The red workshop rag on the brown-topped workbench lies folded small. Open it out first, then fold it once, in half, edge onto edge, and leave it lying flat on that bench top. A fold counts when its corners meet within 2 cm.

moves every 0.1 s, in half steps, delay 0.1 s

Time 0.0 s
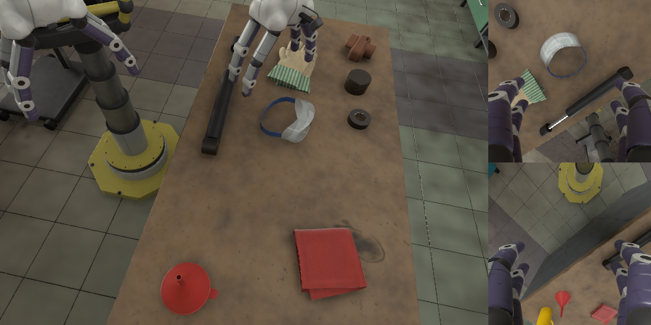C558 R411623380500600500578500563202t529383735i529616735m471616735r471384735e297561360 L525641420500600500422500437202t529617735i529383734m471383734r471617734e534542536

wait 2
L502500499
L505500497499500498500
L508502494496500498500
L512502492496500498500
L515502490495502496500
L519502485492502496500
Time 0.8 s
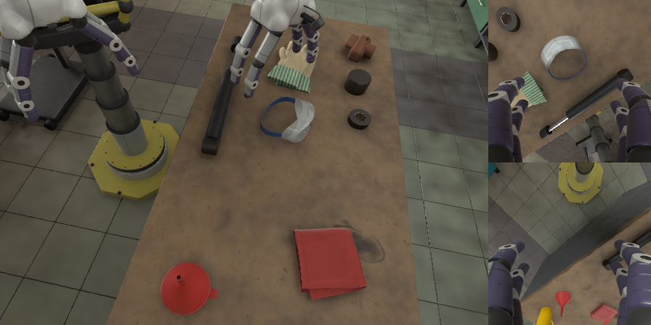C558 R411623380500600500578500563202t529383735i529616735m471616735r471384735e297561360 L527641419501600498422500437202t529617735i529383734m471383734r471617734e534542537

L520500484492502496500
L524500482491502494500
L527502479488502493500
L530500477487502492500
L534498475487504492500
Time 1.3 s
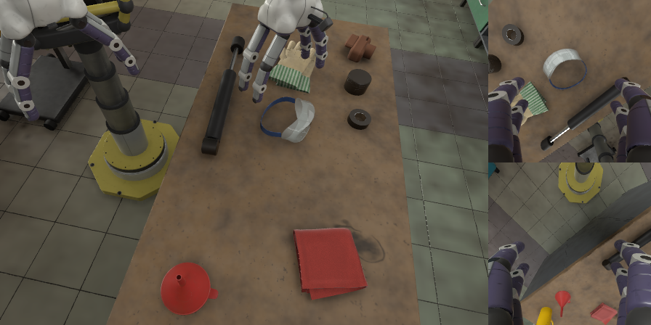C558 R411623380500600500578500563202t529383735i529616735m471616735r471384735e297561360 L534641413506599490421499439202t529617735i529383734m471383734r471617734e535544538

L537498473486504490500
L539498472485504488500e512514514
L542496469482504488500
L543494467482504488500
L544490466481506486500
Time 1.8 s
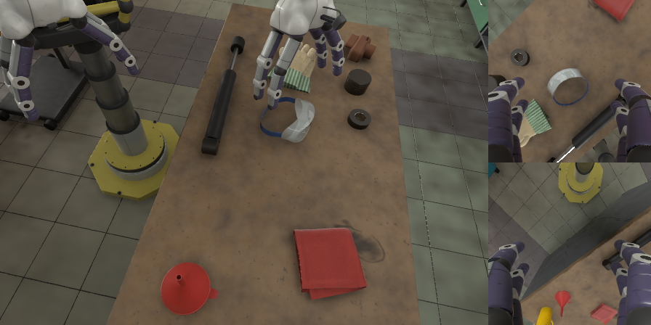C558 R411623380500600500578500563202t529383735i529616735m471616735r471384735e297561360 L545641405514596477418498442202t529617735i529383734m471383734r471617734e538547541

L546488464480506485500
L549486465480508485500
L551484461479508483500
L550480459477508484500
L550476459476510482500
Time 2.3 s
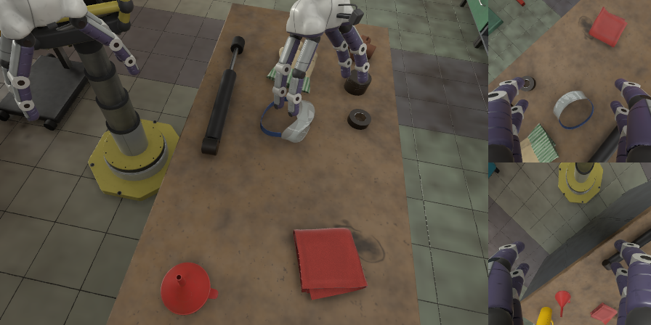C558 R411623380500600500578500563202t529383735i529616735m471616735r471384735e297561360 L557637395523590463415500447202t529617735i529383734m471383734r471617734e539549544

L551472461475512481500
L548470461477512480500
L547466462476512478500
L544462461476514478500
L540460463476514478500
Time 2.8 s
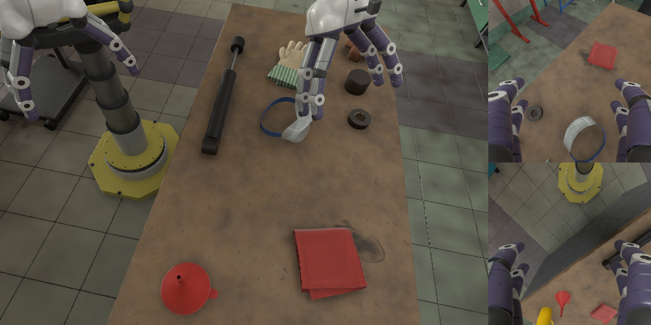C558 R411623380500600500578500563202t529383735i529616735m471616735r471384735e297561360 L572628382532575442410506458202t529617735i529383734m471383734r471617734e543555549

L539456464474516476500
L533454466473518475500
L526452471473518475500
L520452472475520473500
L515450473477522472500
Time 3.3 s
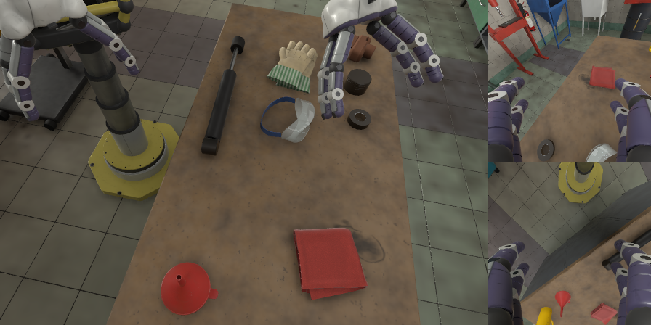C558 R411623380500600500578500563202t529383735i529616735m471616735r471384735e297561360 L581615372535553423406519470202t529617735i529383734m471383734r471617734e547563555

L509452477477522472500e515534526
L501454483477522472500e513534527
L490456485478524471500e515540526
L485462488480526470500e518546527
L478466493480528470500e518548527
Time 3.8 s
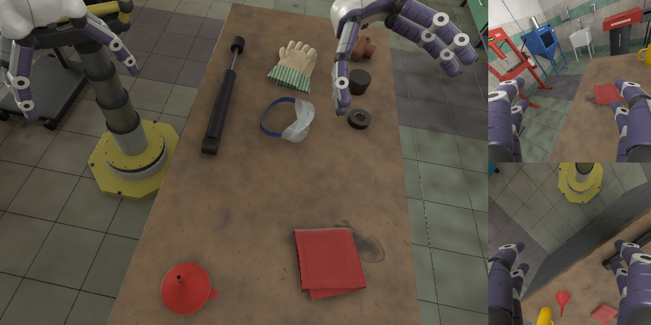C558 R411623380500600500578500563202t529383735i529616735m471616735r471384735e297561360 L581602366528529409409539485202t529617735i529383734m471383734r471617734e550570561

L471470500482528469500e516548528
L462476504483530468500e516550528
L457484507484532470500e516552528
L452492515486532468500
L455500526487532466500e513554530
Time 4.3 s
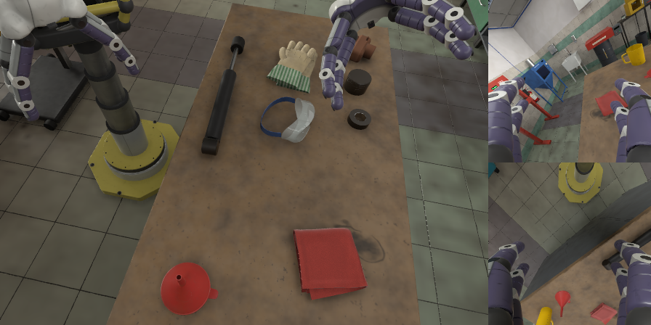C558 R411623380500600500578500563202t529383735i529616735m471616735r471384735e297561360 L572595365510512401421561499202t529617735i529383734m471383734r471617734e552578566

L464506536487530466500e512560535
L486514548488526465500e510566544
L514512553487516470500e507564543
L532506548490508478500e504556538
L535504542491502482500e503556534
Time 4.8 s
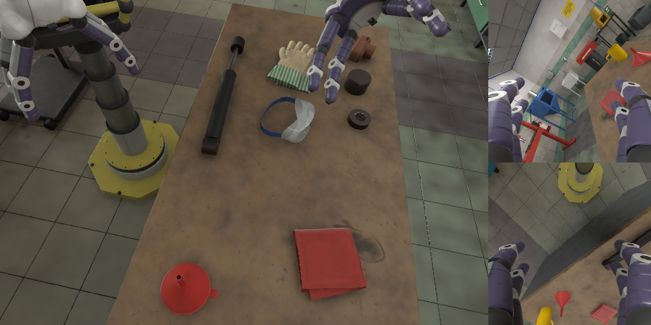C558 R411623380500600500578500563202t529383735i529616735m471616735r471384735e297561360 L566596376491502400445583506202t529617735i529383735m471383735r471617735e555592576

L535508534492500484500e501548531
L532512534492500484500e502554525
L527514530493500486500e503560522
L522516526492502484500e502558518
L519518521492502481500e502556513
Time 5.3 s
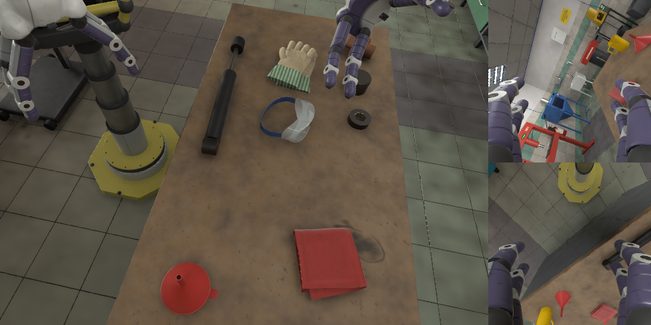C558 R411623380500600500578500563202t529383735i529616735m471616735r471384735e297561360 L575598386489495401462592500202t529617735i529383735m471383735r471617735e555609584

L517518518492502477500e503558508
L514516514491502472500e502552503
L511516512491502468500e502550503
L508518509491500465500e502548496
L505512504492500462500e502546496
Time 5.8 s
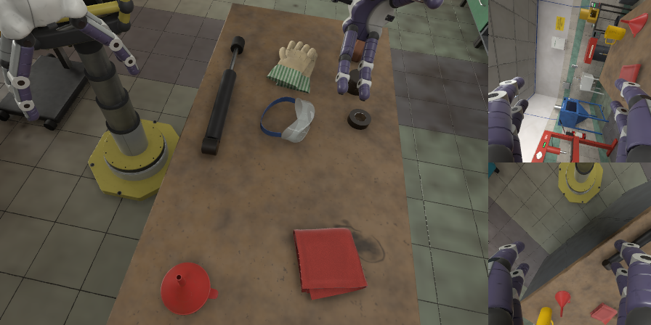C558 R411623380500600500578500563202t529383735i529616735m471616735r471384735e297561360 L578603390486491401488599492202t529617735i529383735m471383735r471617734e556623585

L503518501492502460500e504546488
L499514496489502459500e503544486
L496522493490502461500e503542483
L492524488490502461500e504540478
L490520485490504461500e505538475
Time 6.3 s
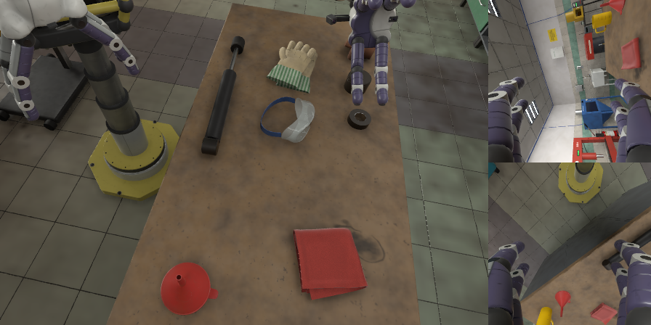C558 R411623380500600500578500563202t529383735i529616735m471616735r471384735e297561360 L578607390481489402523596485202t529617735i529383735m471383735r471617735e556633583

L488520482491504458500e506534469
L484524480492504460500e505536468
L482524476490504461500e505530468
L482526473491506458500e506526462
L480528470492506455500e505526461
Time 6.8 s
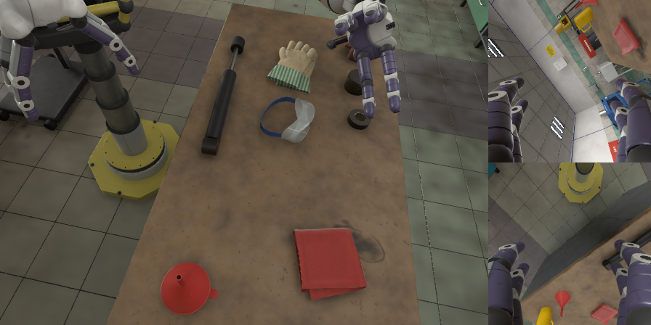C558 R411623380500600500578500563202t529383735i529616735m471616735r471384735e297561360 L574614384472490405560575474202t529617735i529383735m471383735r471617735e558644573

L482528469493506457500e503526462
L478528467491506458500e505520458
L477530465491506458500e505514458
L473528463493508457500e505514453
L472526461493508457500e505508453
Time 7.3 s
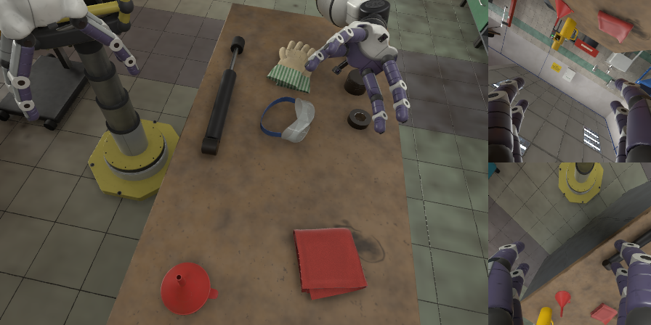C558 R411623380500600500578500563202t529383735i529616735m471616735r471384735e297561360 L567622375462495407584540464202t529617735i529383735m471383735r471617735e559651560

L469526461493508457500e505504453
L468526459492508455500e504504452
L468524459492510455500e504500449
L468522459493510457500e504496449
L467522457493512457500e503494450
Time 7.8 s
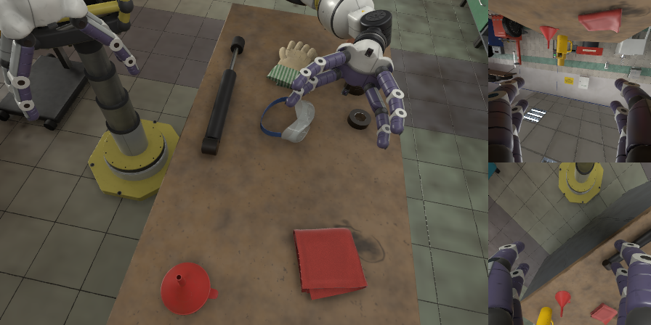C558 R411623380500600500578500563202t529383735i529616735m471616735r471384735e297561360 L559629364454505411589499454202t529617735i529383735m471383735r471617735e560652546

L465520458492512455500e503488447
L465520458492512455500e503484447
L466518460493512457500e501484451
L467516462493514457500e500484450
L470514462491514458500e499482452
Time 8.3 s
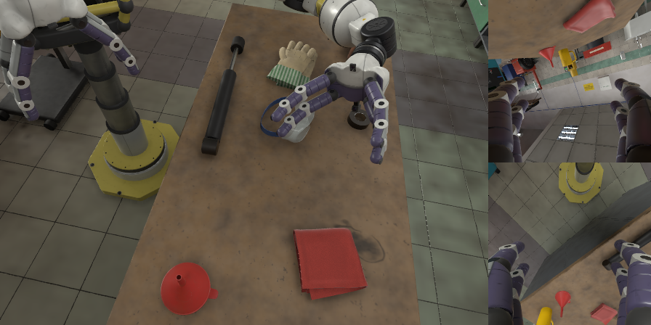C558 R411623380500600500578500563202t529383735i529616735m471616735r471384735e297561360 L550634355448516416575462446202t529617735i529383735m471383735r471617735e561650534

L470514462491514458500e499476452
L471510464493514457500e498476453
L473508467493514457500e499470455
L476508468494514458500e498466458
L479506468494514458500e496470455
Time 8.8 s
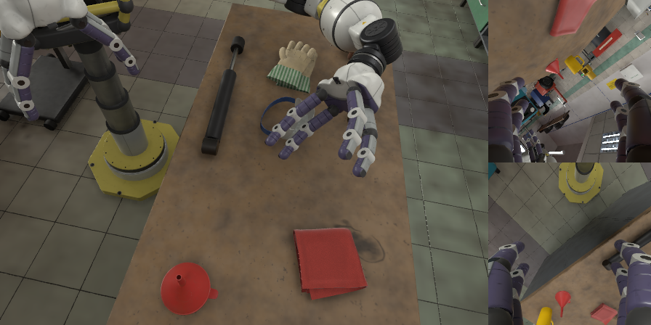C558 R411623380500600500578500563202t529383735i529616735m471616735r471384735e297561360 L542639345445530422545432442202t529617735i529383735m471383735r471617735e560645521

L480502470492516460500e495466457
L480502470494516458500e494464456
L484500472495516460500e493466457
L486500476496516462500e492464460
L492496477493516461500e493460468
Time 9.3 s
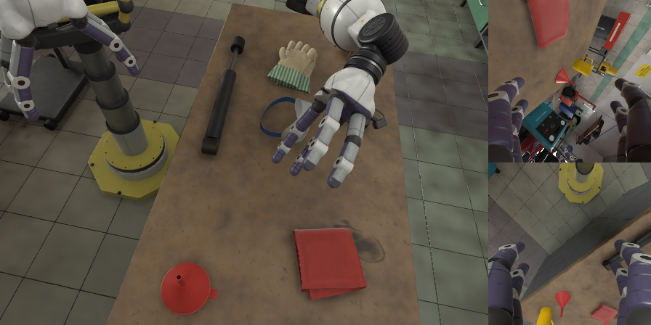C558 R411623380500600500578500563202t529383735i529616735m471616735r471384735e297561360 L537641337448546428506418443202t529617735i529383735m471383735r471617735e558637508

L494494477493514461500e494458466
L494494480497514463500e492458470
L497492481497514463500e491460468
L501488483497516463500e490458471
L500488486498516465500e488458472
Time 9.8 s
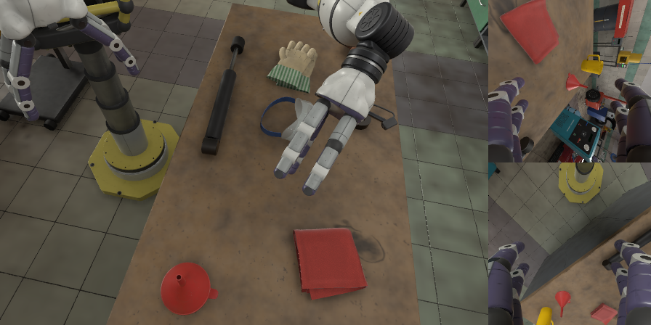C558 R411623380500600500578500563202t529383735i529616735m471616735r471384735e297561360 L535640331456561434464420451202t529617735i529383735m471383735r471617735e556624497

L506488487499514467500e488462472
L504482485498514468500e488464475
L507482488498512468500e489460481
L508484490499512469500e489458481
L509480492499512469500
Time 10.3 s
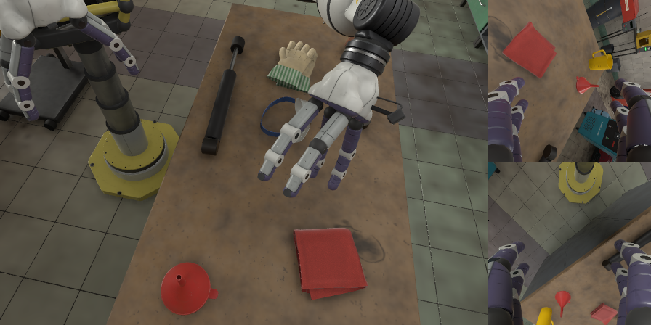C558 R411623380500600500578500563202t529383735i529616735m471616735r471384735e297561360 L537637328466570438438433459202t529617735i529383735m471383735r471617735e553616491

L510478493500512471500
L511478495501510473500
L512478492501510473500e487462484
L513476494501510473500e487462484
L512474497502510474500e486460486
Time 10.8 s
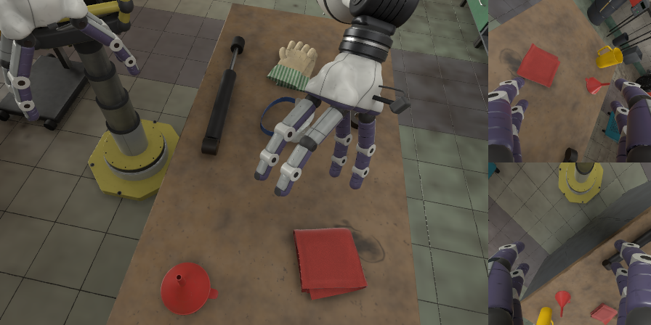C558 R411623380500600500578500563202t529383735i529616735m471616735r471384735e297561360 L540631326478577441418452468202t529617735i529383735m471383735r471617735e550607487

L512478497502510477500
L515476497502508477500
L514476500503506479500
L510476501502506482500
L509476499502508482500e489472491
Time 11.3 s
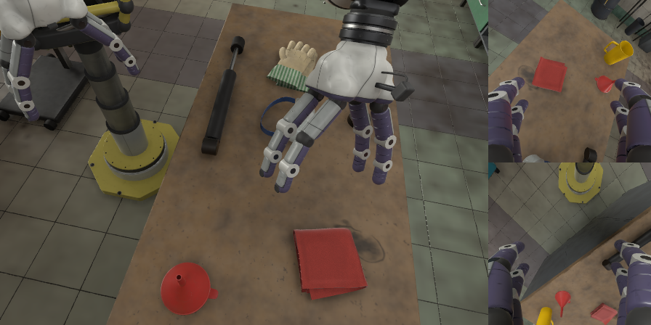C558 R411623380500600500578500563202t529383735i529616735m471616735r471384735e297561360 L545625326490582444407472476202t529617735i529383735m471383735r471617735e546598483

L513478498502506482500e489470495
L513478501502506484500e491476494
L511480502503504486500e491478497
L510484501503504486500
L507482500501504487500
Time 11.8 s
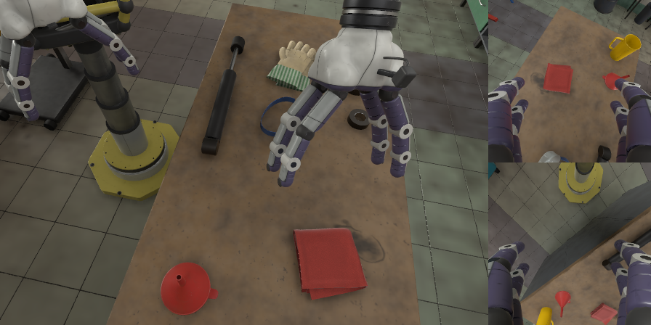C558 R411623380500600500578500563202t529383735i529616735m471616735r471384735e297561360 L548619326499584446403487482202t529617735i529383735m471383735r471617735e544592481

L507482503502504489500
L508486502502502492500
L507490500502502492500
L506490501501502494500
L503490501501502494500
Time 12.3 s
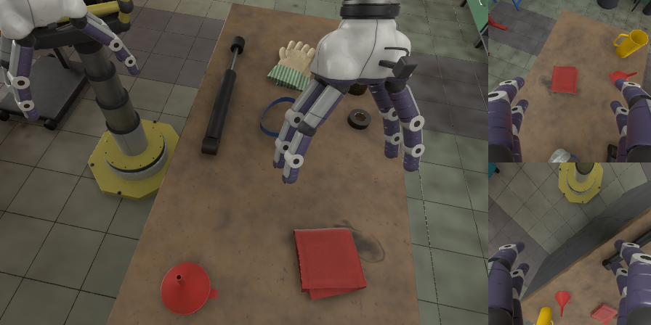C558 R411623380500600500578500563202t529383735i529616735m471616735r471384735e297561360 L551615326505585447401497485202t529617735i529383735m471383735r471617735e542588480

L503492501
L500496500501500497500
hold
L500500500
hold
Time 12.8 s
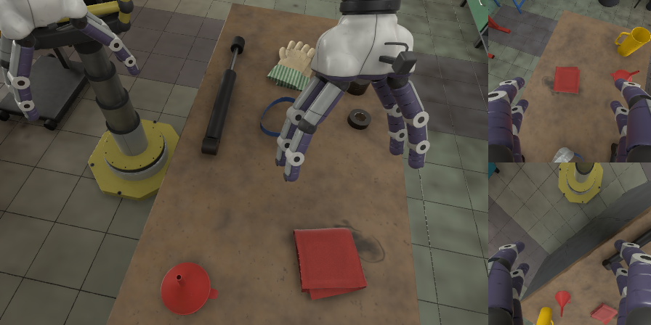C558 R411623380500600500578500563202t529383735i529616735m471616735r471384735e297561360 L551614327507585448401500486202t529617735i529383735m471383735r471617735e541587480

hold
R506500494499488498500t500507500i500493500m500493500r500507500e497488507 L501502497t500493500i500507500m500507500r500493500
R511498488498472497500t500512500i500488500m500488500r500512500e495480511 L501504494t500488500i500512500m500512500r500488500
R517496482497458495500t500511500i500489500m500489500r500511500e497494502 L501508490t500489500i500511500m500511500r500489500
R520496477496448493500t500508499i500489499m500489499r500511499e499514491 L501510487t500492500i500511500m500511500r500489500
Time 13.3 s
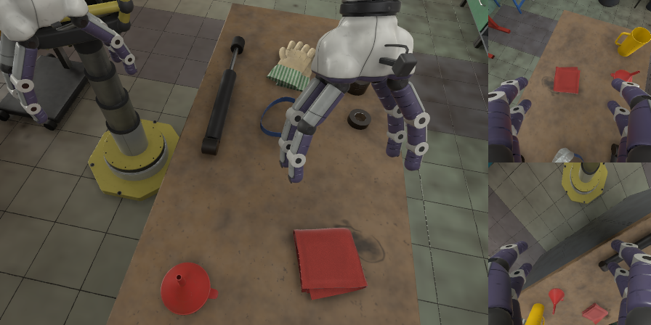C558 R413622378501600499568500573188t529393735i529606735m471606735r471394735e297559361 L551614326507585448401500486188t529607735i529393735m471393735r471607735e541587479

R524498472493438490500t500506500i500489500m500489500r500511500e500526486 L502514484500498500500t500494500i500511500m500511500r500489500
R526498471493432490500t500505500i500489500m500489500r500511500 L503514483t500495500i500511500m500511500r500489500
R529496471491428489500t500506500i500488500m500488500r500512500 L502514482499498498500t500494500i500511500m500511500r500489500
R531498467488426489500t500507500i500489500m500489500r500511500 L502516482499498498500t500493500i500511500m500511500r500489500
R531500467486426490500t500508500i500489500m500489500r500511500 L501520483t500492500i500511500m500511500r500489500
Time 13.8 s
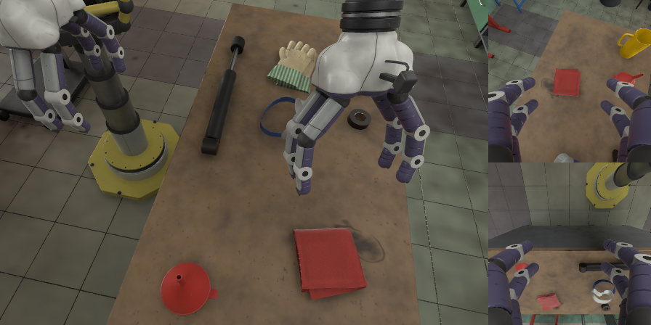C558 R421621369512599497504502600156t529405735i529587735m471587735r471413735e298568357 L552619321508585448401500485158t529595735i529412735m471412735r471588735e539589475

R530502466484426491500t500509500i500488500m500488500r500512500 L501520483500498500500t500492500i500511500m500511500r500489500
R529504468482428491500t500509500i500488500m500488500r500512500 L501522483t500491500i500511500m500511500r500489500
R529504468482430491500t500509500i500488500m500488500r500512500 L502522482499498498500t500491500i500511500m500511500r500489500
R529508468480430492500t500510500i500488500m500488500r500512500 L502524482499498498500t500491500i500512500m500512500r500488500
R531510467477428491500t500510500i500488500m500488500r500512500 L501526483t500491500i500512500m500512500r500488500
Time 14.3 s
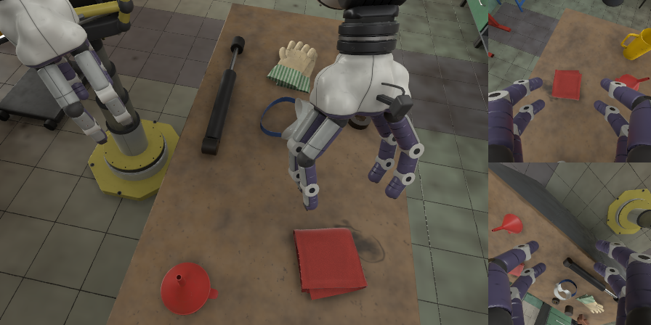C558 R430622360522597495438518577124t529420735i529569735m471569735r471431735e300576353 L553624316509585448401500483126t529581735i529429735m471429735r471571735e537591471

R531512467477430491500t500510500i500488500m500488500r500512500 L501530483500498500500t500490500i500512500m500512500r500488500
R529512468476430492500t500510500i500488500m500488500r500512500 L503532483t500490500i500512500m500512500r500488500
R529514468474430493500t500511500i500488500m500488500r500512500 L503534483498496501500t500491500i500512500m500512500r500488500
R531516467473430492500t500512500i500488500m500488500r500512500 L503534483t500489500i500512500m500512500r500488500
R529518468471432493500t500512500i500488500m500488500r500512500 L501534483499498498500t500488500i500512500m500512500r500488500
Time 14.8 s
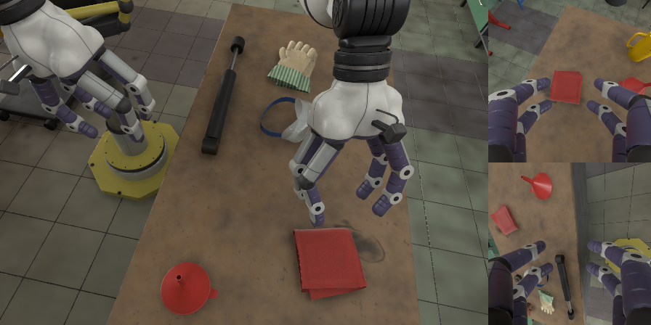C558 R438626352532594492407533515088t529438735i529551735m471551735r471449735e300585350 L553633312510585448402499481092t529565735i529448735m471448735r471552735e536595468

R528520467469432494500t500512500i500488500m500488500r500512500 L499536481t500488500i500512500m500512500r500488500
R531520467469432494500t500512500i500488500m500488500r500512500e492524491 L499540481t500488500i500513500m500513500r500487500
R529520468468434495500t500512500i500488500m500488500r500512500 L503538483500498500500t500487500i500513500m500513500r500487500
R526520471468440495500t500512500i500488500m500488500r500512500 L503536486t500487500i500513500m500513500r500487500
R524520474472448495500t500512500i500494500m500494500r500506500 L501532487t500487500i500506500m500506500r500494500
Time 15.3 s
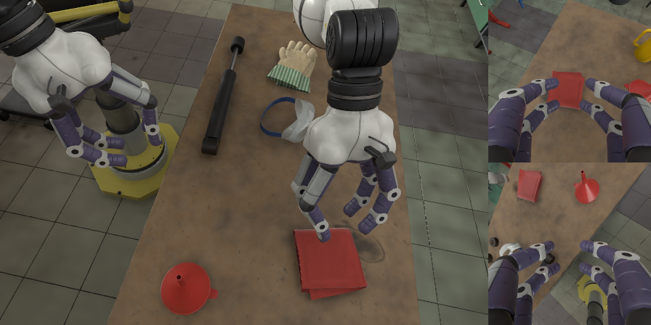C558 R447631343541591489420530448049t529457735i529532735m471532735r471468735e300592348 L553643307510585449402500480051t529544735i529467735m471467735r471533735e534599464

R520518477475452495500t500512500i500496500m500496500r500504500 L501532487499498498500t500487500i500505500m500505500r500495500
R519514478478460496500t500501499i500498499m500498499r500502499 L501528487t500496499r500498499e498506497
R513512484481468496500t500506497i500488496m500488496r500512496 L499520491t500494497i500513496m500513496r500487496
R512510489483474497500t500505500i500499500m500499500r500501500 L501514494t500495500i500501500m500501500r500499500
R507504493491486497500t500502501 L501510497t500491498i500510496m500510496r500490497
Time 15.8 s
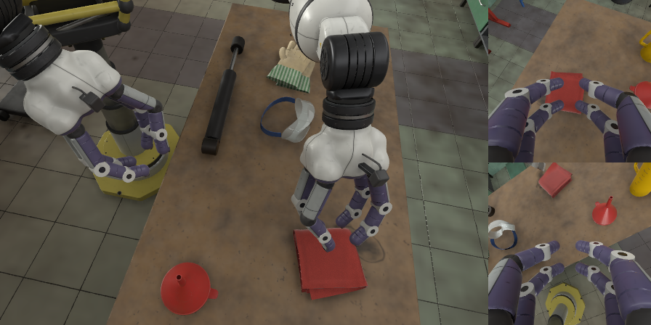C558 R451635338547588488444519420030t529468733i529523733m471523733r471477733e300596347 L554649304511585449402500479029t529532733i529477733m471477733r471523733e534601463

R503502498t500501502 Lt500484495i500521492m500521492r500479492
Rt500504499i500494498m500494498r500506498 Lt500500501i500495501m500495501r500505501
Rt500512496i500482494m500482494r500518494 Lr500512504
R500500500500500500500t500501500i500502500m500502500r500498500 L502502499
Ri500508503m500508503r500492503 L503514491i500494502
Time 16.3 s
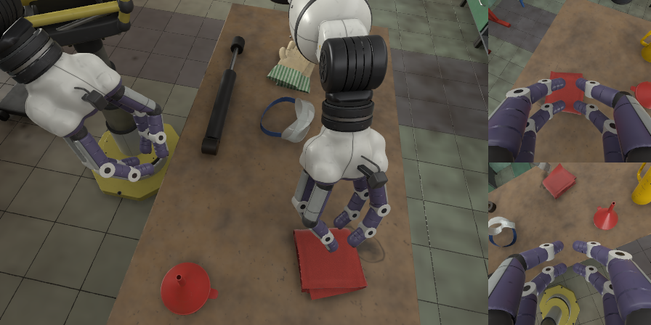C558 R452635338548587488447518417013t529477732i529516731m471516731r471484731e299597346 L554650304512585448402500479026t529527734i529475733m471475733r471525734e534601463

L504528481
L503544469
L506556462
Ri500501500m500501500r500499500 L506562462
L508564466
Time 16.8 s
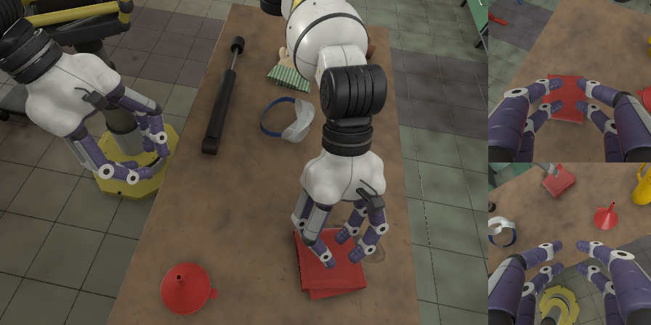C558 R452635337548587488447517417029t529472734i529527735m471527735r471473735e299597346 L555661297511585449402500479030t529528735i529472735m471472734r471527734e529606456

L506558469
L505554475
L505544482
L502540489
L501530494497500499500
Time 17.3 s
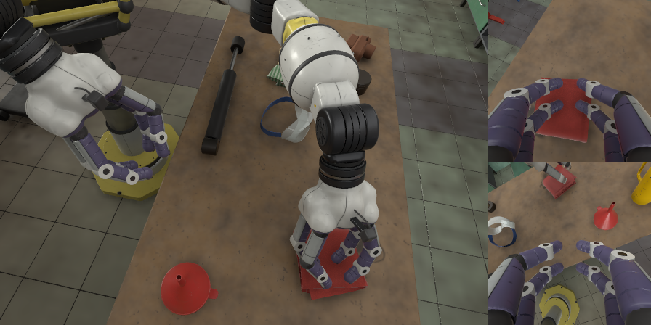C558 R452635337548587488447517417030t529472734i529528735m471528735r471472735e299597346 L556676290511585449402500479030t529528735i529472735m471472734r471527734e522615448

L502520496
hold
Lm500499501
Lr500501501
L500506500
Lm500499501
Lr500502501
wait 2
L493504507502504499500m500498501
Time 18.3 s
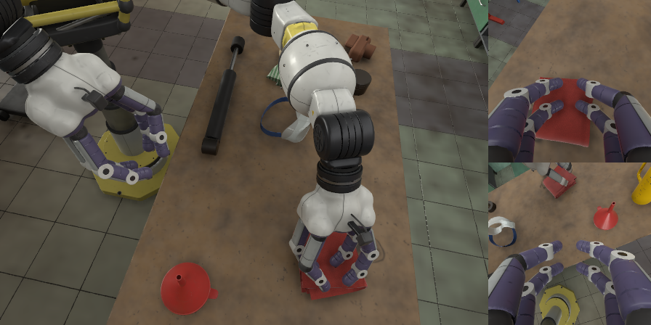C558 R452635338548587488447518417030t529472734i529528735m471528735r471472735e299597346 L556678290511585448402500479030t529528735i529472735m471473734r471527735e523616449

L481504518503510501500
L468504531503516501500
L458502542506522501500r500503501
L450502551507526503500
L445502554508528504500
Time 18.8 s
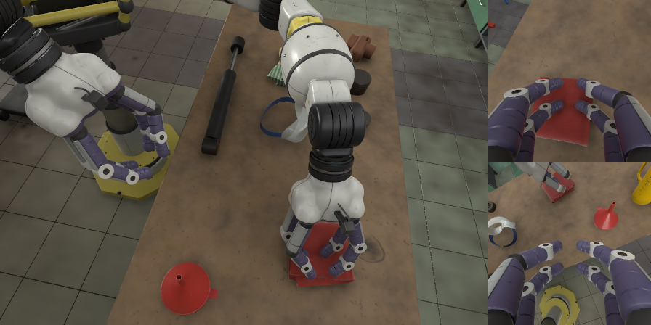C558 R452635338548587488447518417030t529472734i529528735m471528735r471472735e299598346 L549678297506586449400502492030t529528735i529472735m471472735r471527735e529616455

L442504558509528503500r500503500
L442502558509528503500
L441502556509528503500
L440504557511530502500e519498528
L444504557511530502500m500498500e514492522
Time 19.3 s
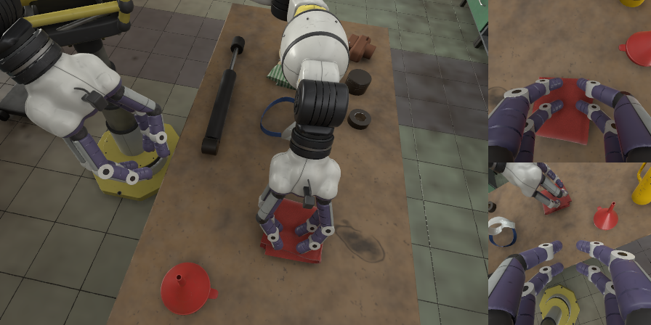C558 R452635338548587488447518417030t529472734i529528735m471528735r471472735e299598346 L533678312494589454401502516030t529528735i529472735m471472735r471528734e539616467

L443502555511528502500e513494523
L447504554510526501500
L453504548508526502500m500499500r500503501
L460502541508522502500
L466502535507518503500
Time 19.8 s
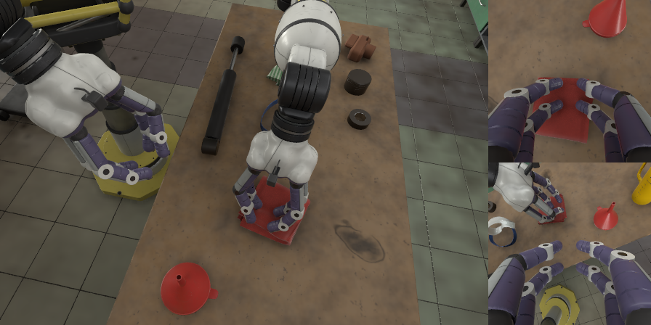C558 R452635338548587488447518417030t529472734i529528735m471528735r471472735e299598346 L518679327486592463409502540030t529528735i529472735m471472734r471528734e544615475

L472502526507514503500
L480502521506510501500r500502502
L489502509
hold
hold
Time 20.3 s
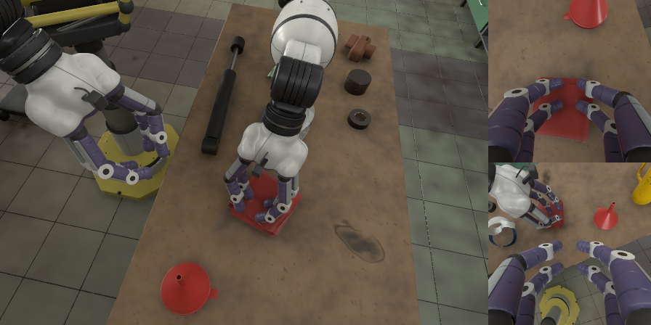C558 R452635338548587488447518417030t529472734i529528735m471528735r471472735e299598346 L514679332483593466412501547030t529528735i529472735m471472734r471528735e545615476

L498490501
L497476502m500500501
L481468503498506497500r500502500
L461470507494510492500m500501500r500500499
L442482510491514487500r500499499
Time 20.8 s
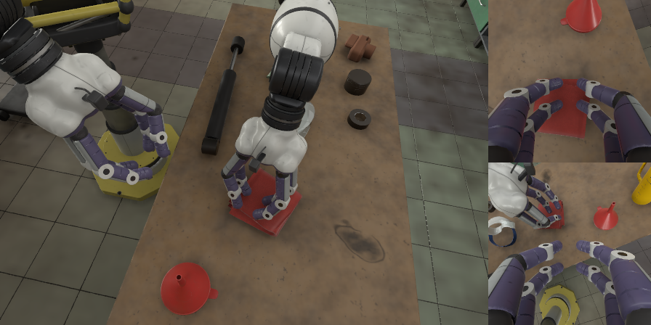C558 R452635338548587488447518417030t529472734i529528735m471528735r471472735e299598346 L510673332484592465414504550030t529528735i529472735m471471735r471529735e545612476

L432492514490516485500
L437506513493514486500r500499500
L449516510493512490500
L470528506497508495500
L489536502500504500500
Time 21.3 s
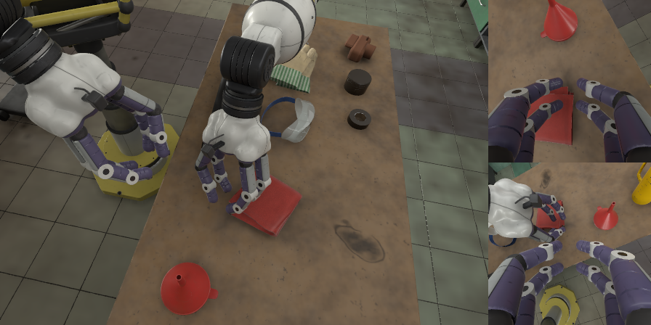C558 R452635337548587488447518417030t529472734i529528735m471528735r471472735e299598346 L496675335492591460421519558030t529528735i529472735m471472735r471528735e546612478

L499532498
L500522500
L501512502
hold
hold
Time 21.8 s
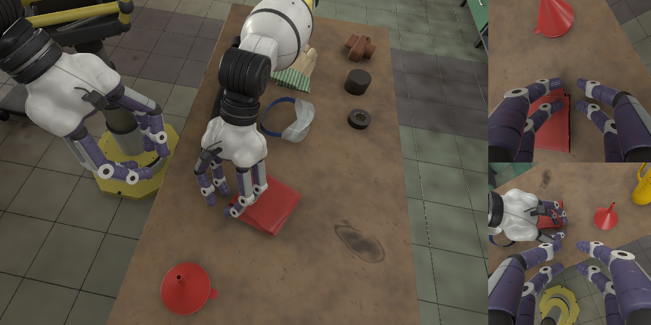C558 R452635338548587488447518417030t529472734i529528735m471528735r471472735e299598346 L495680335491591460421518559030t529528735i529472735m471472735r471528735e546614478

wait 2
Lt500495500i500505500m500505500r500494500
hold
Lt500495500i500505500m500506500r500494500
Lt500495500i500505500m500506500r500494500
Lt500495500i500505500m500506500r500494500
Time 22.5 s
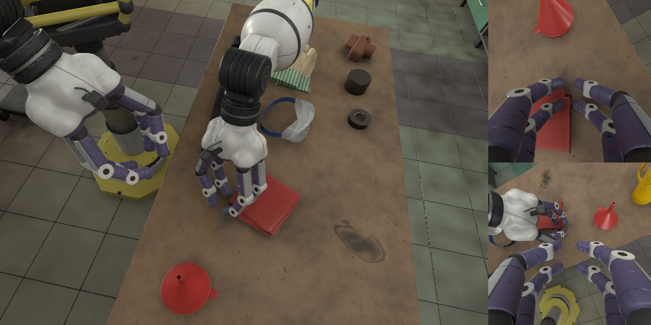C558 R452635338548587488447518417030t529472734i529528735m471528735r471472735e299598346 L496680335491591460421518559020t529522735i529477735m471476735r471522735e546614478

Lt500495500i500505500m500506500r500494500
Lt500495500i500505500m500506500r500494500
Lt500495500i500505500m500506499r500494499
Lt500495500i500505500m500507499r500493499
Lt500495500i500505500m500502499r500494499
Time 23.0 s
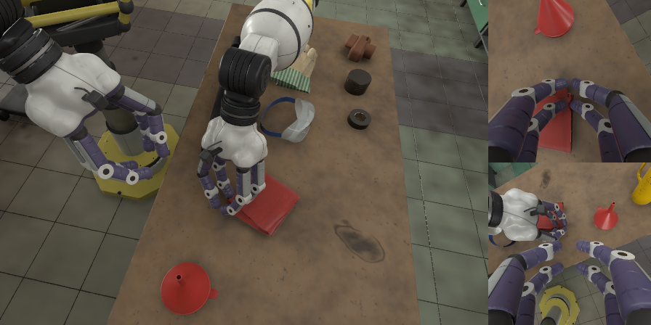C558 R452635338548587488447518417030t529472734i529528735m471528735r471472735e299598346 L496680335491591460421518559003t529514735i529485735m471483735r471513735e546614478

Lt500495500i500505500r500495500
Lt500495500i500506500r500494500
Lt500494500i500507500
Lt500498499i500504498r500498499
Lt500490496i500514494m500513496r500488495
Lt500481490i500527486m500527489r500474487
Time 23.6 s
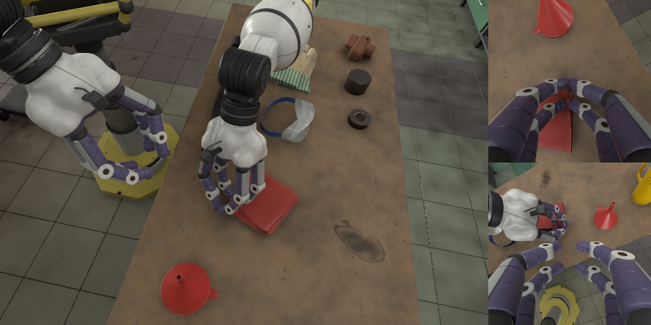C558 R452635338548587488447518417030t529472734i529528735m471528735r471472735e299598346 L495680335491591461421518559000t529509736i529488736m471482735r471509735e546614478

Lt500472485i500540478m500539480r500461478
Lt500470484i500543476m500542478r500459476
Li500543476r500459476
hold
L503496501
L507484500e502488506
L517468501e503482508
L524452501e502480506
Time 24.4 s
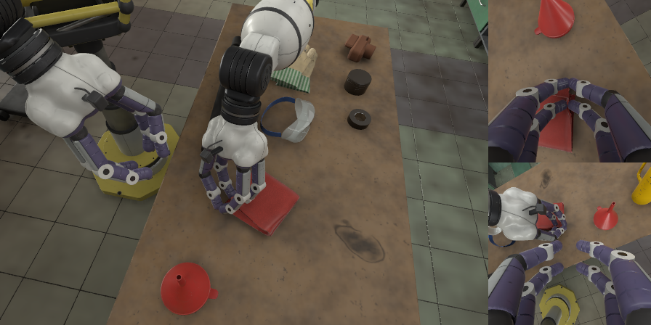C558 R452635337548587488447518417030t529472734i529528735m471528735r471472735e299598346 L497678335491591460421518559000t529507735i529489735m471483735r471508735e546612478

R506504498 L539438500499504506500e506484513
R515512497 L555436504496508512500e514492529
R533518492500498500500 L577438504493510519500
R547528490 L589448508492512524500
R558534485 L590462512491512526500
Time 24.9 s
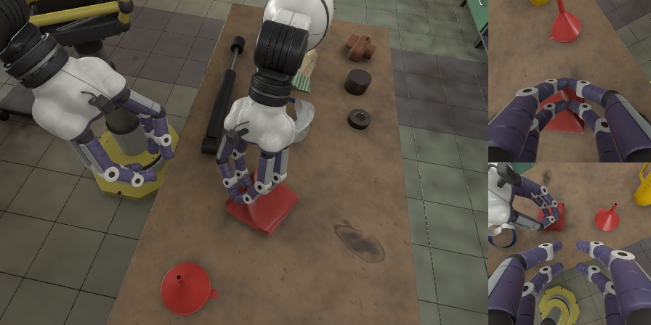C558 R457638337548587489448518416030t529472734i529528735m471528735r471472735e305599347 L510662336479589459424512563000t529507735i529489735m471483735r471508735e550611485

R567542482 L582484518490510521500
R570544482 L574494520492508517500
R565540483 L564500520493506514500
R555532485 L553502518495504511500
R547528488 L545498513497504509500
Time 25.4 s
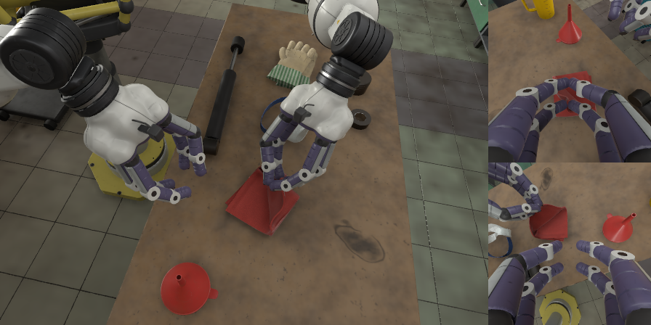C558 R472647333547588490448518416030t529472734i529528735m471528735r471472735e319603351 L528658340461581456428503569000t529507735i529489735m471483735r471508735e553618492

R539524490 L537500512497504507500
R530518492 L529504507499502506500
R518510495 L518500505498502504500
R508504497 L507498503
hold
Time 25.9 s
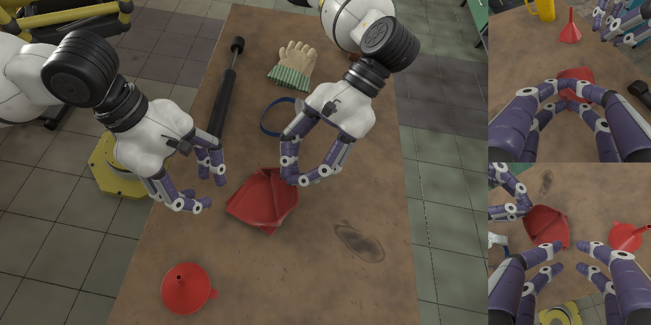C558 R482653330548587489448518416030t529472734i529528735m471528735r471472735e328606355 L537657343453576455431500572000t529507735i529489735m471483734r471508735e554621493

hold
hold
hold
hold
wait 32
R514512496
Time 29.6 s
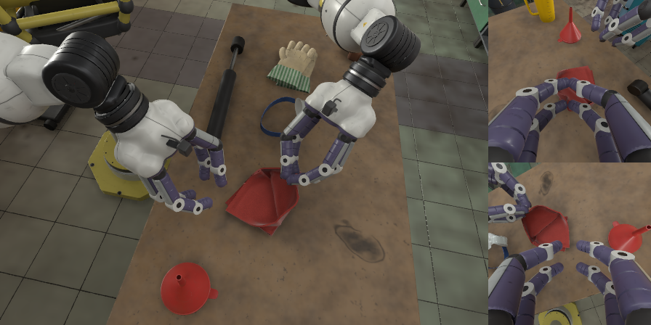C558 R482653330548587488448518416030t529472734i529528735m471528735r471472735e327606354 L537657343454576455431500572000t529507735i529489735m471483734r471508735e554621493

R530524492501498502500
R547538488
R558546485499498503500
R561552483499500503500
R563556482498500501500
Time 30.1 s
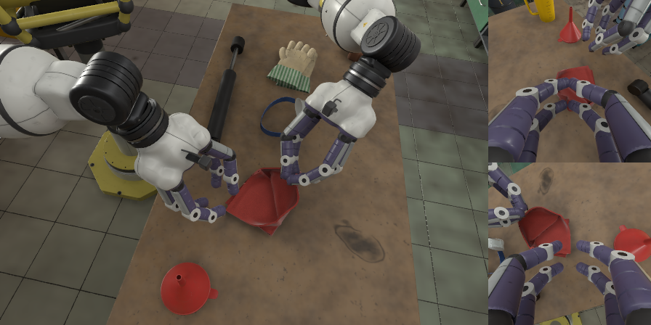C558 R492662327546588491450518416030t529472734i529528735m471528735r471472735e343610362 L537657343454576455431500572000t529507735i529489735m471483734r471508735e554621493

R552558484
R540556488 L500500500
R525548491496502498500
R513542494
R507534496
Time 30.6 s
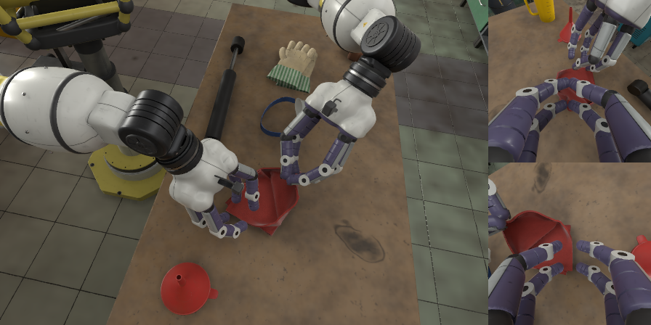C558 R503675325545589492450518416030t529472734i529528735m471528735r471472735e354616370 L537657343454577455431500572000t529507735i529489735m471483734r471508735e554621493

R505524497
R503512498
hold
hold
Rm500502501
hold
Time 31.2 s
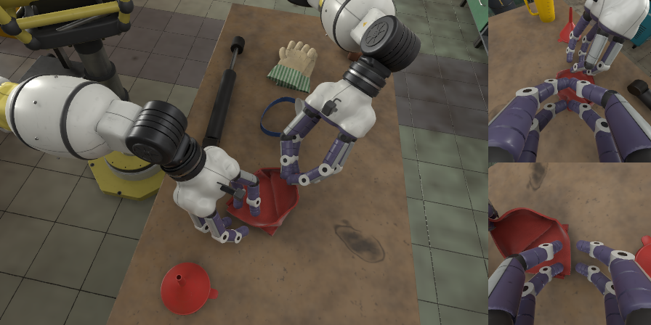C558 R504680324545589491449517416030t529472734i529528735m471526734r471472735e355618370 L537657343454576455431500572000t529507735i529489735m471483734r471508735e554621493

Rm500503501
hold
Rm500503502
Rm500503502
Rm500504502
Rr500501499
hold
hold
Rm500505502
hold
hold
Rr500499501
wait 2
R502506499t500503500i500496500m500501502r500503500
R502504499t500505500i500494500m500497501r500505500
Rm500496500r500505500
Rt500505500i500494500m500495500r500505500
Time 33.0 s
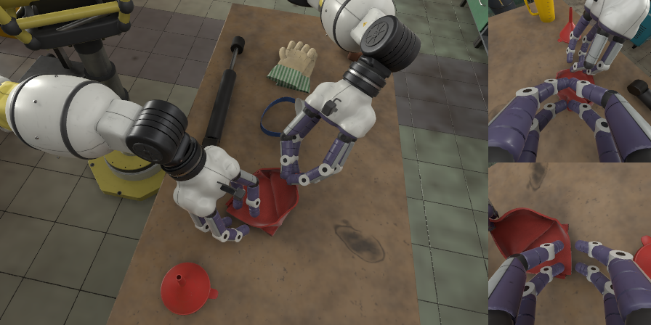C558 R504680324545589491449517416022t529476734i529524735m471525735r471475735e355618370 L537657343454576455431500572000t529507735i529489735m471483734r471508735e554621493

Rt500505500i500494500m500495500r500505500
Rt500505500i500494500m500496500r500505500
Rt500505500i500494500m500495500r500506500
Rt500504500i500494500m500495500r500506500
Rt500504500i500494499m500495500r500506499
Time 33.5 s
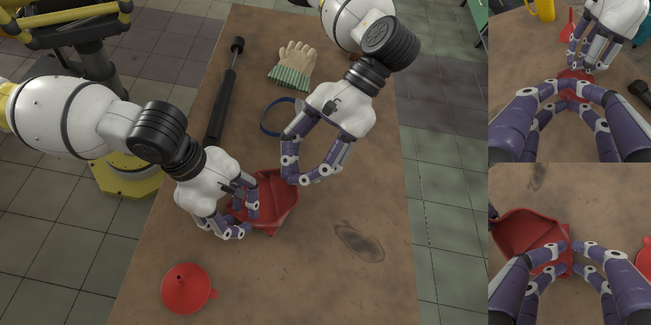C558 R504680324546588491449518416006t529483734i529515735m471518734r471481735e355619370 L537657343454576455431500572000t529507735i529489735m471483734r471508735e554621493

Rt500504500i500494499m500495500r500506499
Rt500504500i500495500m500495500r500506499
R500502500t500505500i500495500m500495500r500505500
R500494500t500505500i500494500m500494500r500501500
R499482498t500506499i500495499m500493499
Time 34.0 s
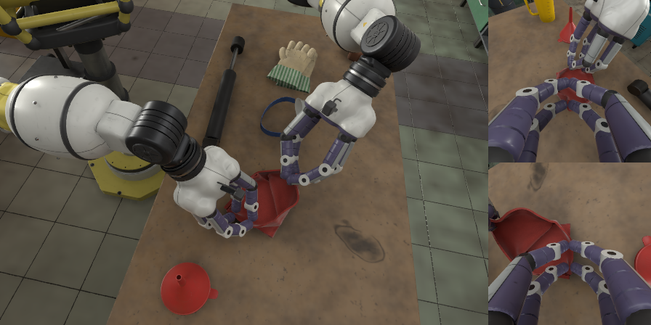C558 R504680324546588491449518416000t529488736i529510736m471513736r471485736e355618370 L537657343454576455431500572000t529507735i529489735m471483734r471508735e554621493

R500466500t500507499m500492499
R500454500t500509496i500487494m500488495r500514495
R501448502t500518491i500473487m500475488r500528488
R500452500t500528485i500459477m500462478r500542479
R500458500t500530484i500456474m500459475r500545476
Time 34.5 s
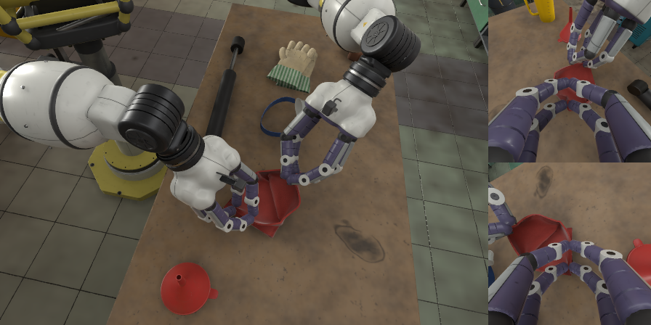C558 R504670324546588491450518415000t529490735i529510736m471510736r471485736e355613371 L537657343454576455431500572000t529507735i529489735m471483734r471508735e554621493

R499466498
R500480500i500456475
Rm500459476
hold
hold
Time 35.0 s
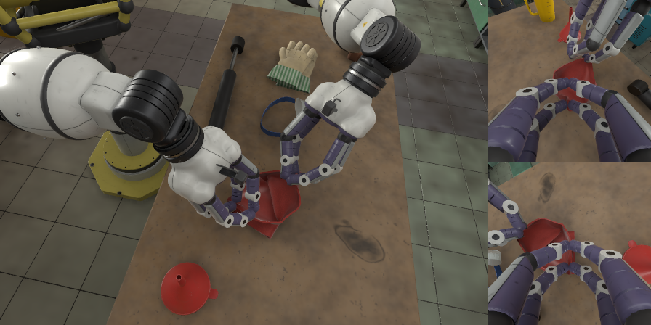C558 R504664324546588491449518416000t529491735i529509736m471510736r471486735e357609373 L537657343454576455431500572000t529507735i529489735m471483734r471508735e554621493

hold
hold
hold
hold
hold
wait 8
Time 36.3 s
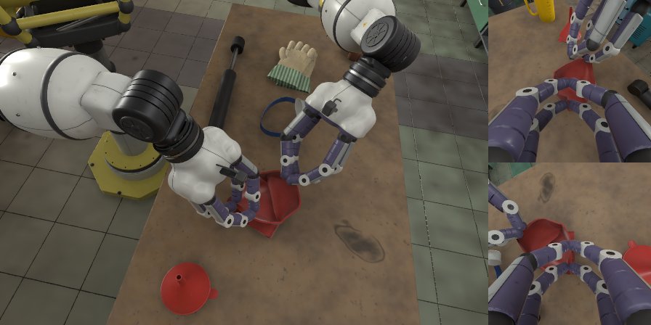C558 R504664324546588491449518416000t529491735i529509736m471510736r471486735e357609373 L537657343454576455431500572000t529507735i529489735m471483734r471508735e554621493

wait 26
R501482509497498499500 L508486502502492499500
R502462521496494498500 L517470503502486499500
R502438535494492494500 L524448508504480499500e504468521
R505426543493490493500 L527438508504474499500e506458520
R505420547493488493500 L532430508506468498500
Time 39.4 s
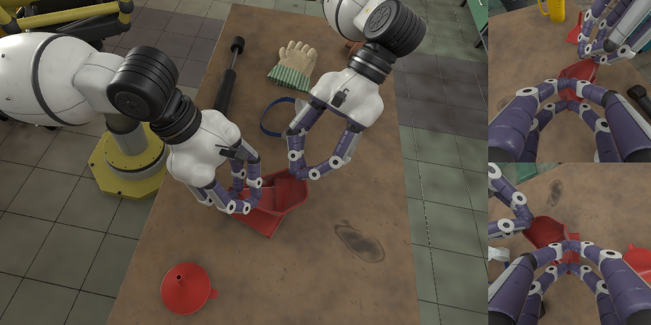C558 R505652330550586489454515412000t529491735i529509736m471510736r471486735e352604370 L542648344461578451421498561000t529507735i529489735m471483735r471508735e555615497

R507410553493486490500 L538424510505466497500
R505408557493484490500 L539422512505466497500
R507408560493484490500 L542422508506464498500
R512416564494486492500 L541424507506466498500
R517420573494484492500 L541424504505464497500
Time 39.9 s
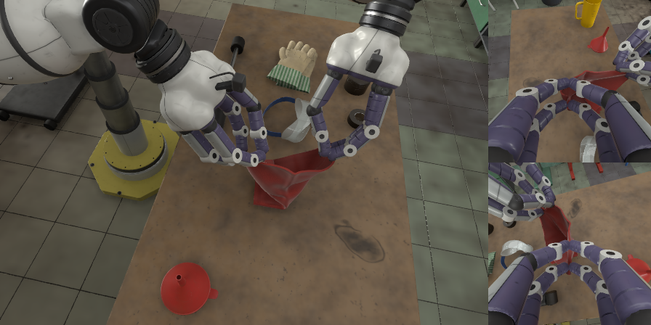C558 R507628346558581489467511406000t529491735i529509736m471510736r471486735e346594368 L554628346479581445405497532000t529507735i529489735m471483735r471508735e555603501

R518424577492484491500 L541426504507464496500
R518426582491484489500 L541428504507464496500e483442489
R521434582493486490500 L538434503507466496500
R528440585493486490500 L537440502507464496500
R533448589493486490500 L533450502505466497500
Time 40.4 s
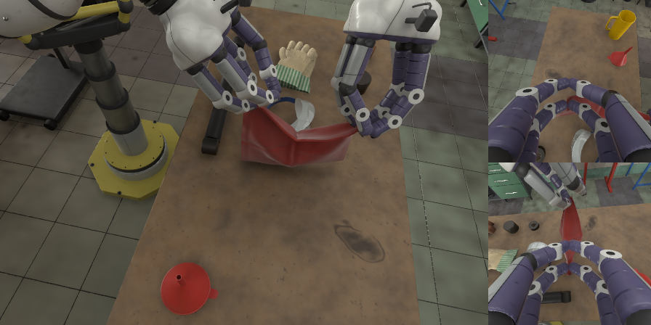C558 R512610365565575490479506402000t529491735i529509736m471510736r471486735e346587370 L564611347496584446400497503000t529507735i529489735m471483735r471507735e552592498

R536460589492486491500 L528460503505466497500
R542486585493490493500 L521486498505472497500
R540514567497496495500 L506516487504480495500
R509544513502506499500 L483548463
R472562458505516504500 L460562440501502497500
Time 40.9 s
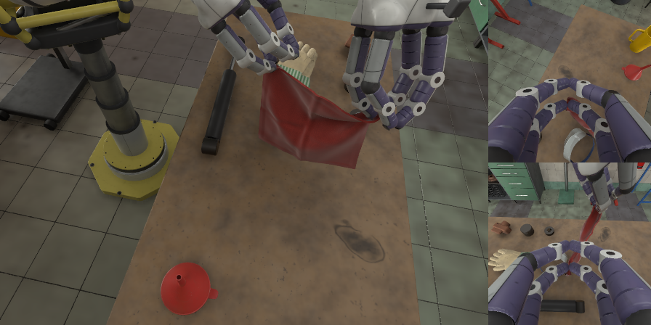C558 R522606386570571490486500401000t529491735i529509736m471510736r471486735e352583377 L570607347511587451403499478000t529507735i529489735m471483734r471507735e547585494

R450566425506520506500 L445564429502508499500
R449570424507520507500 L445566429500510500500
R454572427507522510500 L451572434499510498500
R458572434508524512500 L457574440499510498500
R457576435507526514500 L453574440498512501500
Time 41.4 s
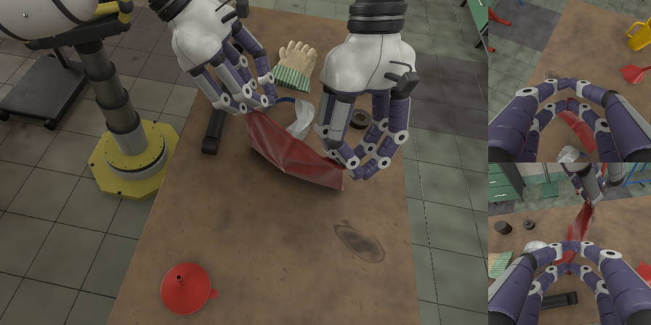C558 R509626367561576480465504407000t529491735i529509736m471510736r471486735e344589368 L555627327507587451401500486000t529507735i529489735m471483735r471507735e543592479

R454576432506526513500 L453574437498512501500e483526461
R458574437506526513500 L454576439497510499500
R456574438506526513500 L455574441497510499500
R458574437506526513500 L455574441498510501500
R458576434505526511500 L456574438498512501500
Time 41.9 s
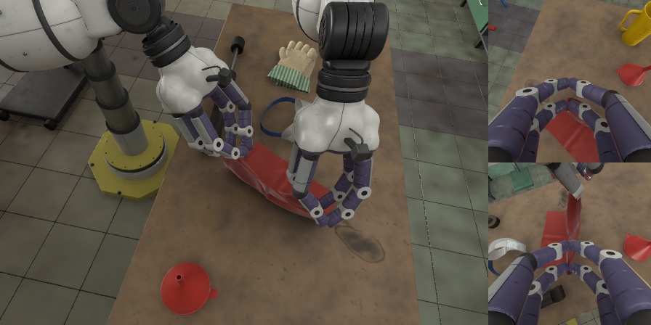C558 R497647349547584472443505418000t529491735i529509736m471510736r471486735e341594364 L543647311502587451400500496000t529507735i529489735m471483734r471507735e537600467

R458576434505528511500 L453576437499512498500
R458574437505526511500 L454576439499510498500
R460570440505524511500 L457572442497510499500
R461568442505524511500 L459568446497510499500
R466564448504522509500 L462562451497508499500
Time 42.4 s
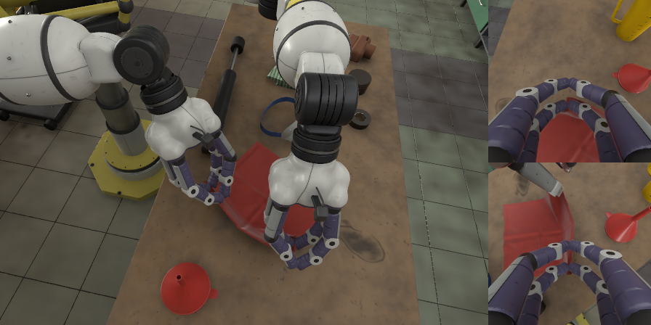C558 R485667331531589468425503434000t529491735i529509736m471510736r471486735e341601362 L531667295496587451400499506000t529507735i529489735m471483734r471507735e526610452

R471552457503516508500 L468552456497506499500
R477542465502512506500 L475544466
R481536472501510504500 L481536472498502497500
R484530477499508503500 L486530478499502498500
R486522483 L489522483
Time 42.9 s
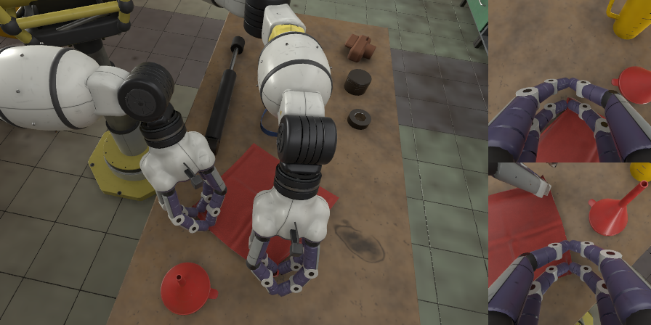C558 R479678322524591467418501443000t529491735i529509736m471510735r471486735e342606362 L524678286495587451400500510000t529507735i529489735m471483735r471507735e519615445

L494510492
R499502498
L501498502
hold
L499500498
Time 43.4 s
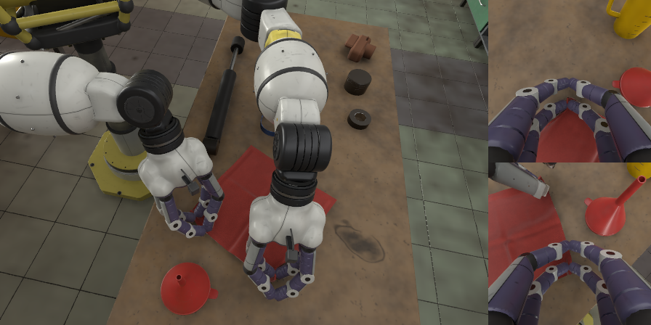C558 R478680321523591466418500443000t529491735i529509736m471509735r471486735e341607361 L523680285495587451401500510000t529507735i529489735m471483735r471507734e517617443

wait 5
Rt500527485i500459476m500461477r500540478 Lt500474485i500540477m500540479r500463478
Rt500510492i500480487m500482488r500521488 Lt500491493i500520488m500521489r500483489
Rt500486498i500514497m500514497r500490497 Lt500519498i500488497m500492497r500516498
Rt500477499i500527499m500531499r500472499 Lt500528500i500472499m500475500r500534500
Ri500532502m500534501r500469501 Li500468502m500471502r500537502
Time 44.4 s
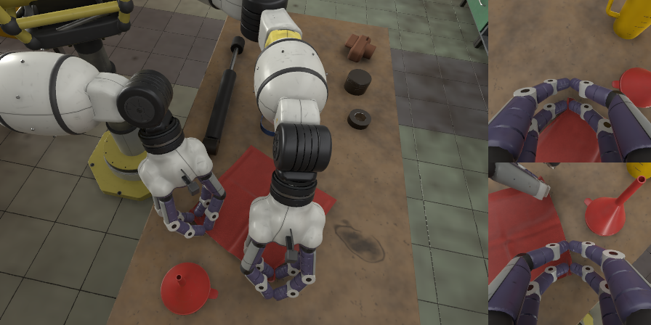C558 R478680321523591466417500444015t529478733i529519732m471522733r471477733e341607361 L523680284495587451401500510019t529524733i529480732m471476732r471520733e517617443

Rt500479502i500524502m500523502r500478502 Lt500519501m500479502r500525502
Rm500508501r500493501 Lm500493501r500508501
Ri500504500 Lt500505500
Rm500499500r500501500 Lm500501500r500499500
Li500499500
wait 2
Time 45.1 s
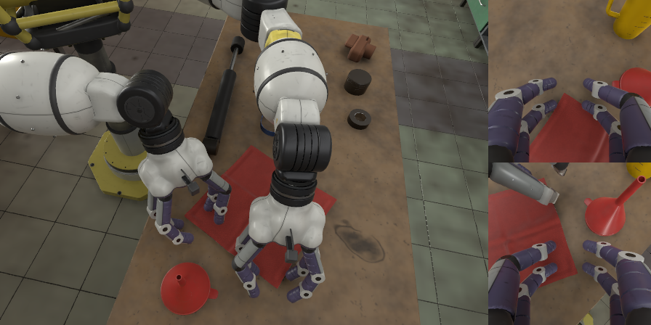C558 R478680321523591466417500444060t529457735i529543735m471543735r471457735e341607361 L523680284495587451401500510060t529543734i529458734m471457735r471543735e517617443

R500496500 L500496500
R500484500 L500484500
R501468502 L501468502
R504456507500498500500 L504456507500494500500
R509456513500496500500 L512456514502484499500
R514472522501492502500 L519472521503474501500
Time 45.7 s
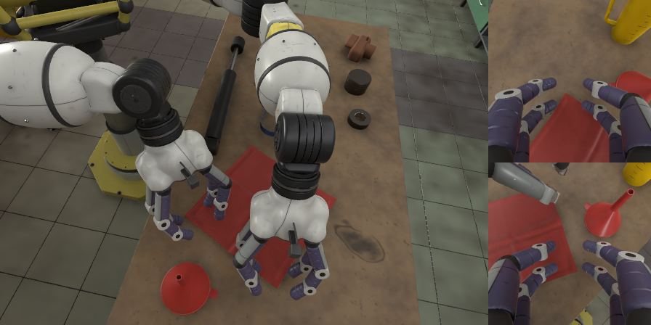C558 R478673321524591467418500443060t529457735i529543735m471543735r471457735e341604362 L524672285497587450400500506060t529543734i529457734m471457735r471543735e517614444

R518484527501490502500 L521484524504470502500
R520488530500488500500 L525490527504466502500
R520488530499488498500 L526488528504466502500
R518488531500488500500 L523486528504466502500
R520488530500488500500 L524490529506466501500
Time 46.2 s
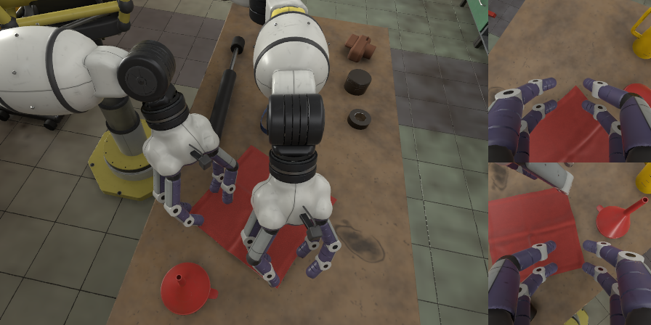C558 R483668330527591469425500434060t529457735i529543735m471543735r471457735e344601364 L531668293511588454404498473060t529542734i529457734m471457735r471543735e522607449

R520490530500488500500 L526490528506464501500
R520490530500488500500 L525488527506466501500
R520488530500488500500 L525488527506466501500
R522488529502490499500 L525490527506466501500
R519488528502490499500 L525488527504466499500
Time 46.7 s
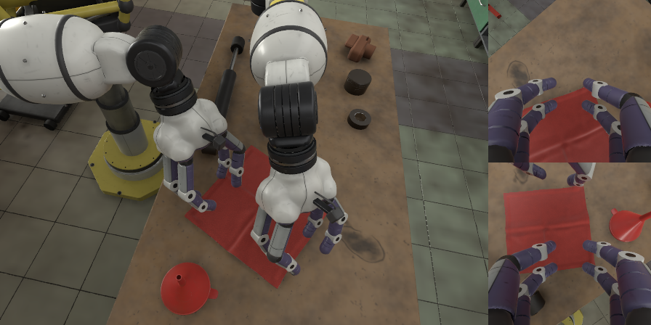C558 R489665337529591472432500427060t529457735i529543735m471543735r471457735e346600366 L538665300523590462416498445060t529542734i529457734m471457735r471543735e522603449

R518490527500490500500 L523488523504468499500
R517492525500490500500 L519490521504472502500
R514492522500490500500 L518494519504476502500
R511492517499492498500 L516494516504480499500
R510492515501494497500 L512494511503484498500
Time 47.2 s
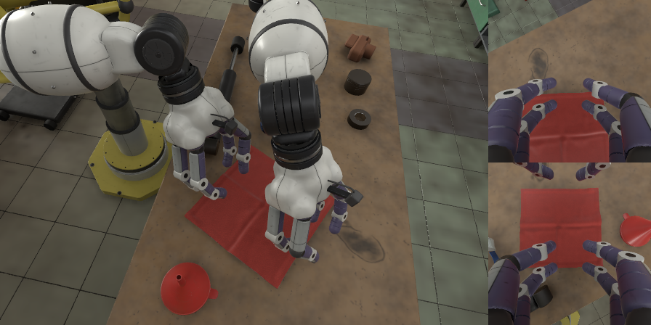C558 R493663344532592475439500421060t529457735i529543735m471543735r471457735e349600369 L545663307530591472434498425060t529542734i529457734m471457735r471543735e519600448

R508496512502496499500 L508494509502486499500
R506498508 L509498506502490499500
R503500505500498500500 L505500504
hold
L498500501500500500500
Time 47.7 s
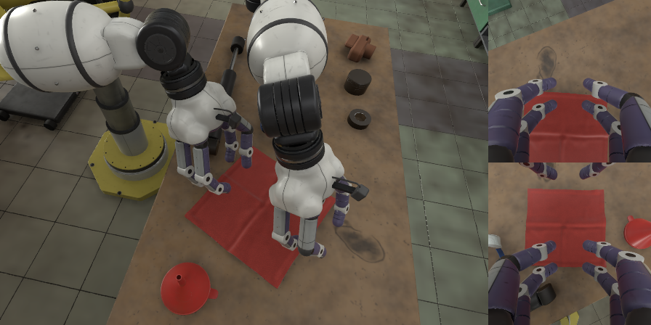C558 R495662347533591476442500419060t529457735i529543735m471543735r471457735e350599369 L547662309533591476441500419060t529542734i529457734m471457735r471543735e517599447

R500500500 L500500500
R503504501 L501502502
R507516503 L502508503
R511532505500502500500 L503518505
R514546507500504500500 L507528507500502500500
R517552508 L507530510500504500500
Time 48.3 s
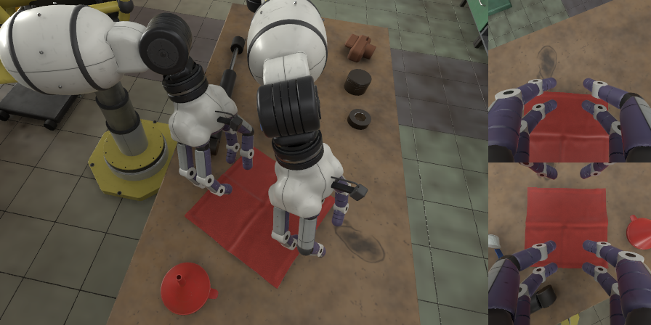C558 R496666347533591476441500419060t529457735i529543735m471543735r471457735e352603370 L547664310533591476441500419060t529542734i529457734m471457735r471543735e519600448

R513550506500502500500 L506526508
R508548504500502500500 L502520503501502502500e506500508
R504542502 L501516502e501502502
R503534501 L501510502e501504502
R501524502 L501506502
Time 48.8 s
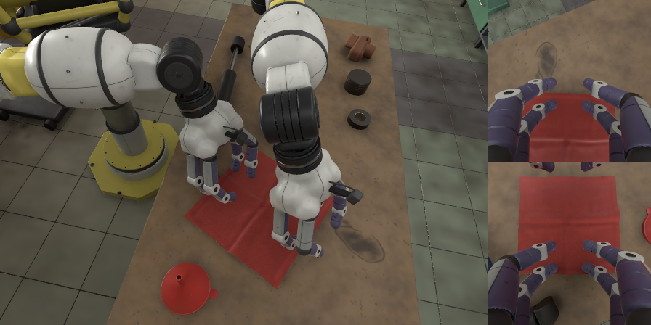C558 R499679348532592476439500421060t529457735i529543735m471543735r471457735e354608371 L548670311532591476439500421060t529542734i529457734m471457735r471543735e522602449

R498518501 L500504500
R500508500
R500510500
hold
hold
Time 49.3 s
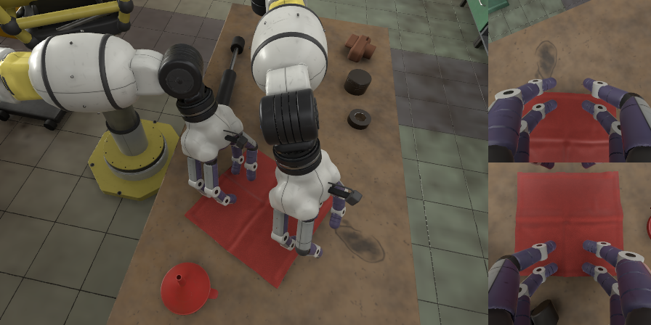C558 R499681348532592476440500420060t529457735i529543735m471543734r471457734e354609371 L548671311532591476439500420060t529542734i529457734m471457735r471543735e521602449

hold
Rt500506500i500495500m500496501r500504501
Rm500496500r500504500
Rt500506500i500495500m500495500r500505500
Rt500506500i500495500m500495500r500505500
Rt500506500i500495500
Rt500506500i500495500m500496501r500504501
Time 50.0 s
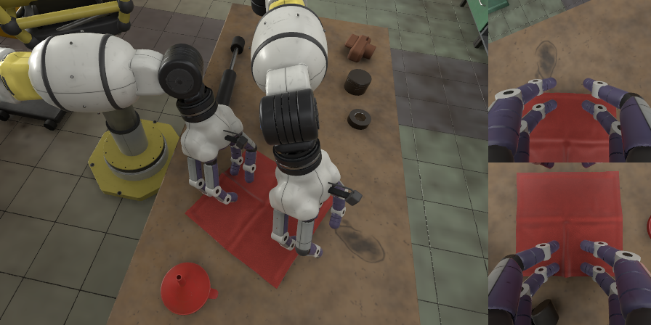C558 R499681348532592476440500420044t529466735i529536735m471538734r471463734e354609371 L548671311532591476439500420060t529542734i529457734m471457735r471543735e521602449

Rt500506500i500495500m500496501r500504501
Rt500506500i500495500m500496500r500504500
Rt500506500i500495500m500495500r500505500
Rt500506500i500495500m500495500r500505500
Rt500506500i500495500r500505500
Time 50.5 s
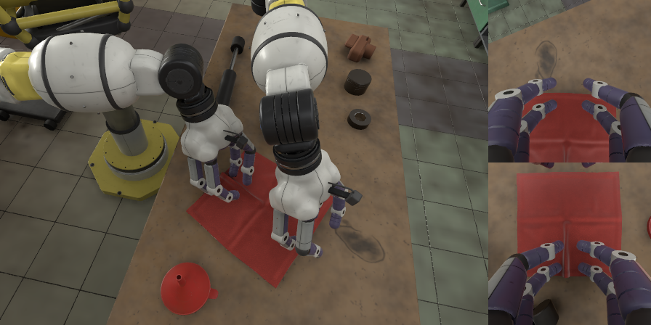C558 R499681348532592476440500420027t529476735i529528734m471532734r471468734e354609371 L548671311532591476439500420060t529542734i529457734m471457735r471543735e521602449

Rt500506499i500495500m500496500r500504500
Rt500506500i500495500m500496501r500504501
Rt500505500i500495500r500504501
Rt500504500i500495500m500496500r500504500
Rt500505500i500495500m500495500r500505500
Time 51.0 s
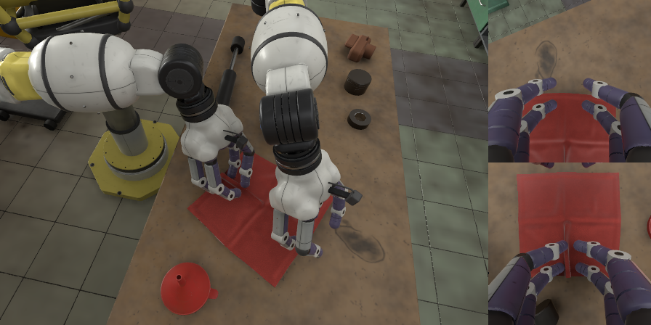C558 R499681349532592476440500420010t529485735i529521735m471526734r471475735e354609371 L548671311532591476439500420060t529542734i529457734m471457735r471543735e521602449

Rt500505500i500495500r500505500
Rt500505500i500495500m500496501
Rt500505500i500495500m500497501r500504501
Rt500505500i500495500m500496501r500504501
Ri500494500m500496501r500504501
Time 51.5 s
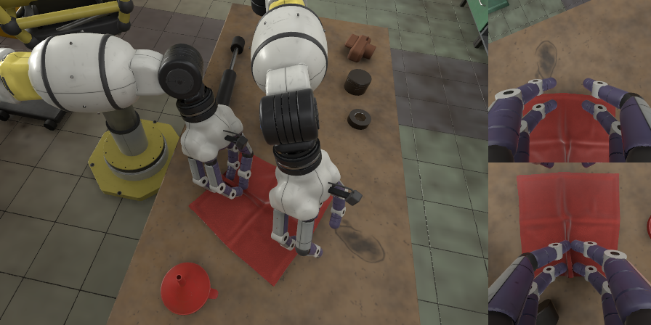C558 R499681348532592476440500420000t529492735i529515735m471520734r471481734e354609371 L548671311532591476439500420060t529542734i529457734m471457735r471543735e521602449

Rt500503499i500493499m500495500r500505500
Ri500492499m500495500r500505500
Ri500491498m500499500r500506500
Rt500510496i500486494m500490496r500510496
R502510499t500521490i500472485m500475488r500525488
Rt500530484i500459476m500461480r500536480
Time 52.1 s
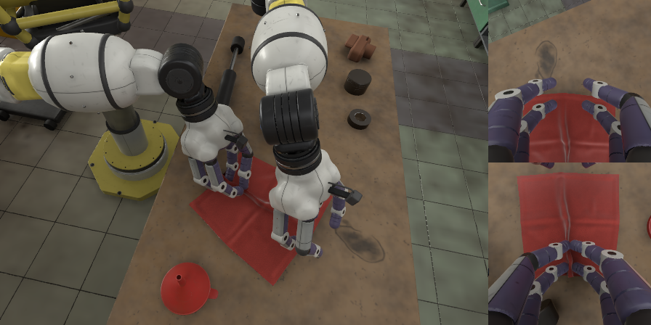C558 R499681349532592476440500420000t529491736i529512737m471517735r471487735e354609371 L548671311532591476439500420060t529542734i529457734m471457735r471543735e521602449

R500508500499500498500t500530483i500458475m500461479r500537479
Rm500461480r500536480
Ri500458476
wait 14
R503504501
R503496501
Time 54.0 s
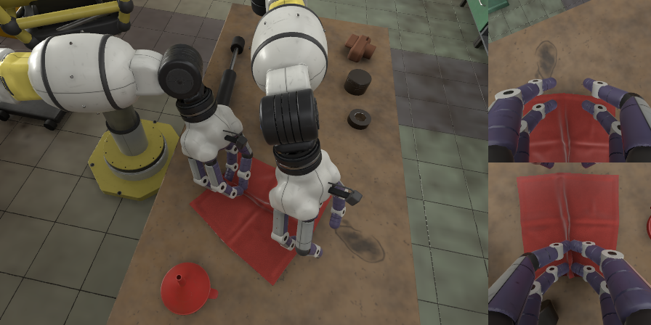C558 R499681348532591476440500420000t529493735i529512736m471515734r471488733e354609371 L548671311532591476439500420060t529542734i529457734m471457735r471543735e521602449

R500488500
R500476500
R500472500
R500476500 L501500502
R500482500
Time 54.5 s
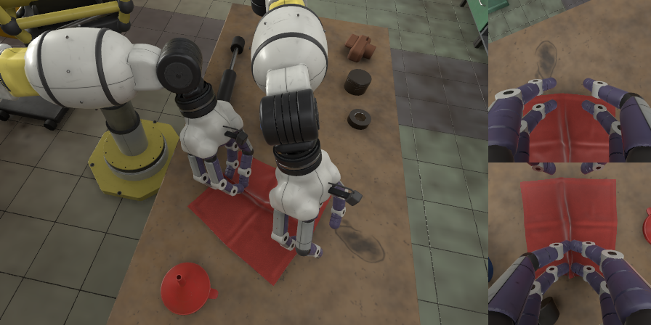C558 R499676349533591476440500420000t529493735i529512736m471515734r471488733e354607371 L548671311532591476439500420060t529542734i529457734m471457735r471543735e522602449

hold
R500496500
L499500498
hold
L500500500
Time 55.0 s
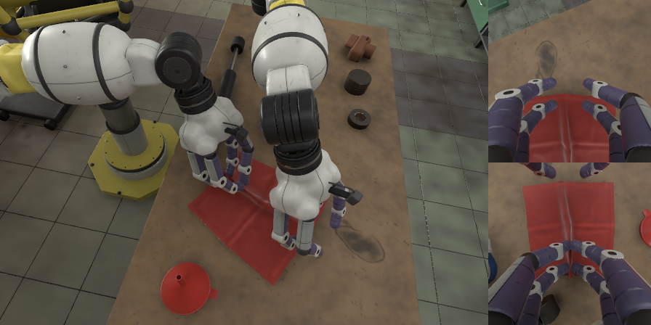C558 R499675348532591476440500420000t529493735i529512736m471515734r471488733e354606371 L548671311532591476439500420060t529542734i529457734m471457735r471543735e521602449

hold
hold
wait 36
L502516503
L506534508
L507546507
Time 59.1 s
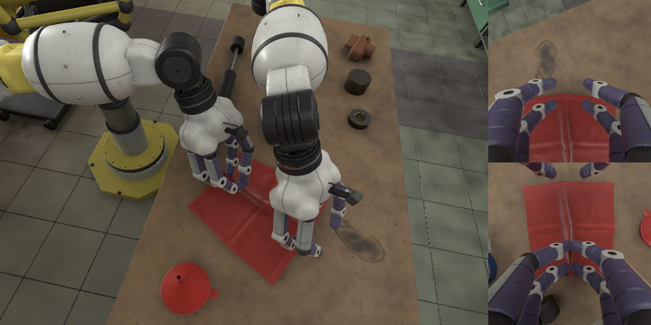C558 R499675348533591476440500420000t529493735i529512736m471515734r471488733e354606371 L548673312532591476439500420060t529542734i529457734m471457735r471543735e523603450

L504542502
L498532501
L498522501
L500512500
L500508500
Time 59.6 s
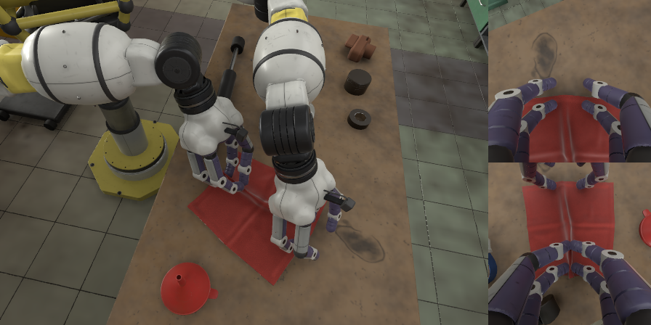C558 R499675348533591476439500420000t529493735i529512736m471515734r471488733e354606371 L549681312532591475439500420060t529542734i529457734m471457735r471543734e524607451

hold
hold
L500508500
hold
hold
hold
Lr500499500
hold
Lm500501500
hold
hold
Lr500500501
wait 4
Lt500496500i500505500m500505500r500495500
hold
Lt500496500i500505500r500495500
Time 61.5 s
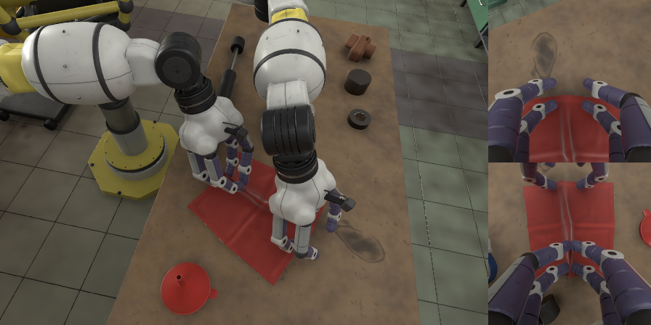C558 R499675348533591476440500420000t529493735i529512736m471515734r471488733e354606371 L549681312532592475439500420058t529542734i529458734m471458734r471542735e524607451

Lt500496500i500505500m500504500r500495500
Lt500496500i500505500m500504500r500495500
Lt500496500i500505500m500504500r500495500
Lt500496500i500505500m500504500r500496500
Lt500496500i500505500r500496500
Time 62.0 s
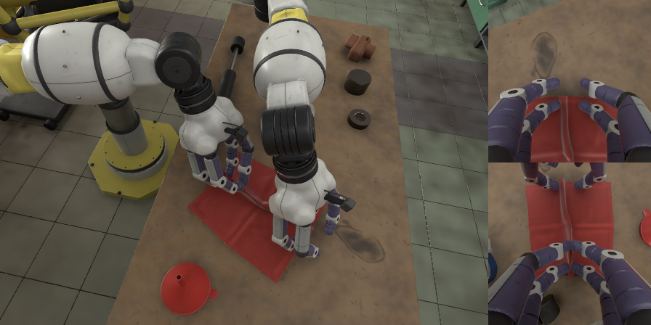C558 R499675348533591476440500420000t529493735i529512736m471515734r471488733e354606371 L549681312532592475439500420041t529534734i529467734m471465734r471534734e524607451

Lt500496500i500505500m500503500r500496500
Lt500496501i500505501m500503501r500496501
Lt500496501i500505500m500503501r500497501
Lt500496500i500505500m500503501r500496501
Lt500494500i500506500m500505500r500495500
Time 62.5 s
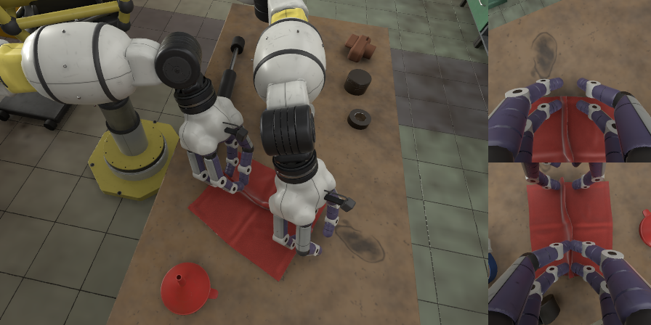C558 R499675348533591476440500420000t529493735i529512736m471515734r471488733e354606371 L549681313532592476439500420027t529527735i529475735m471470734r471529734e524607451

Lt500494500i500505500m500505500r500495500
Lt500495500i500506500m500505500r500495500
Lt500494500i500506500m500504501r500496501
Lt500495500i500506500m500504501r500496501
Lt500495500i500506500m500505500r500496500
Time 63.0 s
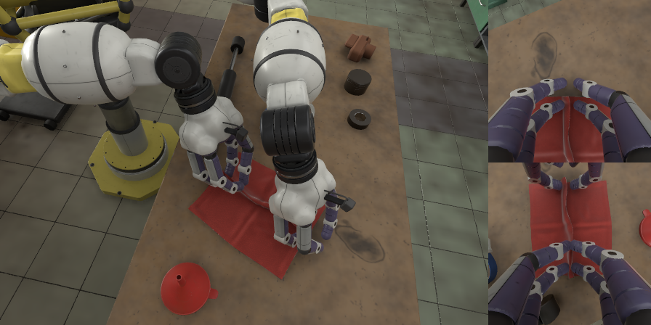C558 R499675348533591476440500420000t529493735i529512736m471515734r471488733e354606371 L549681313532592476439500420010t529518735i529483735m471476735r471521735e524607451

Lt500494500i500506500m500506500r500495500
Lt500495500i500506500m500506500r500495500
Lt500495500i500506500m500505500r500495500
Lt500494500i500506499m500505500r500495500
Lt500493499m500505500r500495500
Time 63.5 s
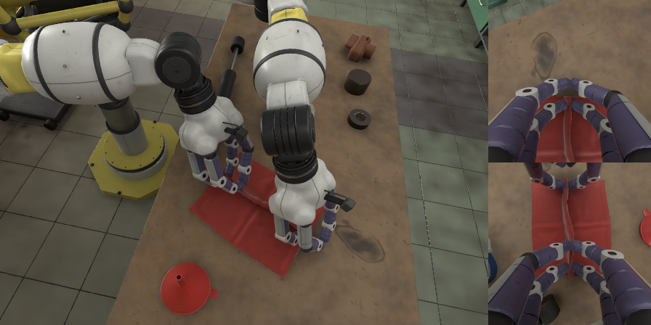C558 R499675348533591476440500420000t529493735i529512736m471515734r471488733e354606371 L549681313532592476439500420000t529512735i529489736m471483735r471516735e524607451

Lm500506500r500495500
Li500507497m500503499r500497499
Lt500487494i500518492m500514493r500487494
Lt500478489i500531484m500528486r500474487
Lt500469483i500544475m500540478r500462479
Li500544475m500540479r500462480
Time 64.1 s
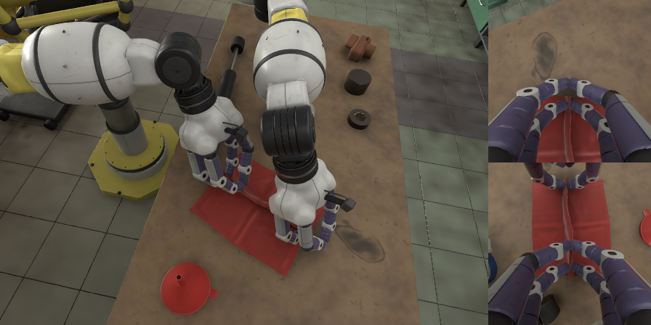C558 R499675348533591476440500420000t529493735i529512736m471515734r471488733e354606371 L549681313532592476439500420000t529509735i529490736m471485734r471512734e524607451

Lm500540479r500462480
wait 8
L500504500
R503496501 L501494502
R504490502 L502482503
R504484502 L502464506
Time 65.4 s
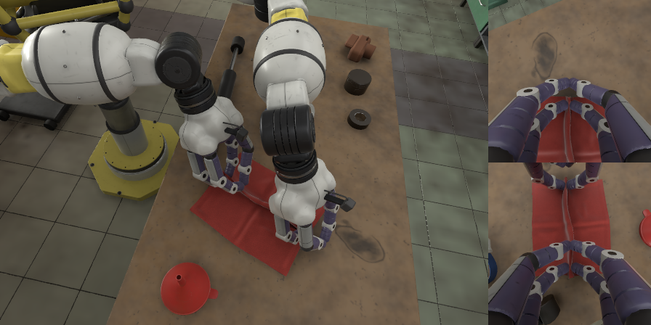C558 R499674348533591476440500420000t529493735i529512736m471515734r471488733e354606371 L549681313532592476439500420000t529508735i529490736m471485734r471512734e524606451

R505484504 L500454507
R506484501 L501454504
R506488501 L502466503
L501482502
hold
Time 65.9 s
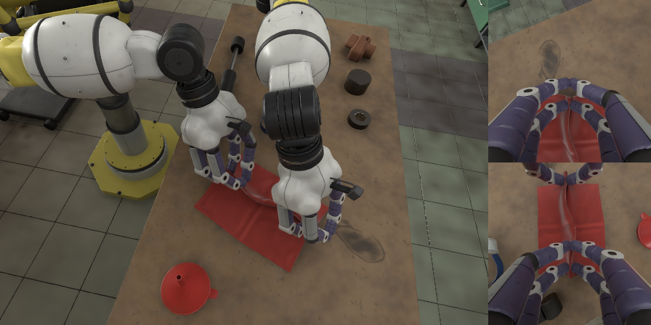C558 R501670349532591476440500420000t529493735i529512736m471515734r471488733e356604373 L550671314532591475439500421000t529508735i529490736m471486734r471512734e525602452

hold
hold
hold
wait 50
R503484505499498498500 L502484503
R505466511498494497500 L504468507
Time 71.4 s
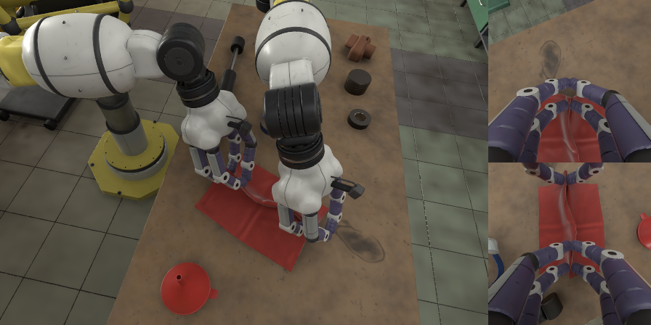C558 R501670349533591476440500420000t529493735i529512736m471515734r471488733e356603373 L549670314532591476439500420000t529508735i529490736m471486734r471512734e524601453

R508446516497490495500 L508446512
R509434518497486495500 L509434513
R512428521497484495500 L512428514
R513426523497484492500 L512428514
R509436513497486492500 L504434507500502500500
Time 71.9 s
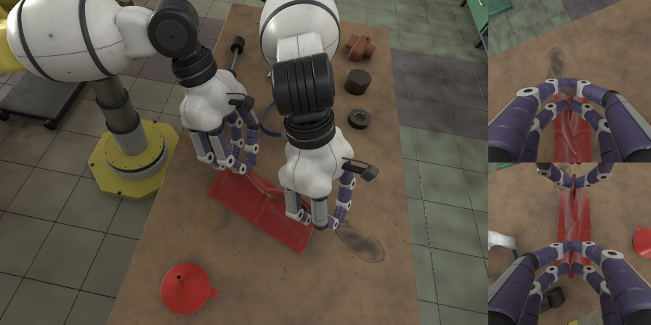C558 R503656353539589476448500415000t529493735i529512736m471515734r471488733e354597373 L552656317532591475439500421000t529508735i529490736m471486734r471512734e525595455

R498456501497490495500e486494490 L495456496499502498500
R486502478499496498500e482514481 L482500476498504497500
R473540460503502501500e475522473 L471542460498506497500
R465562448505506504500e469528472 L462564451498506494500
R466560448505508504500e473530475 L462560451497506495500
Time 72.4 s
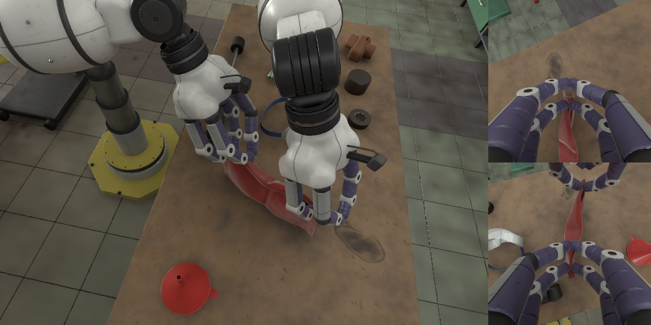C558 R501652350542588477453500412000t529493735i529512736m471515734r471488733e348598368 L548652312532591473436500423000t529508735i529490736m471486734r471512734e521595451

R461554449502508503500e476526475 L459552453495506496500
R462550451502508503500e477528477 L461548452495506496500
R463554448503510505500e478524481 L459554450497508495500
R463552448503508505500e483526482 L459554450496508493500
R463548452502508506500e483526485 L463546455494508494500
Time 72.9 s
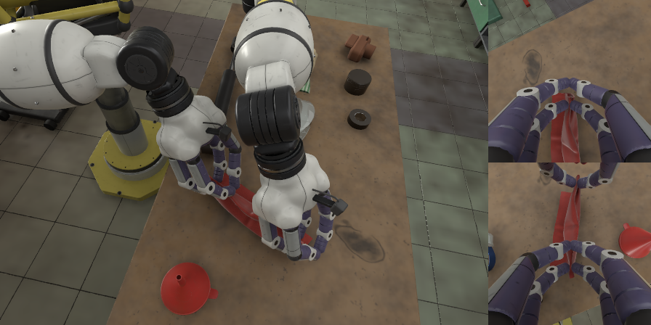C558 R491665337538590477447501415000t529493735i529512736m471515734r471488733e343604363 L538665300534589469432500426000t529508735i529490736m471486734r471512734e514600444

R468542456501508504500e482518488 L464540457
R473536463 L471534464496504498500
R477526470501504502500 L476526471496504498500
R481516475 L482518476496504498500
R487512484501502502500 L486512483
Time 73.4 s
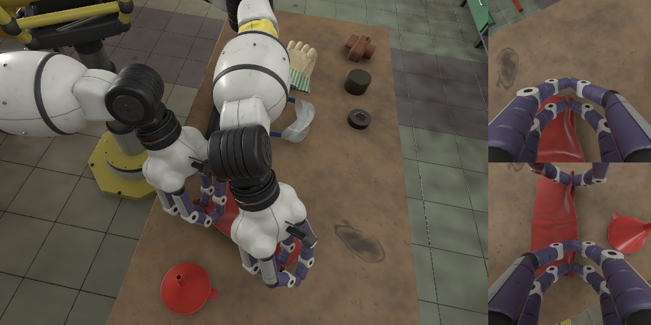C558 R483676325534591477442501419000t529493735i529512736m471515734r471488733e337610359 L529676289535587465429500430000t529508735i529490736m471486734r471512734e505607436

R493508490
L498502497
hold
hold
R500500500
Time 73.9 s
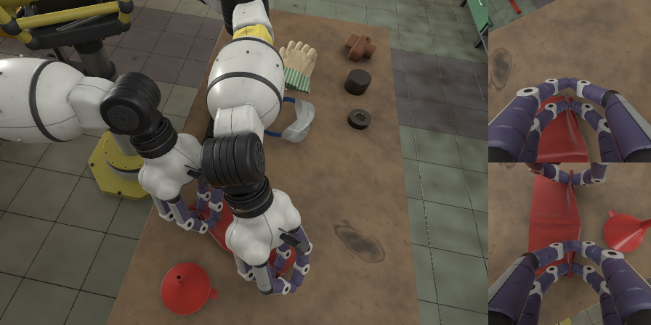C558 R481678324533591477442501419000t529493735i529512736m471515734r471488733e337610359 L528677287535587464428500430000t529508735i529490736m471486734r471512734e504608435

hold
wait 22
Rt500525486i500462479m500465483r500532483 Lt500473486i500540478m500536481r500465482
Rt500505493i500485489m500485492r500512492 Lt500489492i500520488m500519490r500482491
Rt500486498i500513497m500511499r500486499 Lt500510498i500495497m500497498r500505499
Rt500478500i500526500m500523501r500475502 Lt500517499i500483499m500488500r500514501
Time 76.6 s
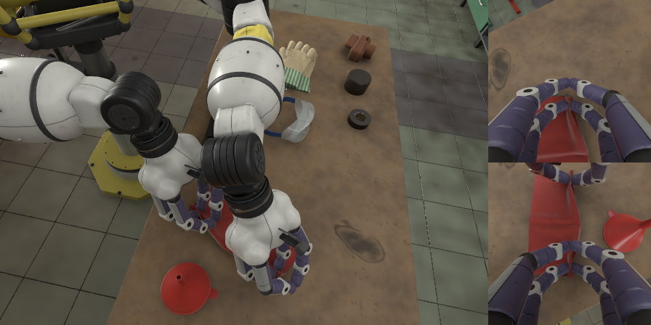C558 R481678324533591477442500419000t529491733i529511733m471515733r471487733e337610359 L528677287535587464428500430000t529510734i529490735m471485734r471512734e504608435

Rt500479502m500526503r500473503 Lt500516501m500487501r500516502
Rt500482502i500516502m500516502r500484502 Lm500489502r500513502
Rm500505500r500495500 Lm500496501r500504501
Rm500499500 Lm500500501
Ri500501500r500501500 Lm500501500r500498500
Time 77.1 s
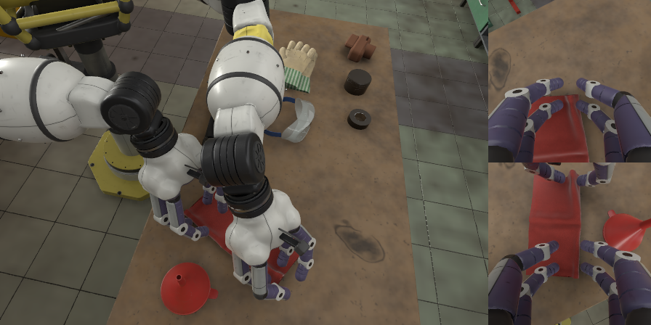C558 R481678324533591477442500419049t529462735i529537735m471538735r471462734e337610359 L528677287535587464428500430029t529527734i529473735m471473735r471528735e504608435

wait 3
R500494500 L500494500
R500482500 L500482500
R498464501 L500464500
R499448503 L500448500500502500500
R498432508 L501446502500506500500
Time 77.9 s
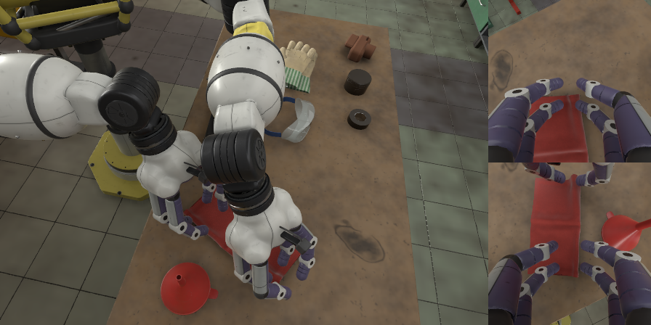C558 R481674324533591477442500419050t529462735i529538735m471538735r471462735e337608359 L528673287535586464428500430029t529527734i529473735m471473735r471527735e504606435

R496422522 L503458501499512498500
R495418532 L507474500495520496500
R492422539 L508484497493524497500
R492426539 L512490499493524497500
R492436534 L508494497494524499500
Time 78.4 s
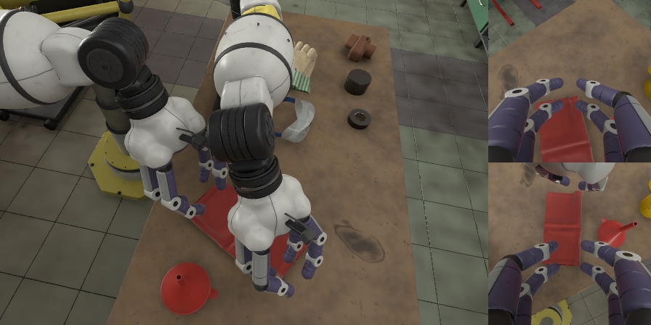C558 R480653330534591476442500419050t529462735i529538735m471538735r471462735e336597360 L529663286532585457419500441029t529527734i529473735m471473735r471527735e509602440

R492444532 L506494498496522498500
R495450528 L507496500496518498500
R496460522 L504496499496514501500
R497470517 L506498498496510501500
R498480511 L503498498498508501500
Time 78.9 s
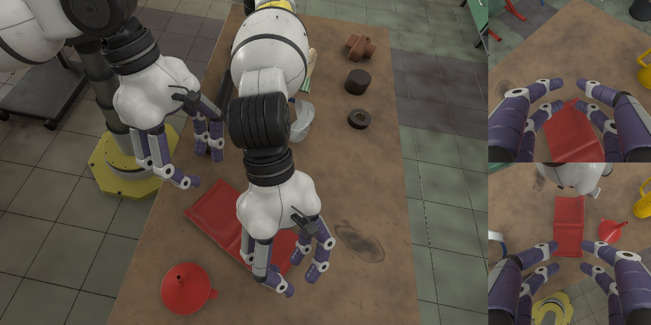C558 R478638338534591476441500419050t529462735i529538735m471538735r471462735e335589362 L530661286525582449410500456029t529527734i529473735m471473735r471527735e518603446

hold
hold
R500502500
hold
Lt500495500i500505500m500505500r500494500
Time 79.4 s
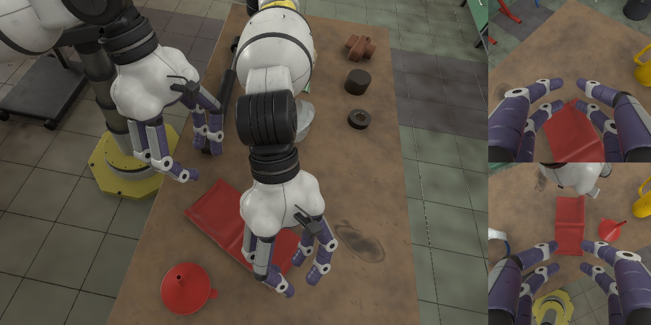C558 R478636340533591477442500419050t529462735i529538735m471538735r471462735e335587363 L531661285523582448409500459029t529527734i529473735m471473735r471527735e519603447

hold
Lt500495500i500505500m500505500r500494500
Lt500495500i500505500m500506500r500494500
Li500505500m500505500r500494500
Lt500495500i500505500m500506500r500494500
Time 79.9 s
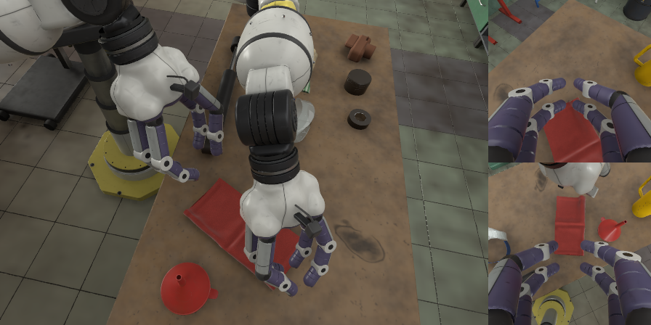C558 R478636340533591477442500419050t529462735i529538735m471538735r471462735e335587363 L531661285523582448409500459014t529520734i529480735m471480735r471519735e519603447

Lt500496500i500505500m500506500r500494499
Lt500495500i500505500m500506500r500494499
Lt500496500i500505500m500506500r500495500
Lt500495500i500505500m500505500
L499508498t500496500i500505500
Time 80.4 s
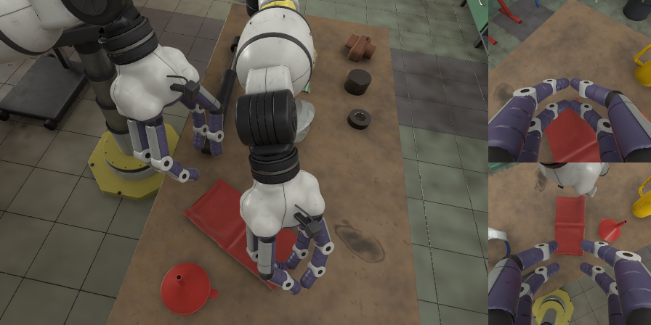C558 R478636340533591477442500419050t529462735i529538735m471538735r471462735e335587363 L531661285523582448409500459000t529513734i529487735m471488735r471511735e519603447

L498522497t500494497i500509496m500511495r500490495
L496536493t500490495i500516493m500518492r500483492
L494542492t500496498i500507497m500509496r500491497
L492544491t500498500i500504499m500505498r500495499
L489544488i500503499r500495498
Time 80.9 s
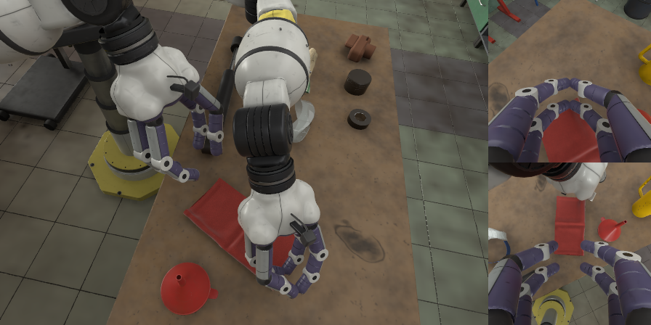C558 R478636340533591477442500419050t529462735i529538735m471538735r471462735e335587363 L530669284523582448409500459000t529511734i529490735m471490735r471510735e518606446

L487542484t500498499r500495498
L487540484i500504498m500505498
R500500500 L489534488t500495497i500509496m500510495r500490495
L494524492t500484493i500523489m500525488r500475488
L495518496t500475487i500536480m500538479r500462479
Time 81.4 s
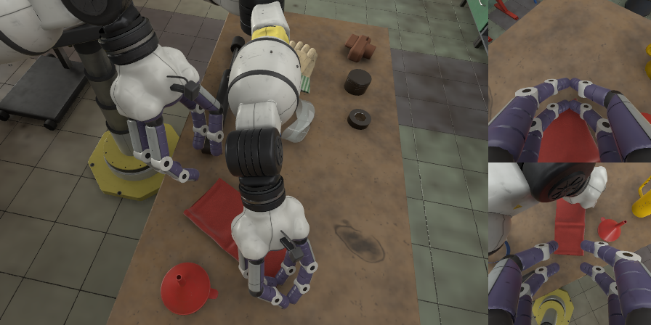C558 R478636340533591477442500419050t529462735i529538735m471538735r471462735e335587363 L527679280523582448409500459000t529511734i529490734m471490735r471509734e515612442

Lt500474486i500538478m500541477r500460477
Lt500474486i500538478
hold
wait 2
L500490500t500478488i500534481m500537480r500465480
L501470502t500494495i500514491m500516490r500485491
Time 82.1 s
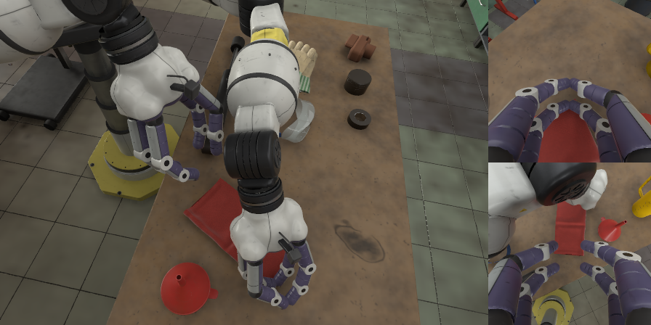C558 R478636340533591477442500419050t529462735i529538735m471538735r471462735e335587363 L526679280523582448409500459000t529509733i529491734m471490734r471509734e515612442

L509446506t500514500i500488499m500489498r500512499
L519428511t500519501i500477501m500477500r500523500e506460513
L540420524t500520503i500477503r500522502
L558424536
L569428538
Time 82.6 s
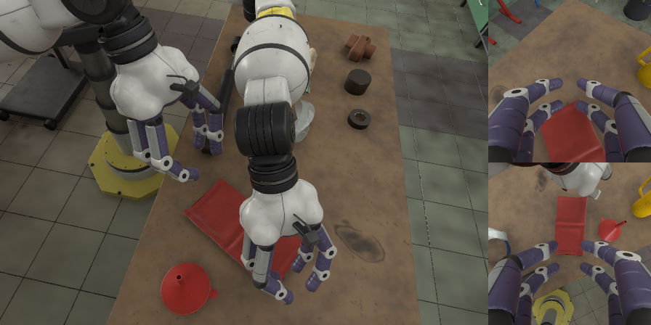C558 R478636340533591477442500419050t529462735i529538735m471538735r471462735e335587363 L534661285524582447409500459037t529531735i529469735m471468734r471531734e519603447

L569430538
L561432536r500501500
L553442532
L546450525
L538460520
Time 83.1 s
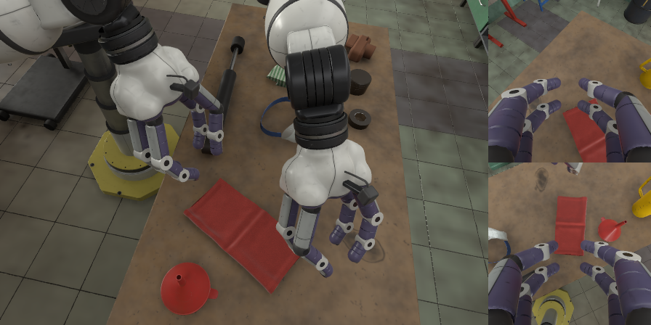C558 R478636340533591477442500419050t529462735i529538735m471538735r471462735e335587363 L550644294523582447408499460040t529532735i529467735m471467734r471532734e525596454

L527468515
L521476513
L513486506
hold
hold
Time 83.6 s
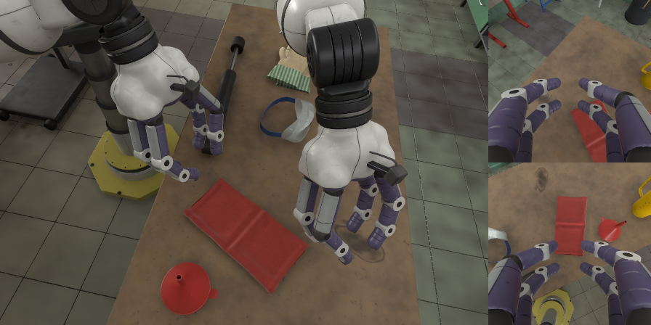C558 R478636340533591477442500419050t529462735i529538735m471538735r471462735e335587363 L555638297523582447409499460040t529532735i529467735m471467734r471532734e526594456

hold
hold
hold
hold
hold
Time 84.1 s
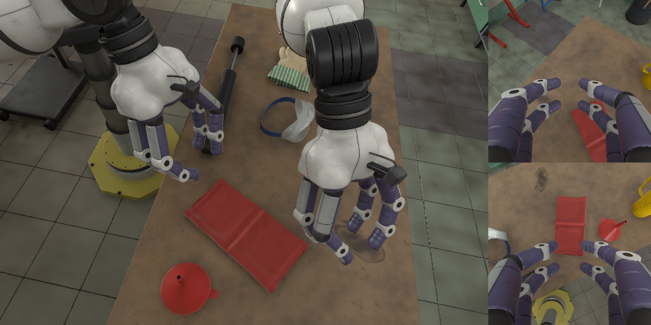C558 R478636340533591477442500419050t529462735i529538735m471538735r471462735e335587363 L555639297523582448409500459040t529532735i529467735m471467734r471532734e526594456

hold
hold
hold
hold
hold
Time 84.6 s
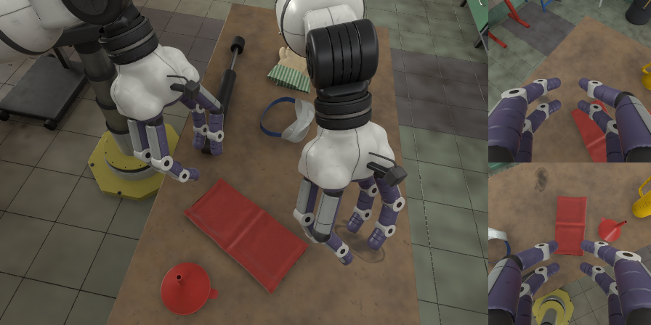C558 R478636340533591477442500419050t529462735i529538735m471538735r471462735e335587363 L555639297523582448409500459040t529532735i529467735m471467734r471532734e526594456

done
